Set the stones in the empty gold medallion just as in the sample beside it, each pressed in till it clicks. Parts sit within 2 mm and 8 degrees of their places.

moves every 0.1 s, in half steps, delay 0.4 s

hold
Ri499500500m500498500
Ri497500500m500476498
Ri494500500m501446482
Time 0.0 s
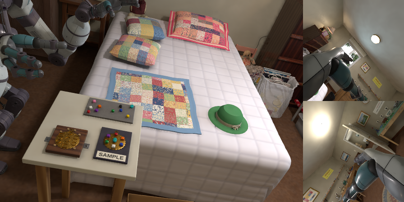C537 R453593406598488485484497401119t521487652i530630654m506630655e362704413 L490607571558482421429535440119t521513652i530370654m506370654e396726637

Ri493500499m502432454
Rm502450448
Rm502477461
hold
Rm501498492
Ri499499500m500500494
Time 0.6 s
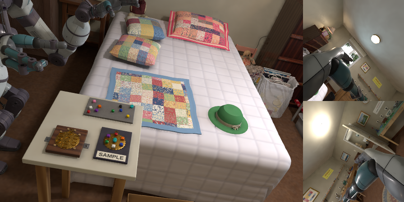C537 R453593406598488485484497401090t521486652i523627654m507566625e362704413 L490607571558482421429535440119t521513652i530370654m506370654e396726637

R504502507497496502500t500503501i499496500
R512506514491492504500t500507501i499493500
R520510525486486507500t500510501i500493499
R525516534480482509500t500511501i500493499
R530518540476478511500t500510500i500493499e448498484
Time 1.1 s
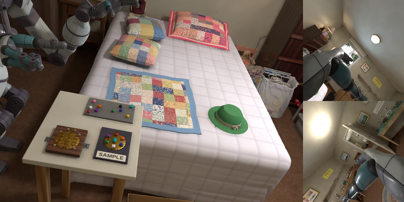C537 R453593406598488485484497401082t521486652i522623655m509554594e362704413 L490607571558482421429535440119t521513652i530370654m506370654e396726637

R534522542475474512500t500511500i500492500e442492482
R534522542472474512500t500511500i500490497e442488479
R534526542472474512500t500510499i501489491e445484477
R535528541475472512500t500510494i502489486e449476474
R535526541475472512500t502511487i503491484e451468471
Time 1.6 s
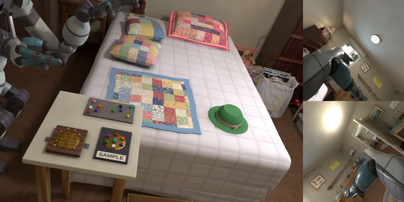C537 R460597415600494501500480402061t522501653i521611655m508555593e354704411 L490607571558482421429535440119t521513652i530370654m506370654e396726637

R534526542473474514500t502511482i502491489e456460467
R534528542473474514500t502507485i502491494e458452463
R534530542473472514500t500507492i501490499e459442460
R533532541473472514500t500508497i501494500e462434458
R533532541473474511500t500510499i501495500e468426456
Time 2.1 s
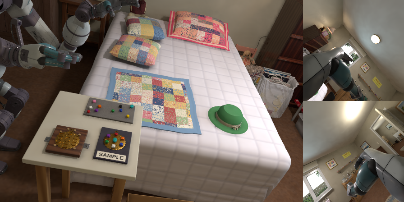C537 R469605428596510525527457414032t524520642i524592637m508555593e339696403 L490607571558482421429535440119t521513652i530370654m506370654e396726637

R534532540473474511500i500495500e475416456
R534532540473474514500t500506500i500496500
R534534540473474514500t500498500i500499500
R533536541473474514500t500501499i501495498m500500498
R534536540473474514500t500498500i500499500m500500501
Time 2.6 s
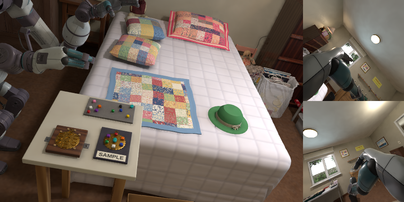C537 R477613439588526541548443433016t524531633i526582635m508555593e332683394 L490607571558482421429535440119t521513652i530370654m506370654e396726637

R534536540473474514500t500503500m500500501
R533538541473474514500t500501500i500500501m500500501
R533538541473474514500t501507498i501494497m500500497
R533540541473474514500t500501500i500501500m500500499
R533540541473474514500i500501500m500500501
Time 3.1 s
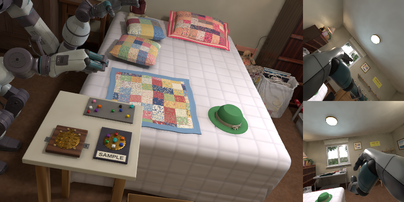C537 R485623450573547550567437462011t524534633i526577635m508554592e331656384 L490607571558482421429535440119t521513652i530370654m506370654e396726637

R533542541473474514500t499500501i499504501m500500502
R531544539474474515500t500501501i500502501
R530544537474474515500t500501500
R529544536473474514500
R529546536473476514500
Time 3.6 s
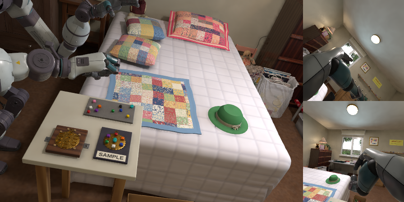C537 R493635461553568550580440497009t524537633i526577635m508554593e343606382 L490607571558482421429535439119t521513652i530370654m506370654e396726637

R528548534473476514500e598376588
R526550535473474514500e601390596
R525550534473474514500e601410598
R524554532473476514500e597428601
R523554530475476512500e594448596
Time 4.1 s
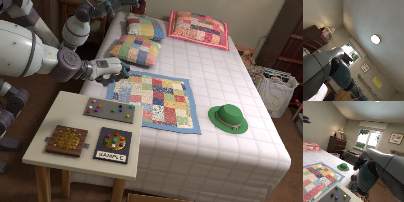C537 R499646469535583543583451526008t524538633i527579636m508554593e360575395 L490607571559482421429535439119t521513652i530370654m506370654e396726637

R520554530473476511500e586468584
R520556525472474512500e580486571
R517558525473476514500e575500560
R515560521473476514500e566518540
R513560520473474514500e556536518
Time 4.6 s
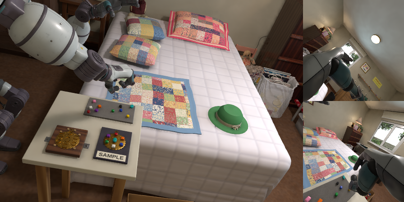C537 R504660477517595527578470555008t524538633i527579636m508554593e386553420 L490607571559482421429535439119t521513652i530370654m506370654e396727637

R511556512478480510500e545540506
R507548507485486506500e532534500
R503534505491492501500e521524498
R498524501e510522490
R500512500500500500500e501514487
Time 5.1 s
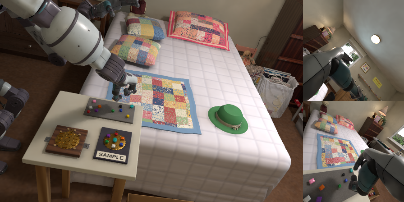C537 R508676482502600505565495576008t524538633i527579636m508554593e404556433 L490607571558482421429535439119t521513652i530370654m506370654e396726637

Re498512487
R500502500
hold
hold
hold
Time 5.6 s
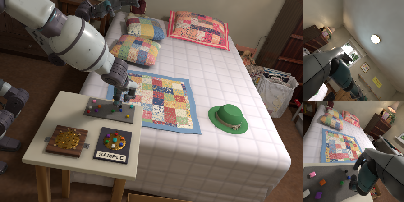C537 R508683482500600500561500579008t524538633i527579636m508554593e409562432 L490607571558482421429535440119t521513652i530370654m506370654e396726637

R501498497
R503492486e490506485
R504490473e485516471
R505512461500502500500e488538457
R504538456e495546460
R503546469500502500500e502538474
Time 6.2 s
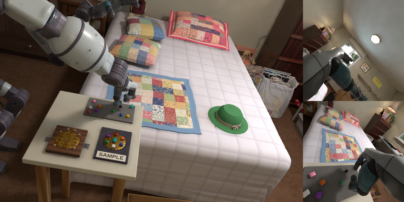C537 R508683482500600500561500579008t524538633i527579636m508554593e408564430 L490607571558482421429535440119t521513652i530370654m506370654e396726637

R504534488500502500500e507524488
R502518499e505512497
R498508501
hold
hold
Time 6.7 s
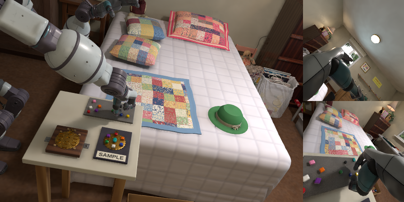C537 R509690473500600500563500578008t524538633i527579636m508554593e408572422 L490607570558483421429535440119t521513652i530370654m506370654e396726637

hold
hold
R499510503
R502518506
R502518506
R502512503
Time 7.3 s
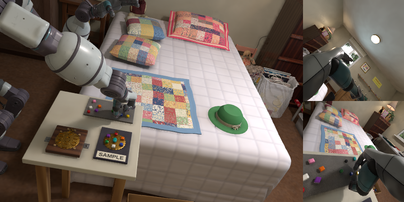C537 R509691474500600500563500578008t524538633i527579636m508554593e408573422 L490607571558482421429535440119t521513652i530370654m506370654e396726637

R499508503
hold
hold
hold
Rt500503500i500496500
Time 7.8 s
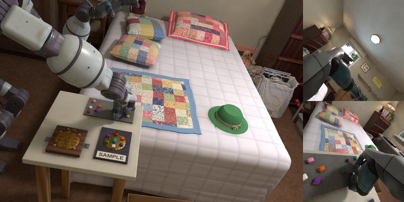C537 R510694475500600500563500578008t524538633i527579636m508554593e410574422 L490607571558482421429535440119t521513652i530370654m506370654e396726637

Rt500505500i500495500
Ri500495500
Rt500503500i501495500
Rt500502500i501495500
Rt500503500i501495500
Rt500499500i500499499
Rt500501499i500498498m500500498
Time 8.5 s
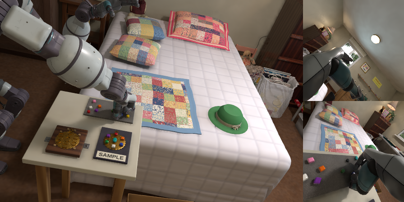C537 R509694475500600500563500578002t524542633i527574636m508554593e410575422 L490607571558482421429535440119t521513652i530370654m506370654e396726637

Ri500497497m500499496
Rt501504499i501496499
Rm500500496
Rm500500496
Rm500500496
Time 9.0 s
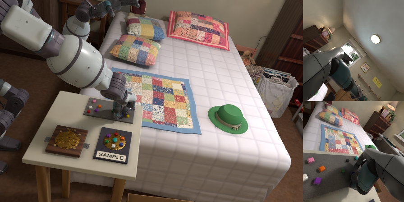C537 R509694475500600500563500578000t524542633i527571635m508554593e410575422 L490607571558482421429535440119t521513652i530370654m506370654e396726637

Ri500497498m500500496
hold
Rm500500497
Rm500501497
hold
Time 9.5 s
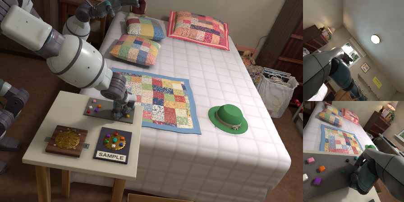C537 R509694475500600500563500578000t524543633i528570636m508554586e410575422 L490607571558482421429535440119t521513652i530370654m506370654e396726637

hold
R500494500
R499484498
R492470488500502500500
R480462475500504500500
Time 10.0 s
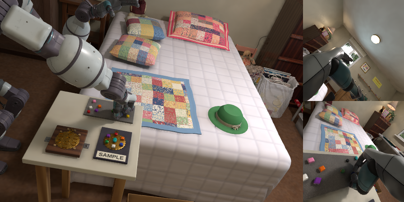C537 R509694475500600500563500578000t524543633i527570635m509555581e410575422 L490607571558482421429535440119t521513652i530370654m506370654e396726637

R466460453500508500500
R453466435500512500500
R444474422500514500500
R438482416500514500500
R435488416498516501500
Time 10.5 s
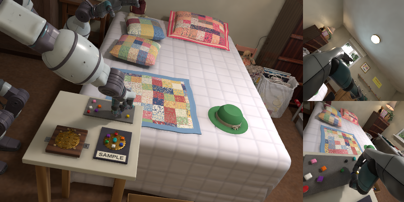C537 R507688471500600500564500577000t524543634i527570635m509555581e406571421 L490607571558482421429535440119t521513652i530370654m506370654e396726637

R437492415499516503500e422486464
R437496415499516503500
R436502413498516501500
R436506413498516501500
R438508416498514501500
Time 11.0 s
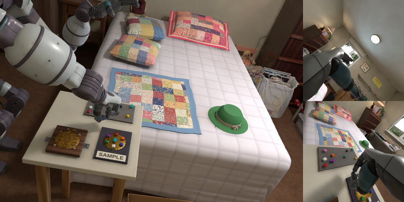C537 R490682448501600500575499566000t524543634i527570635m509555581e382564409 L490607571558482421429535440119t521513652i530370654m506370654e396726637

R447514425499512503500
R456518438499510503500
R471520457
R483520475498502501500
R492514488
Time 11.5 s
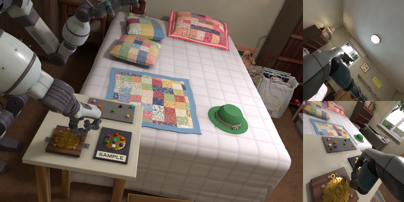C537 R475684428501600500582499557000t524543634i527570635m509555581e366564402 L490607571558482421429535440119t521513652i530370654m506370654e396726637

hold
R500502500
hold
hold
Rt500504497i500498499
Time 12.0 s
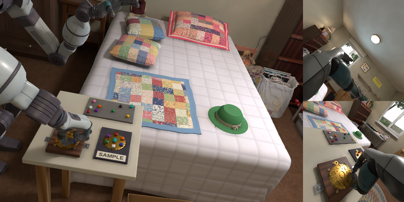C537 R469688420500600500584500554000t524543634i527570635m509555581e359566399 L490607571558482421429535440119t521513652i530370654m506370654e396726637

hold
hold
hold
hold
R497504502
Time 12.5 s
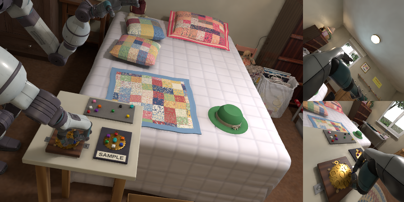C537 R470688420500600500584500554000t524543633i527571636m509555581e360566399 L490607571558482421429535440119t521513652i530370654m506370654e396726637

R496508505
R496508505
hold
hold
hold
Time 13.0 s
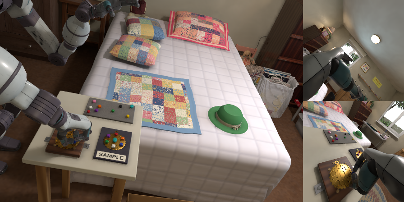C537 R469689421500600500584500554000t524544632i527571636m509555581e360566399 L490607571558482421429535440119t521513652i530370654m506370654e396726637

R500502500
R500504500
R500506500
R502506499
R500508500
R500510500
R500510500
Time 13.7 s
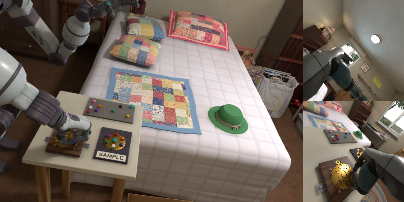C537 R469690421500600500584500554000t524544632i527571636m509555581e360567399 L490607571558482421429535440119t521513652i530370654m506370654e396726637

R500508500
hold
hold
hold
Rt501502499
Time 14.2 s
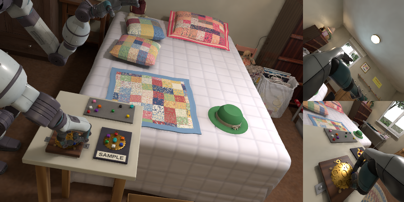C537 R469692421500600500584500554000t524543632i527571635m509555581e361568398 L490607571558482421429535440119t521513652i530370654m506370654e396726637

R499502498t500501500i500499500
R499498498t500499500i500501500
R499496498
R498486501t500499500i500502500e491496501
R498480501t500497500i499505500m500499503
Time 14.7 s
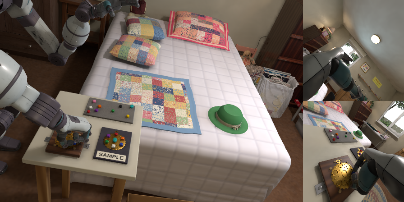C537 R469692421500600500584500554000t524543632i527571635m509555581e361568398 L490607571558482421429535440119t521513652i530370654m506370654e396726637

R500484500t500495500i499507500m500499507
Rm500500508
Rt500498501m500500507
Rm500500505
R501498502
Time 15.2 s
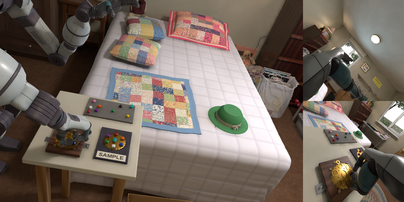C537 R469689421500600500584500554003t524541632i527574635m509554582e359567399 L490607571558482421429535440119t521513652i530370654m506370654e396726637

R502488511m500500502
R505478525
R511474548500504500500
R516478569500506500500
R521486585500508500500
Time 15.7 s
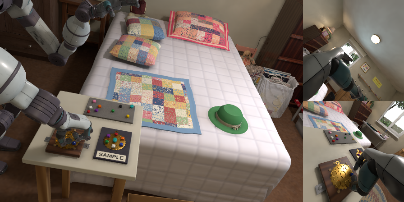C537 R469689421500600500584500554008t524538633i526579635m509554592e359567399 L490607571558482421429535440119t521513652i530370654m506370654e396726637

R524490595500508500500
R524494600500510500500
R524498600500510500500
R523504601500510500500
R521506595502508499500
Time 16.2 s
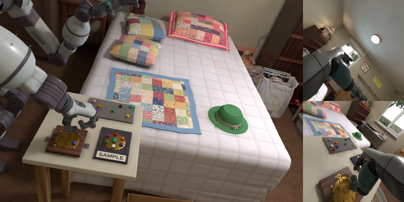C537 R472683435500600500586500550008t524538633i526579635m509554592e365557407 L490607571558482421429535440119t521513652i530370654m506370654e396726637

R516506566
R508504533501502497500
R503504515
R503502515500502500500
R504502517
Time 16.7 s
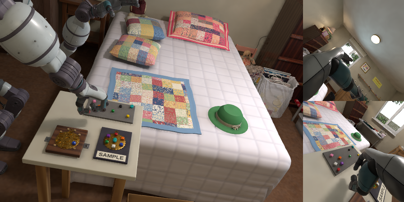C537 R478683461499600500590501543008t524538633i526579635m509554592e382546425 L490607571558482421429535439119t521513652i530370654m506370654e396726637

R505502518500502500500
R505504518502502499500
R504504517
R505504514
R506502515500502500500e506502501
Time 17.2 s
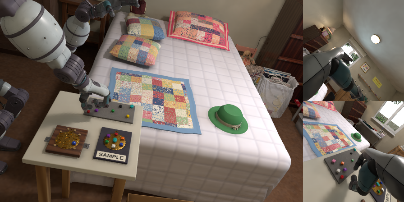C537 R480684467500600500591500541008t524538633i526579635m509554592e387544430 L490607571558482421429535440119t521513652i530370654m506370654e396726637

R505502518e506504498
R506506527500504500500e512510497
R509520545
R511530555498504501500
R509530542
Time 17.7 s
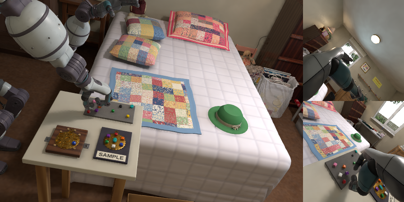C537 R481685472500600500592500540008t524538633i526579635m509554592e390544432 L490607571558482421429535440119t521513652i530370654m506370654e396726637

R505520521
R500512507e501526473
hold
hold
R501500502
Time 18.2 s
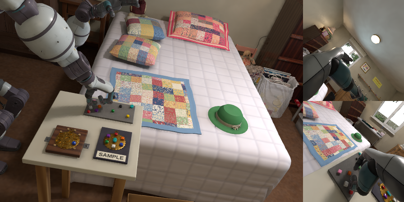C537 R483690481499600499593501537008t524538633i526579635m509554592e397550431 L490607571558482421429535439119t521513652i530370654m506370654e396726637

hold
hold
R502508503502502499500
R504514507
R503516505e506526481
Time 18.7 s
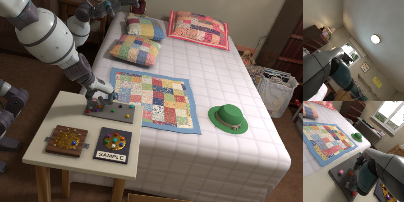C537 R483691482500600500593500537008t524538633i526579635m509554592e396552429 L490607571558482421429535440119t521513652i530370654m506370654e396726637

R503512505e503522483
Re500516486
R501504502e498514487
Re499508491
hold
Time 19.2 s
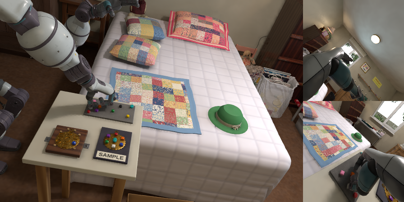C537 R484693483500600500593500537008t524538633i526579635m509554592e397556426 L490607571558482421429535440119t521513652i530370654m506370654e396726637

R500500500
hold
Rt501500500
Rt501502500i500499500
R499498498t500505500i500495500e496504493
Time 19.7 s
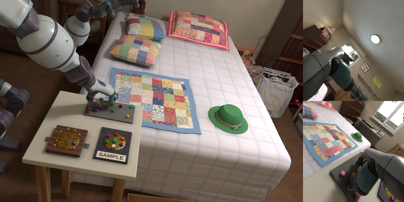C537 R484694483500600500593500537008t524538633i526579635m509554592e397559424 L490607571558482421429535440119t521513652i530370654m506370654e396726637

R497498499e493506490
Rt500504500i501495500e494506492
Rt500503500i500495500
Ri500495500
Rt500503500i500495500
Rt500500499i500499499
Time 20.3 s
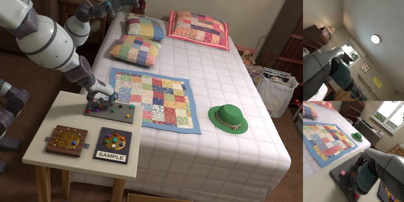C537 R484694483500600500593500537002t524542633i527575635m509554592e397559423 L490607571558482421429535440119t521513652i530370654m506370654e396726637

Rt501502497i501497497m500500497
Rm500499496
Rt501505498i501496498
R500498500m500500496
R500492500i500496499m500500496e497494502
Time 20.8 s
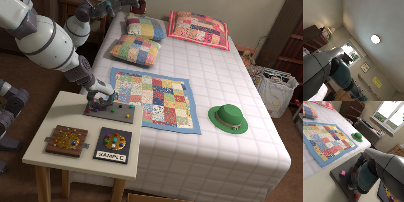C537 R484694483500600500593500537000t524543634i527571636m509554592e396559422 L490607571558482421429535440119t521513652i530370654m506370654e396726637

R501484497m500500496e491488501
R495472486500504500500m500500496e477482499
R491462470500508500500e461478488
R485462445500516500500e437498458
R479468423500524500500m500501498e416532422
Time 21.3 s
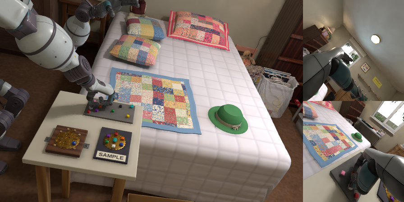C537 R484693483500600500593500537000t524543633i527572635m509554586e396559422 L490607571558482421429535440119t521513652i530370654m506370654e396726637

R474480404498528501500e407550413
R472484398498530501500e411538433
R470492399498530501500e420524453
R470496399498530501500e426520463
R472502398498530501500e431522467
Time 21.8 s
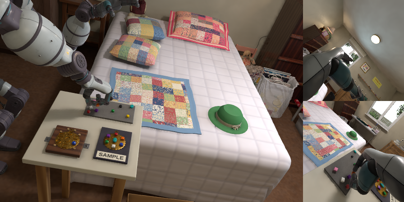C537 R481685473500600500597499526000t524543633i527571636m509554582e383559413 L490607571558482421429535440119t521513652i530370654m506370654e396726637

R472508398498530501500e438524470
R475516410497526499500e449526474
R481520426497522499500
R488522450
R494520470498504501500
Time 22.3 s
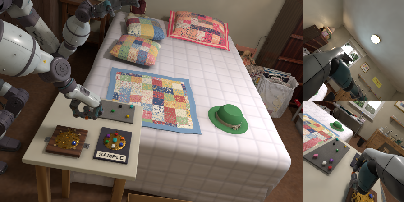C537 R472684444500600501600500497000t524543633i527571636m509555581e358569397 L490607571558482421429535440119t521513652i530370654m506370654e396726637

R497514488
R499508496
hold
hold
hold
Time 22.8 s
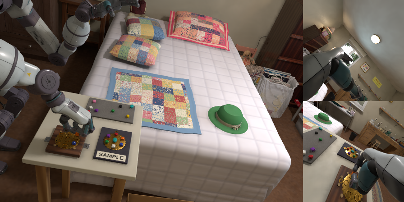C537 R469688430500600501599500485000t524543633i527571636m509555581e352574393 L490607571558482421429535440119t521513652i530370654m506370654e396726637

R497502499
R497504499
R498506501
R500508500
R500508500
R500508500
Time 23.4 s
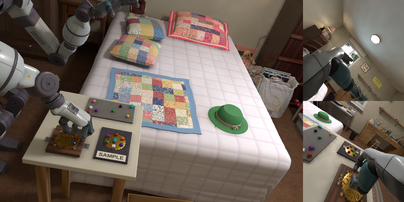C537 R468690429500600500599500485000t524543633i527571636m509555581e352575393 L490607571558482421429535440119t521513652i530370654m506370654e396726637

R500508500
R500508500
hold
hold
hold
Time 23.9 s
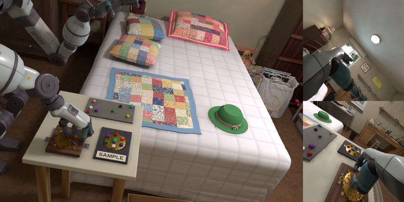C537 R468692429500600500599500485000t524543633i527572636m509555581e353577392 L490607571558482421429535440119t521513652i530370654m506370654e396726637

R500504500t500502500i500497499
R500500500t500501500i500499500
R500498500t500499500i500501500
R500494500
R500486500t500498500i500502500
R500478500t500496500i499505500m500500504
R500484500t500495500i499506500m500500507
Rt500497500m500499509
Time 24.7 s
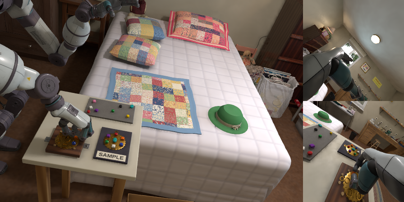C537 R468692429500600500599500485000t524543634i527572636m509555581e353577392 L490607571558482421429535440119t521513652i530370654m506370654e396727637

Rm500500507
Rm500500505
R500498500
R501488509500498500500
R503476522500496500500
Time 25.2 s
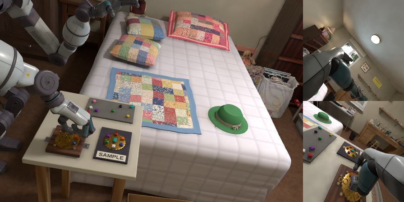C537 R468688429500600500599500485008t524538633i526578636m509554589e352575393 L490607571558482421429535440119t521513652i530370654m506370654e396726637

R504474545500488500500i500500499e515468519
R506476566500478500500e526464524
R510484583500472500500e535468522
R513490593500468500500e546474525
R510498597500468500500e552476527
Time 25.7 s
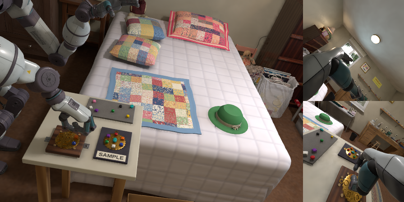C537 R469685432500600500599500487008t524538634i526579636m509554592e352573394 L490607571558482421429535440119t521513652i530370654m506370654e396727637

R511504599502468499500
R511512599503466501500
R511518594503468501500
R509524581503472501500
R507530563502476499500
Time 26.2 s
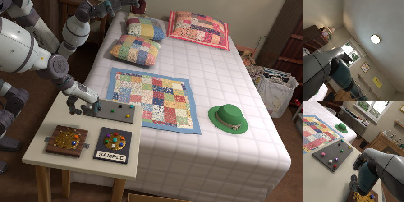C537 R471682455500600499599500513008t524538634i526579635m509554592e362564401 L490607571558482421429535439119t521513652i530370654m506370654e396726637

R505530540502486499500
R504526519
R502516506
hold
R500502500
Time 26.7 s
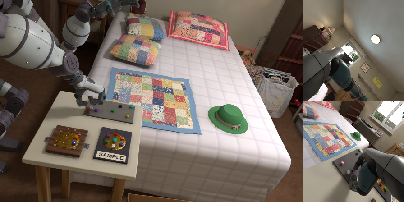C537 R473688476500600499593501537008t524538634i526579635m509554592e378563408 L490607571558482421429535439119t521513652i530370654m506370654e396726637

hold
hold
hold
R502508503
R503514508
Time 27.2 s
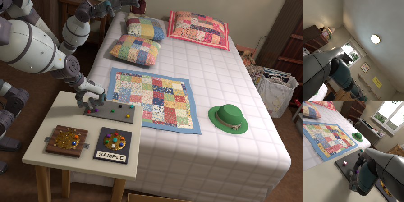C537 R473691477500600500593500538008t524538634i526579635m509554592e381568406 L490607571558482421429535440119t521513652i530370654m506370654e396726637

R503516508
R503512505500498500500
R502508503
hold
hold
hold
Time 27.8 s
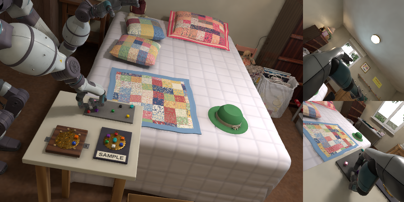C537 R474693478500600500593500538008t524538634i526579635m509554592e383570406 L490607571558482421429535440119t521513652i530370654m506370654e396726637

Rt500504499i500497500
Rt500505499i500495500
Rt500505500
Ri500495500
Rt500502500i500495500
Rt500503500
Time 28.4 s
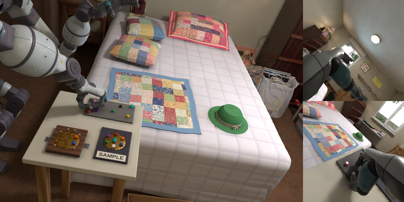C537 R474694479500600500592500539006t524539633i526577635m509554592e384571406 L490607571558482421429535440119t521513652i530370654m506370654e396726637

Rt500499500i500499500
Rt500501498i500498498m500500499
Rt501502498i501497498m500499496
hold
Rt501504499i501496499m500500496
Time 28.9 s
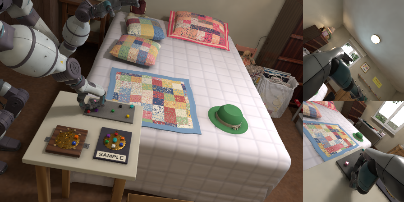C537 R474694479500600500592500539000t524543634i527572636m509554592e384571406 L490607571558482421429535440119t521513652i530370654m506370654e396726637

Rt500504499m500500496
Rm500500496
Rm500500496
hold
R500496500m500501497
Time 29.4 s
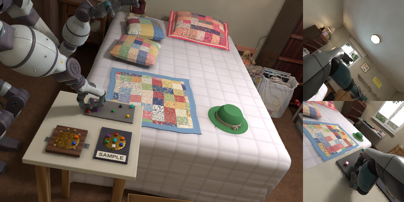C537 R474694479500600500592500539000t524542633i527571636m509554588e384571406 L490607571558482421429535440119t521513652i530370654m506370654e396726637

R500488500
R498478494500502500500
R495468482500504500500
R489466459500510500500
R485468435500516500500e443474491
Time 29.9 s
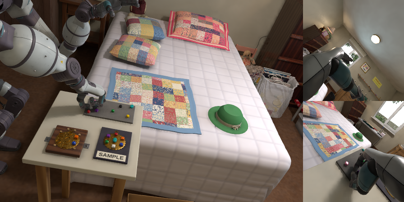C537 R474694479500600500592500539000t524543633i527571636m509554583e384571406 L490607571558482421429535440119t521513652i530370654m506370654e396726637

R481476416500522500500
R480480407498526501500
R478488404498526501500
R478492404498526501500e432506478
R477496402498526501500e433506480
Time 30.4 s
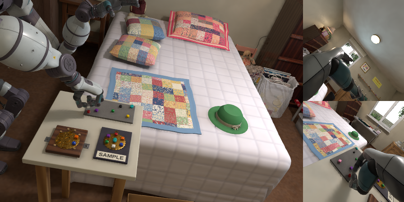C537 R472686468500600500595500530000t524543633i527571636m509555582e375565405 L490607571558482421429535440119t521513652i530370654m506370654e396726637

R479498401498526501500e440508483
R479504401498526501500e447510486
R479510401498528501500e452510487
R479514408498524501500e459512489
R482516420498520501500e470512491
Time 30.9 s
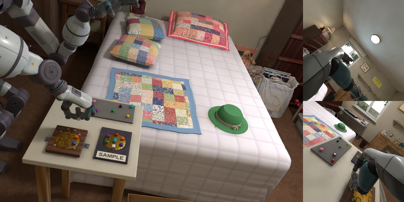C537 R466683441500600501600500505000t524543633i527571636m509555582e352567397 L490607571558482421429535440119t521513652i530370654m506370654e396726637

R487520441498514501500e483514492
R492520464e493512493
R496516481e498510494
R499510491e499508496
R499506498497500499500e501506497
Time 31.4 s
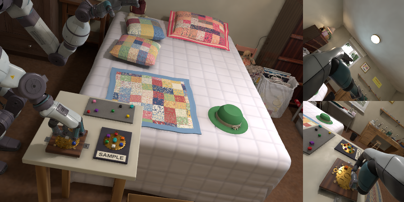C537 R461687419500600501599500486000t524543633i527571636m509555582e343570394 L490607571558482421429535440119t521513652i530370654m506370654e396726637

Re500502500
hold
hold
hold
hold
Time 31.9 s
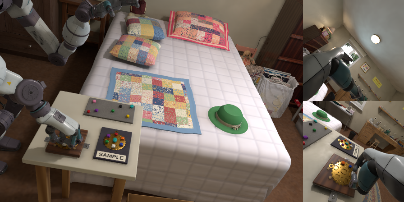C537 R461690417500600500599500485000t524543633i527571636m509555582e342572393 L490607571558482421429535440119t521513652i530370654m506370654e396726637

R500502500
R500506500
R500508500
R500508500
R500508500
R500508500
R500508500
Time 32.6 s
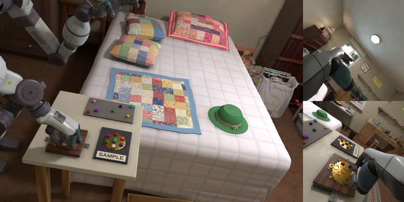C537 R460690417500600500599500485000t524543633i527571636m509555582e342573393 L490607571558482421429535440119t521513652i530370654m506370654e396726637

hold
hold
hold
R500502500t500502500i500498499
R500500500t500501500i500500501
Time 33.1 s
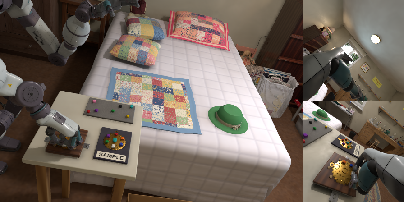C537 R461692417500600500599500485000t524543633i527571636m509555582e342575392 L490607571558482421429535440119t521513652i530370654m506370654e396726637

R500498500t500499500i500501500
R500494500
R500486500t500498500i500502500
R500478500t500496500i499506500m500500505
R500482500t500495500i499507500m500500507
Rt500497500i499505499m500500508
Rm500500506
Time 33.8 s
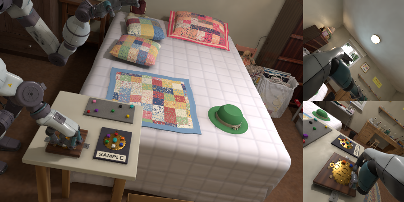C537 R461691417500600500599500485001t524542633i527572636m509555582e342573392 L490607571558482421429535440119t521513652i530370654m506370654e396726637

Rm500500504
R501498502
R507490510
R515480521500498500500m500500501
R525478541500490500500
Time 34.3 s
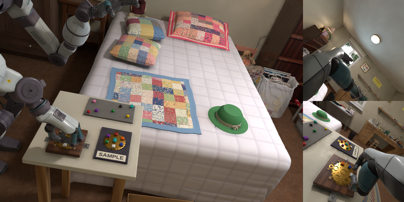C537 R461688417500600500599500485008t524538633i526578635m509554591e342571394 L490607571558482421429535440119t521513652i530370654m506370654e396726637

R538480559500480500500
R547486572501474502500
R552488580501472502500e575470529
R555492584502470499500e580472533
R556496585502470499500
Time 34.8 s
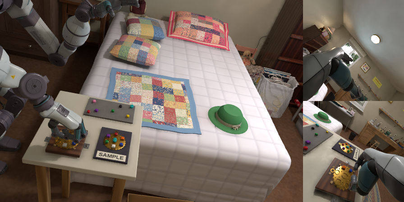C537 R463685421500600500599500488008t524538633i526579635m509554593e345569395 L490607571558482421429535440119t521513652i530370654m506370654e396726637

R555500584502470499500
R553502585502470499500
R555506584502470499500
R555508584502470499500
R555512581503470498500
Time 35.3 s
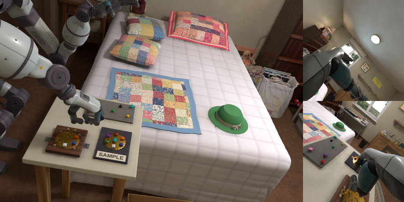C537 R476682442499600499599501513008t524538633i526579635m509554593e364562403 L490607571558482421429535439119t521513652i530370654m506370654e396726637

R552518581503470498500
R546524571502476499500
R537526557502482499500
R525524536
R513522520
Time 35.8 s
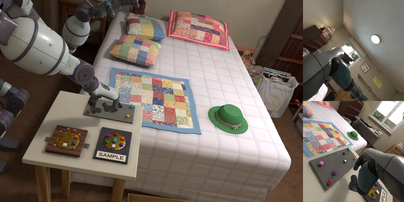C537 R490684464499600499592501540008t524538633i526579635m509554593e384566409 L490607571559482421429535439119t521513652i530370654m506370654e396726637

R504514507
R501508502
hold
hold
hold
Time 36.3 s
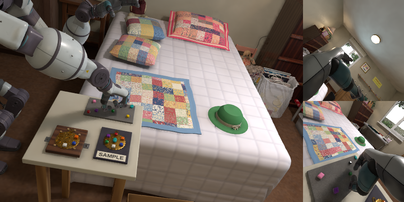C537 R499690477499600500586501552008t524538633i526579635m509554593e398574413 L490607571558482421429535440119t521513652i530370654m506370654e396726637

R499508503
R501516504e512496511
R502518506e513496513
R501512504e510496510
R499508503e505500504
Re504502502
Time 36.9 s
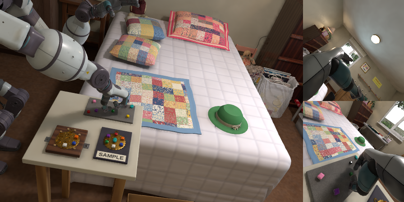C537 R499691478500600500586500551008t524538633i526579635m509554593e398574413 L490607571558482421429535440119t521513652i530370654m506370654e396726637

hold
hold
hold
Rt500504500i500497500
Rt500505500i500495500
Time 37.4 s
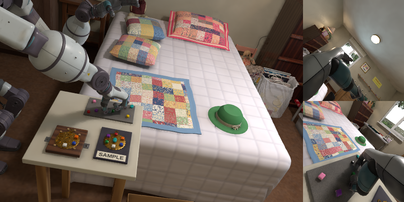C537 R499694479500600500586500551008t524538633i526579635m509554593e400573415 L490607571558482421429535440119t521513652i530370654m506370654e396726637

hold
Rt500503500i500495500
Rt500503500i500495500
Ri500495500
Rt500499500i500499500
Rt501501498i501498498m500500499
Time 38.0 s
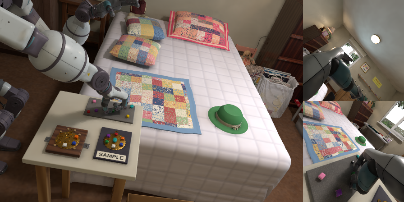C537 R499694479500600500586500551002t524542633i527574635m509554593e400573415 L490607571558482421429535440119t521513652i530370654m506370654e396726637

Rt501502498i501498498m500499496
hold
Rt500504499i500497499m500500496
Rm500500496
Rm500500496
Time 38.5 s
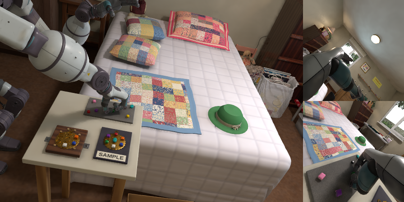C537 R499694479500600500586500551000t524543633i528571635m509554592e400573415 L490607571558482421429535440119t521513652i530370654m506370654e396726637

Rt500503499m500500496
Rt500502499i500498499
R500498500m500501499
R500490500
R496478493m500501501
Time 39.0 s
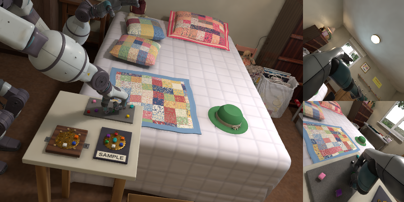C537 R499694479500600500586500551000t524543633i527571635m509554586e400573415 L490607571558482421429535440119t521513652i530370654m506370654e396726637

R484466480
R469462458e440502458
R453466438500502500500e420508446
R441472424e404520437
R433482415500504500500e395534434
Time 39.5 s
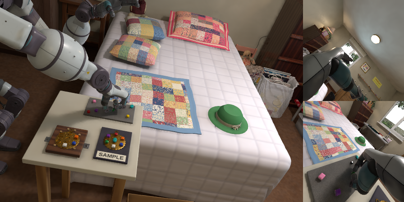C537 R498690477500600500586500551000t524543633i527571635m509555585e396573412 L490607571558482421429535440119t521513652i530370654m506370654e396726637

R430488412e387546434
R431492409498504501500t501503499i501497499e385556438
R434496414499504503500m500500499e387564444
R441498424499504503500m500500498
R447502432t500504498m500500497
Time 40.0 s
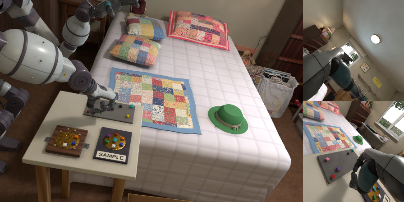C537 R485684460501600500587499550000t524543633i527571635m509555585e377577399 L490607571558482421428535440119t521513652i530370654m506370654e396726637

R456502443498502501500i500496498e425580471
R467504455m500500498e439572478
R472504463498502501500e456544489
R474504465e464506498
R472504466499502503500i501497499e473466506
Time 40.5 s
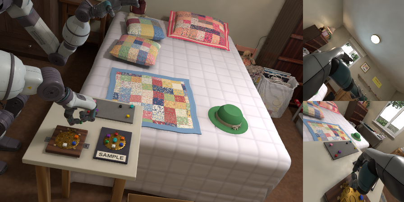C537 R469683440501600501588499548000t524543633i528571635m509555582e349595385 L490607571558482421428535440119t521513652i530370654m506370654e396726637

R467508459t501503499e471448510
R460514448497502502500i500498499m500500502
R461518449498502501500m500500503e464470508
R471520464t500502499e472494502
R485518481m500500502e488500501
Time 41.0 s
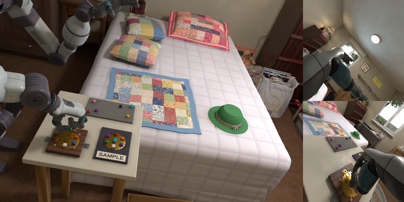C537 R461685430500600501589499546000t524543633i527571636m509555581e335600383 L490607571558482421429535440119t521513652i530370654m506370654e396726637

R494512492e497504499
R499506498
hold
hold
hold
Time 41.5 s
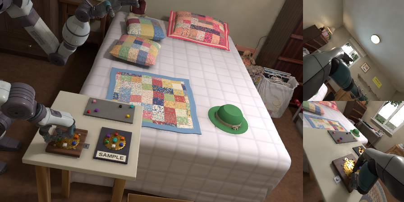C537 R455689421500600500589500546000t524543633i527571636m509555584e329596384 L490607571558482421429535440119t521513652i530370654m506370654e396726637

hold
R499500503
R501502504
R499504503
hold
R500504500
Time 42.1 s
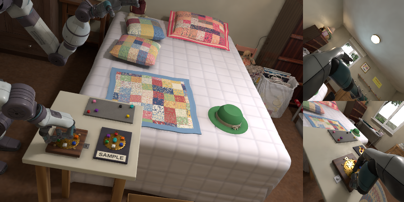C537 R454690422500600500589500546000t524543633i527571636m509555584e329597383 L490607571558482421429535440119t521513652i530370654m506370654e396726637

R500506500
R500508500
R500508500
R500508500
R500508500
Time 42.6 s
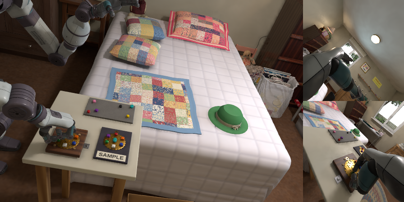C537 R454691422500600500589500546000t524543633i527571636m509555584e329597383 L490607571558482421429535440119t521513652i530370654m506370654e396726637

hold
R500506500
hold
Rt500503499i500497499
Rt500504499m500500499
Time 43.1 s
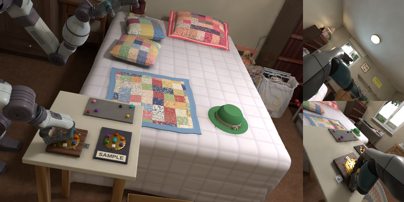C537 R454692422500600500589500546000t524543633i527570635m509555584e329598383 L490607571558482421429535440119t521513652i530370654m506370654e396726637

Rm500500498
Rt500503499
R500504500t500501500i500499500m500500501
R500502500t500499500i500501500
R500498500
R500494500t500498500i500502500
R500486500t500498500i499503500m500500501
R500480500t500495500i499507500m500499505
R500484500t500496500m500499506
Rm500500506
Rt500499500
Rm500500502
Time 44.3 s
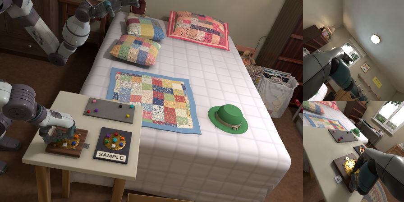C537 R454690422500600500589500546003t524541633i527573635m509555585e329597383 L490607571558482421429535440119t521513652i530370654m506370654e396726637

R501498502
R503488508m500500501
R507480517500496500500
R515476536500488500500
R520480551500480500500
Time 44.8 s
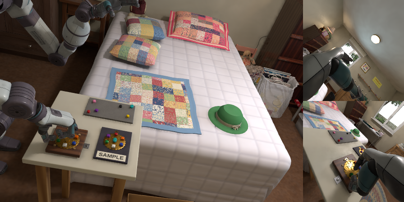C537 R454689422500600500589500546009t524537633i526578635m509554592e329596384 L490607571558482421429535440119t521513652i530370654m506370654e396726637

R522486550500478500500
R518492541500482500500
R515496533500486500500
R513496530500486500500
R514498531500486500500e533662502
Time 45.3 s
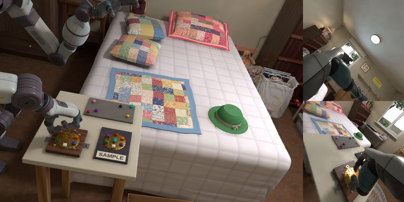C537 R458684431500600500584500554009t524537633i526578635m509554593e331602382 L490607571558482421429535440119t521513652i530370654m506370654e396726637

R518500541500482500500
R522498550500478500500
R523500559501476502500
R530504569500472500500
R534508578498468501500
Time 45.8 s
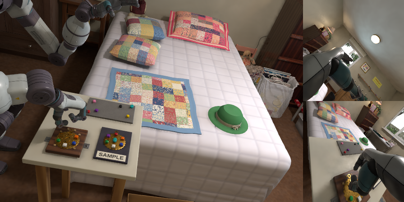C537 R461683440500600500576500565009t524537633i526578635m509554593e337633380 L490607571558482421429535440119t521513652i530370654m506370654e396726637

R535514580498466501500
R533518577500468500500
R528524566500472500500
R521526549500480500500
R510526529500490500500
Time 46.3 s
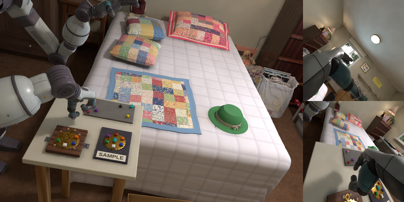C537 R469684457500600500556500583009t524537633i526578635m509554593e357662388 L490607571558482421429535439119t521513652i530370654m506370654e396726637

R505522514
R501514504
hold
hold
R502500499
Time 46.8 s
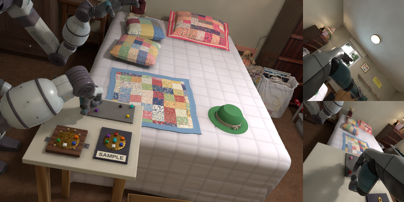C537 R474690471500600500540500592009t524537633i526578635m509554593e373673397 L490607571558482421429535440119t521513652i530370654m506370654e396726637

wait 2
R497508507
R495516513
R495518513
R497512509
R497506507
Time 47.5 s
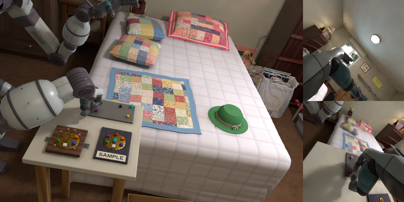C537 R474692471500600500540500591009t524537633i526578635m509554593e373674398 L490607571558482421429535440119t521513652i530370654m506370654e396726637

R498504504
hold
hold
hold
Rt500504500i500497500
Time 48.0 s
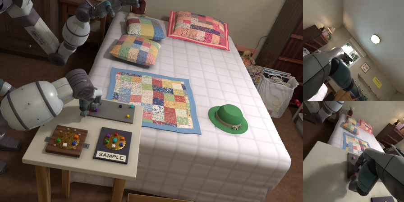C537 R473694474500600500541500591009t524537633i526578635m509554593e372676398 L490607571558482421429535440119t521513652i530370654m506370654e396726637

Rt500505500i500495500
hold
Rt500503500i500495500
Rt500502500i500495500
Rt500502500
Rt500503500i500495500
Rt500500499i500499499
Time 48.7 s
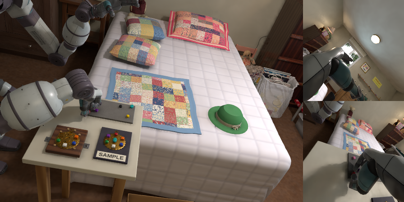C537 R473695474500600500540500591002t524542633i527574635m509554593e372676398 L490607571558482421429535440119t521513652i530370654m506370654e396726637

Rt501502498i501497498m500500497
Rm500499496
Rt501505498i501496498
Ri500496499m500500496
Rm500500496
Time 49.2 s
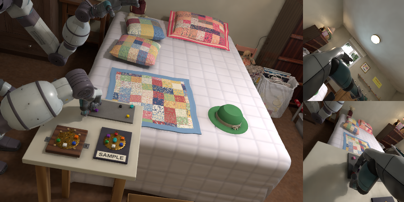C537 R473694474500600500541500591000t524542634i527570636m509554593e372676398 L490607571558482421429535440119t521513652i530370654m506370654e396726637

Rt500504499m500500496
Rm500500496
R500496500
R500490500m500501497
R499478496500502500500
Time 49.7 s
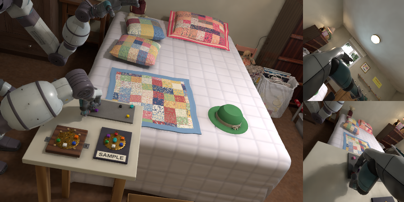C537 R473694474500600500540500591000t524542633i527570636m509554586e372676398 L490607571558482421429535440119t521513652i530370654m506370654e396726637

R498468489500506500500
R492462474500512500500
R486464454500522500500
R482472437500528500500
R480478429500532500500
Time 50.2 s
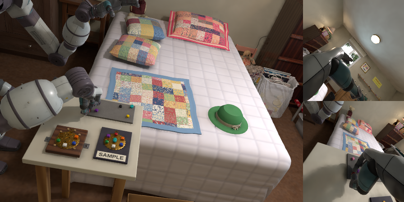C537 R473691473500600500541500591000t524542634i527570636m509555582e373675398 L490607571558482421429535440119t521513652i530370654m506370654e396726637

R478486425500534500500
R479494423500534500500
R477502424500532500500e415418464
R478506425500532500500e417404467
R480510431500530500500
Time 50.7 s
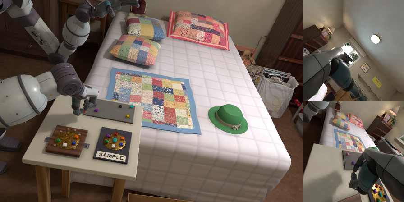C537 R469684457500600500564500577000t524542634i527570636m509555581e358663388 L490607571558482421429535440119t521513652i530370654m506370654e396726637

R484518445500524500500
R489520459499518498500
R494520473
R495516486
R498512494i501497498
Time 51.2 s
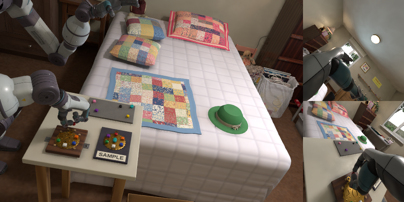C537 R463686438499600500582501557000t524542634i527570636m509555581e339639381 L490607571558482421429535440119t521513652i530370654m506370654e396726637

R501508497t501503499i501498499m500500501
Rm500500502
Rm500500503
hold
hold
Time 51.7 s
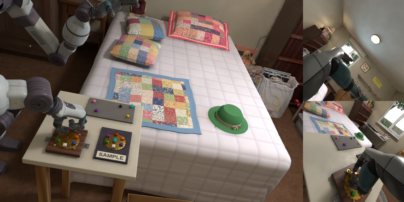C537 R462689434500600500584500554000t524542634i527570636m509555581e336624380 L490607571558482421429535440119t521513652i530370654m506370654e396726637

R498500501e500502500 Le500502500
R497500502
R499500503
R498504501
R500506500
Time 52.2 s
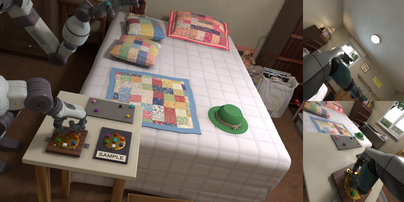C537 R462690434500600500584500554000t524543634i528570636m509555584e336624380 L490607571558482421429535440119t521513652i530370654m506370654e396726637

R500506500
R500508500
R500508500
R500508500
R500508500
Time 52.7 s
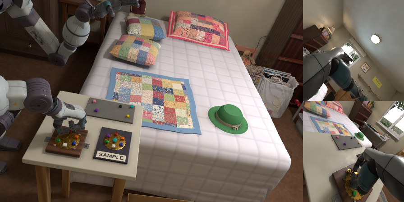C537 R462691435500600500584500554000t524543634i528570636m509555584e336625380 L490607571558482421429535440119t521513652i530370654m506370654e396726637

hold
hold
Ri500497498
Rt500504498m500500499
Rm500500498
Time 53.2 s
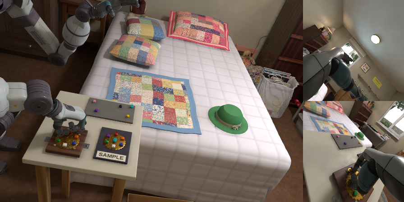C537 R462692435500600500584500554000t524542634i528570636m509555584e336625380 L490607571558482421429535440119t521513652i530370654m506370654e396726637

Rm500500497
Rt500503499i500497499m500500498
Rt500501500i500499500m500500501
R500502500t500499500i500501500m500500502
R500498500
R500494500t500498500i500502500
R500486500t500498500i500503500m500500502
R500480500t500495500i499507500m500500505
R500484500t500496500m500500507
Rt500498500i499505500m500500506
Rm500500504
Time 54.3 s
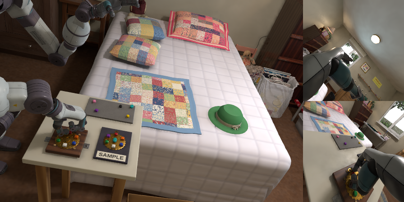C537 R462691435500600500584500554002t524541633i527572635m509555584e336625380 L490607571558482421429535440119t521513652i530370654m506370654e396726637

hold
R501498502
R503488508m500500501
R507478514500496500500
R514476527501490502500e525604505
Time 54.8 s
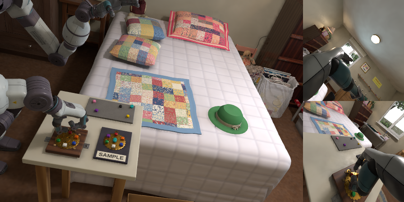C537 R462689435500600500584500554009t524538633i526579635m509554592e336624380 L490607571558482421429535440119t521513652i530370654m506370654e396726637

R519482538501484502500e548626513
R527486550500478500500
R535490566500472500500
R540494580500468500500
R543498584498466501500
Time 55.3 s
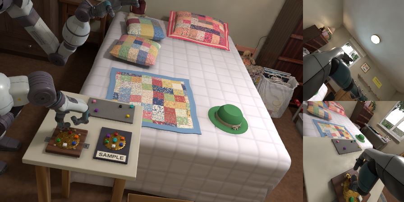C537 R464684439500600500582500558009t524538633i526579635m509554593e338635380 L490607571558482421429535440119t521513652i530370654m506370654e396726637

R542506583498466501500
R539512582500468500500
R537520576500470500500
R531526564500472500500
R523530547500480500500
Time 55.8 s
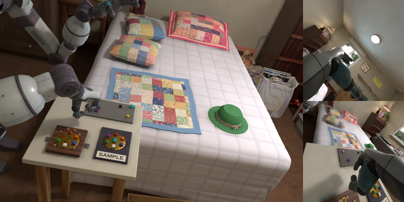C537 R473683458500600500563500578009t524538633i526579635m509554593e360663389 L490607571558482421429535439119t521513652i530370654m506370654e396726637

R514528527500490500500
R506522513
R502514503
hold
hold
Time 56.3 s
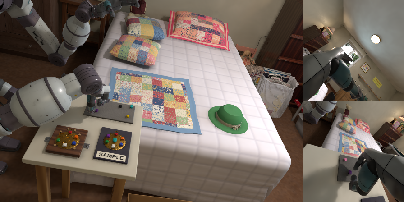C537 R481689475500600500543500590009t524538633i526579635m509554593e381676402 L490607571558482421429535439119t521513652i530370654m506370654e396726637

hold
R496508505
R494516509
R497518509
R500512507
R499506506
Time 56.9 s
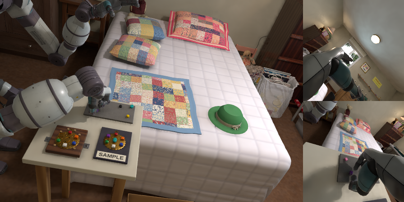C537 R482691475500600500543500590009t524538633i526579635m509554593e381676402 L490607571558482421429535440119t521513652i530370654m506370654e396726637

hold
hold
hold
Rt500503500i500497500
Rt500505500i500495500
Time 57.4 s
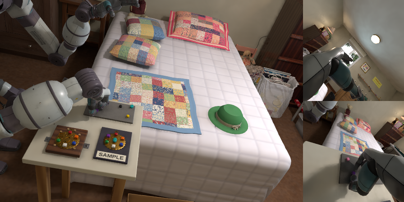C537 R481695477500600500543500590009t524538633i526579635m509554593e380678402 L490607571558482421429535440119t521513652i530370654m506370654e396726637

hold
Rt500503500i500495500
Rt500502500i500495500
Rt500503500i500495500
Rt500503500i500495500
Rt500500499i500498499
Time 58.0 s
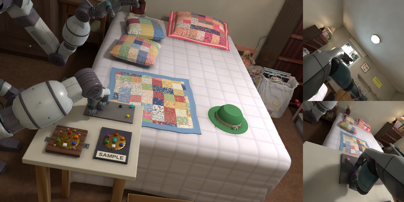C537 R481694477500600500543500590003t524542633i527575635m509554593e380678402 L490607571558482421429535440119t521513652i530370654m506370654e396726637

Rt501502497i501497497m500500496
hold
Rt501505498i501496498
Rm500500496
Rm500500496
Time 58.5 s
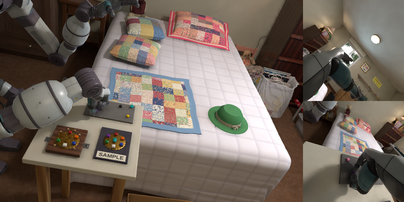C537 R481694477500600500543500590000t524542634i527571636m509554593e380678402 L490607571558482421429535440119t521513652i530370654m506370654e396726637

Rm500500496
Rm500500496
R500496500
R500490500m500500497
R497478495500504500500
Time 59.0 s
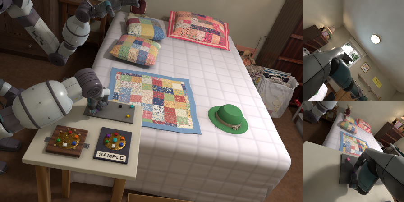C537 R481694477500600500543500590000t524542633i527571636m509555586e380678402 L490607571558482421429535440119t521513652i530370654m506370654e396726637

R493468486500510500500
R484464470500522500500
R473468453500538500500
R464472440500550500500
R458480432502558499500e399436443
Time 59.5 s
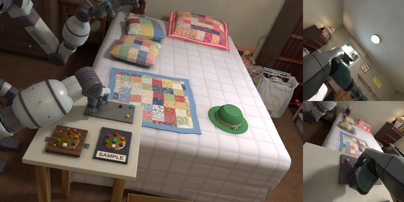C537 R481692477500600500544500590000t524543633i527571636m509555582e380677402 L490607571558482421429535440119t521513652i530370654m506370654e396726637

R455486427502560499500
R454492425500560500500
R459496429500558500500
R464500437500552500500
R466502443500546500500
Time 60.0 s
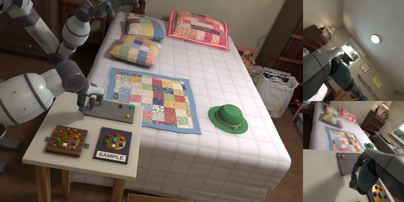C537 R474685464500600500573500568000t524543633i527571636m509555581e364667391 L490607571558482421429535440119t521513652i530370654m506370654e396726637

R470504448500542500500
R471504454500540500500e456332496 Le502498499
R472506456500538500500e467360505
R473510453499536498500e468390510
R473518450500534500500e473418511
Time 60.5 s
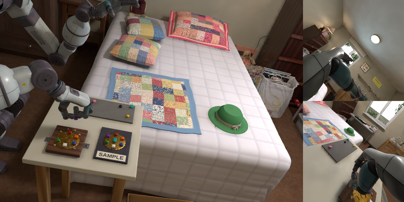C537 R464684446500600500597500525000t524543633i527571636m509555581e340639381 L490607571558482421429535440119t521513652i530370654m506370654e396726637

R479522461500524500500e481448508
R486520476500512500500e492472506
R492516488
hold
R502504499
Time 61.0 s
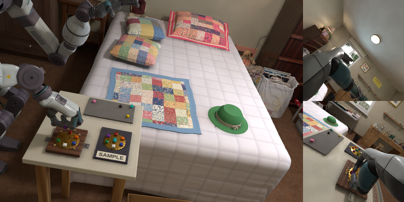C537 R456687432500600501599500488000t524543633i527571636m509555581e330603382 L490607571558482421429535440119t521513652i530370654m506370654e396726637

hold
R500500500
hold
hold
hold
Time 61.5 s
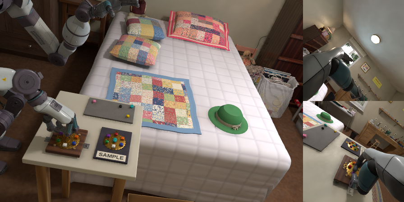C537 R455690430500600500599500485000t524543633i527571636m509555581e330602382 L490607571558482421429535440119t521513652i530370654m506370654e396726637

R501504502
R499506503
R499508503
R500506500
R500508500
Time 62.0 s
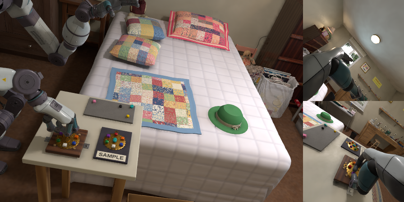C537 R454690430500600500599500485000t524543633i527571636m509555581e330602382 L490607571558482421429535440119t521513652i530370654m506370654e396726637

R500508500
R500510500
R500510500
hold
hold
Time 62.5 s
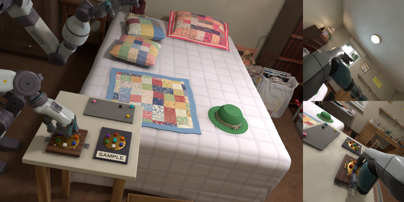C537 R454692430500600500599500486000t524543633i527571636m509555581e330603382 L490607571558482421429535440119t521513652i530370654m506370654e396726637

hold
R499504498t500502500i500497499
R499502498t500501500i500499500
R502500499t500499500i500501500
R500496500
R500486500t500498500i500502500
R500478500t500497500i499504500m500500502
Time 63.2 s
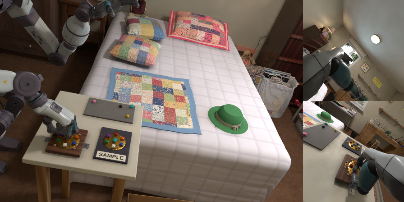C537 R454692430500600500599500486000t524542633i527571636m509555581e330604382 L490607571558482421429535440119t521513652i530370654m506370654e396726637

R500484500t500495500i499507500m500499506
Rt500497500m500500508
Rm500500508
hold
R501498502m499500503
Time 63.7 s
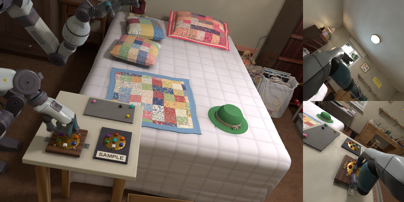C537 R454690430500600500599500485003t524540633i527573636m509555582e330602382 L490607571558482421429535440119t521513652i530370654m506370654e396726637

R508488509i500501499
R518480516m500500501
R526484521t501499500m500500501e522560490
R529490524498502501500e527596486
R529492524
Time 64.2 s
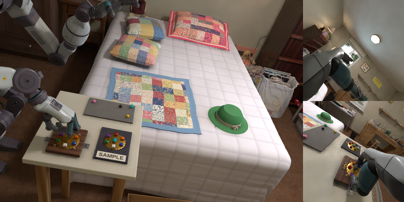C537 R454689430500600500599500486009t524537633i526579636m509554591e330602382 L490607571558482421429535440119t521513652i530370654m506370654e396726637

R527490522499502498500
R530494526500504500500
R536494531
R540496538500502500500
R543496538497504499500
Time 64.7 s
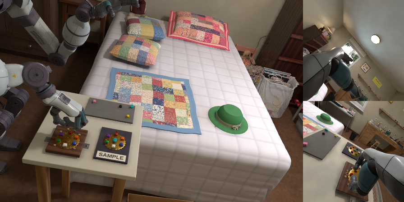C537 R461685437500600500599500485010t525537633i526580635m508554593e337630380 L490607571558482421429535440119t521513652i530370654m506370654e396726637

R553496549497504499500
R568496560500504500500
R579498570500506500500
R580498571497506499500
R578500572497506499500
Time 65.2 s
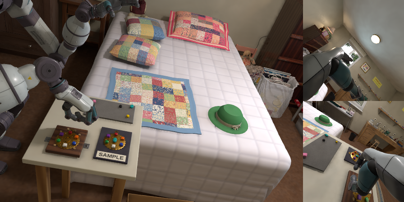C537 R471683445500600500598500481010t525537633i526580635m508554593e356662388 L490607571558482421429535440119t521513652i530370654m506370654e396726637

R577502571499506498500
R577506571499506498500
R579510570499506498500e590518565
R579514570499506498500e583512565
R578516568499506498500
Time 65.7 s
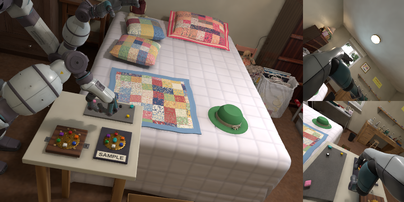C537 R491683464499600500597501477010t525537633i526580635m508554593e386678406 L490607571559482421429535439119t521513652i530370654m506370654e396726637

R568518560
R557524551501504497500
R540526533
R523526520
R510518508
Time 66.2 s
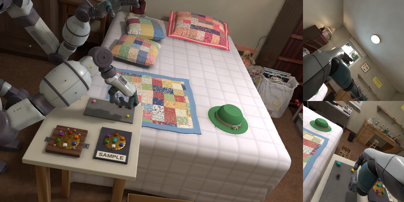C537 R509685481499600500596501472010t525537633i526580635m508554593e405681420 L490607571559482421429535439119t521513652i530370654m506370654e396726637

R502510503
R500504500500500500500
hold
hold
R496494505500498500500
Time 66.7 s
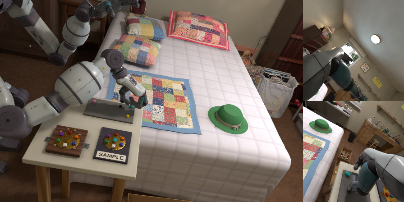C537 R518690490500600500596500470010t525537633i526580635m508554593e412683430 L490607571558482421429535440119t521513652i530370654m506370654e396726637

R496488512500496500500
R496496515500496500500
R496508512500496500500
R497510507
R499504503
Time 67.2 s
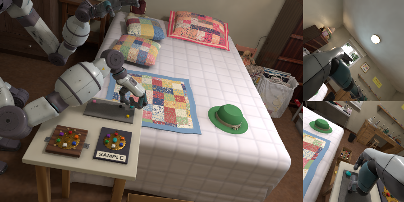C537 R518690490500600500596500471010t525537633i526580635m508554593e412683430 L490607571558482421429535440119t521513652i530370654m506370654e396726637

hold
R500502500
hold
hold
R504506502500502500500
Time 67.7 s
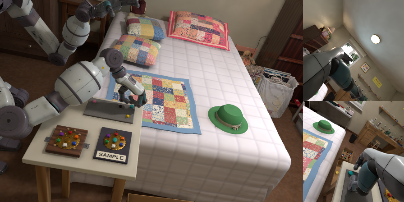C537 R517691493500600500596500473010t525537633i526580635m508554593e412684430 L490607571558482421429535440119t521513652i530370654m506370654e396726637

R507514503500506500500
R508516504500506500500
R506510501500504500500
R503506501
R500502500500502500500
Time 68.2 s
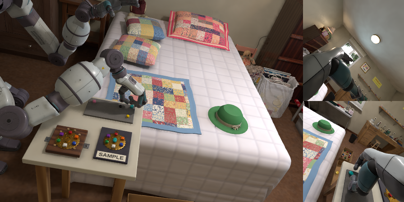C537 R518692493500600500596500472010t525537633i526580635m508554593e412684430 L490607571558482421429535440119t521513652i530370654m506370654e396726637

hold
hold
hold
R500502500t499504500i500497500
R499502503t499505500i500496500
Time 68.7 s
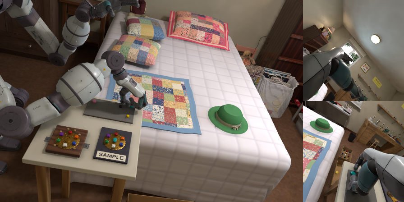C537 R519694493500600500595500469010t525537633i526580635m508554593e412685432 L490607571558482421429535440119t521513652i530370654m506370654e396726637

Ri500496500
Rt500503500i500496500
Ri500496500
Rt500502500i500495500
Rt500503500i500495500
Rt500504500i500495500
Rt500500499i500499499
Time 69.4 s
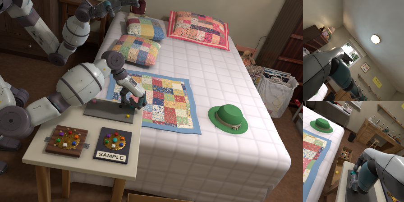C537 R519694494500600500595500469003t524541633i526576635m508554593e412686432 L490607571558482421429535440119t521513652i530370654m506370654e396726637

Rt501502498i501497498m500500497
R500500500m500499496
R500492500t501505498i501496498
R498484497m500500496e504488492
R489474488m500500496
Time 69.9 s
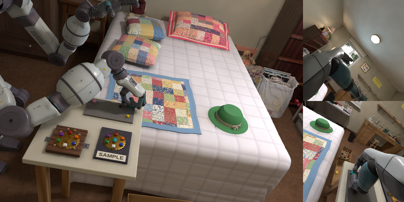C537 R519694494500600500595500469000t524542634i527572636m508554593e412686432 L490607571558482421429535440119t521513652i530370654m506370654e396726637

R478468474500498500500m500500496
R461466454500496500500m500500496
R446472438500492500500
R436480427500490500500m500501497
R433486422501490502500
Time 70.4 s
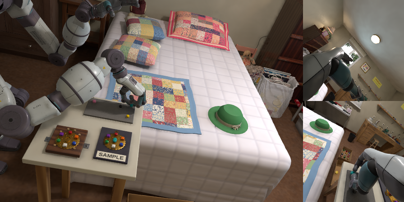C537 R518691493500600500595500469000t524542633i527572635m508554587e413684431 L490607571558482421429535440119t521513652i530370654m506370654e396726637

R433490422501490502500e415478425
R432492421501488502500e409470424
R432492421501488502500
R432496421501490502500
R432498421501490502500
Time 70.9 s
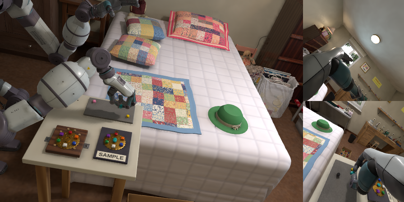C537 R504685477501600500597499476000t524542633i527572635m508554582e399681416 L490607571558482421429535440119t521513652i530370654m506370654e396726637

R432500421500490500500
R432502421500490500500
R433506422501490502500
R443506435501490502500e396404454
R454506447501492502500
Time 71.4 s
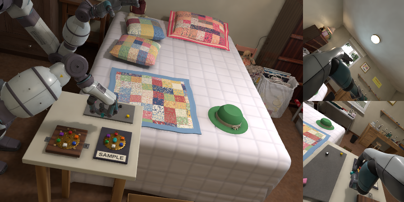C537 R487683456500600500599500485000t524542633i527572635m508555582e373672397 L490607571558482421428535440119t521513652i530370654m506370654e396726637

R461506454501494502500
R465508459501496502500
R471508469500496500500
R476510475500496500500e469332497
R478510474e475356505
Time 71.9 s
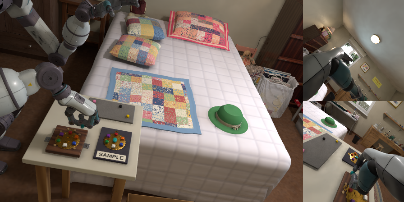C537 R471684437500600500600500494000t524542633i527572635m508555582e346651383 L490607571558482421429536440119t521513652i530370654m506370654e396726637

R480512475e482400510
R483514478e487438509
R488514486
R496508493
hold
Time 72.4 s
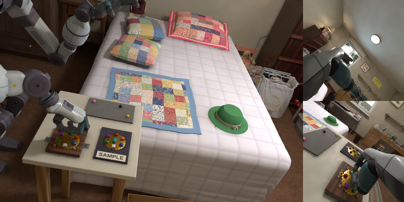C537 R463687428500600499600500497000t524542633i527572635m508555582e334609381 L490607571558482421429535440119t521513652i530370654m506370654e396726637

hold
hold
R500504500500502500500
R500508500500506500500
R500510500
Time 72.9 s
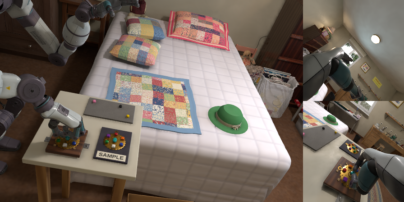C537 R461689425500600500600500497000t524542633i527572635m508555582e333605382 L490607571558482421429535440119t521513652i530370654m506370654e396726637

R500508500
R500508500
R500508500
R502508499
R502510499
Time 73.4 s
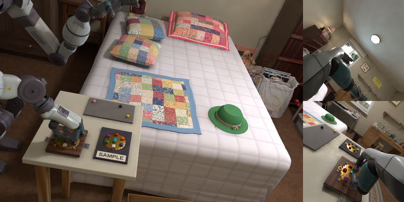C537 R461691425500600500600500494000t524542633i527572635m508555582e333607381 L490607571558482421429535440119t521513652i530370654m506370654e396726637

hold
hold
hold
R500504500t500502499i500498499
R500502500t500501500i500500501
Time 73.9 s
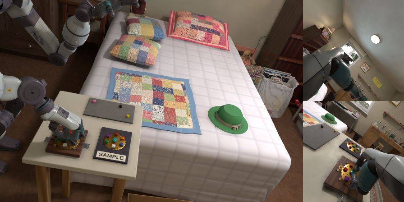C537 R461692425500600500600500494001t524542633i527571635m508555582e333608381 L490607571558482421429535440119t521513652i530370654m506370654e396726637

R500500500t500499500i500501500
R500496500t500499500
R500486500t500498500i500502500
R500478500t500497500i499505500m500500503
R500484500t500495500i499507500m500500507
R500494500t500497500m500500508
Rm500500507
Rm500500505
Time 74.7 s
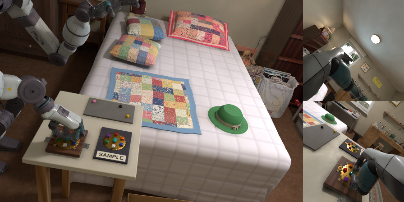C537 R461690425500600500600500494003t524540633i527573635m508555582e333607381 L490607571558482421429535440119t521513652i530370654m506370654e396726637

R500496500t500499500i499501500
R497478499498500497500t500496500i499505500
R491456497496498493500t501492500i499508500
R477438494492494488500t501490500i499510500
R462430490489490483500t500490503i498511503
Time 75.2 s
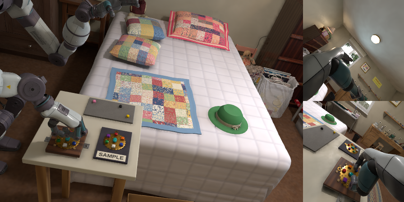C537 R461689425500600500600500494009t524537633i526579635m508554592e333606382 L490607571558482421429535440119t521513652i530370654m506370654e396726637

R447430483487490480500t498489509i498508507
R434438477487490480500t496489514i497511514
R426448473487490480500t498490515i498507515
R422456471488490482500t502490511i499510511
R432468474490492485500t502488506i500506505
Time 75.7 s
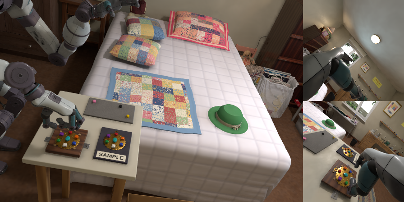C537 R456675423510599493599490500027t524526635i524592637m508554593e325589386 L490607571558482421429535440119t521513652i530370654m506370654e396726637

R445478479492494488500t502488503i500512502
R465488485t501489501i500513501
R480492489t501489500i500512500
R492498496t498489500i500508501
Rt497488499i500510499
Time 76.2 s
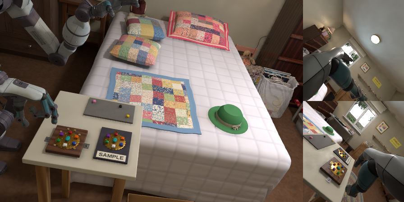C537 R439663416528595484596473510052t523508653i522606654m508554593e298572399 L490607571558482421429535440119t521513652i530370654m506370654e396726637

R500500500t498491498i500509498
hold
Ri500503499
hold
hold
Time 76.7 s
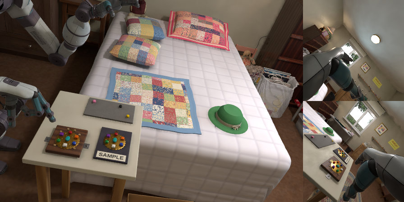C537 R435661414529594483595472511079t522490653i521625654m508554593e291569403 L490607571558482421429535440119t521513652i530370654m506370654e396726637

hold
hold
hold
hold
hold
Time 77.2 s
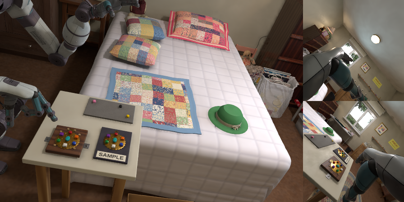C537 R435661414529594483595472511085t522486652i521629653m508554593e292569403 L490607571558482421429535440119t521513652i530370654m506370654e396726637

hold
hold
hold
hold
hold
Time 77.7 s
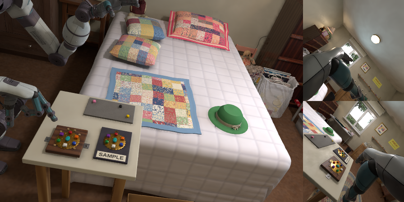C537 R435661414529594483595472511085t522486652i521629653m508554593e292569403 L490607571558482421429535440119t521513652i530370654m506370654e396726637

done
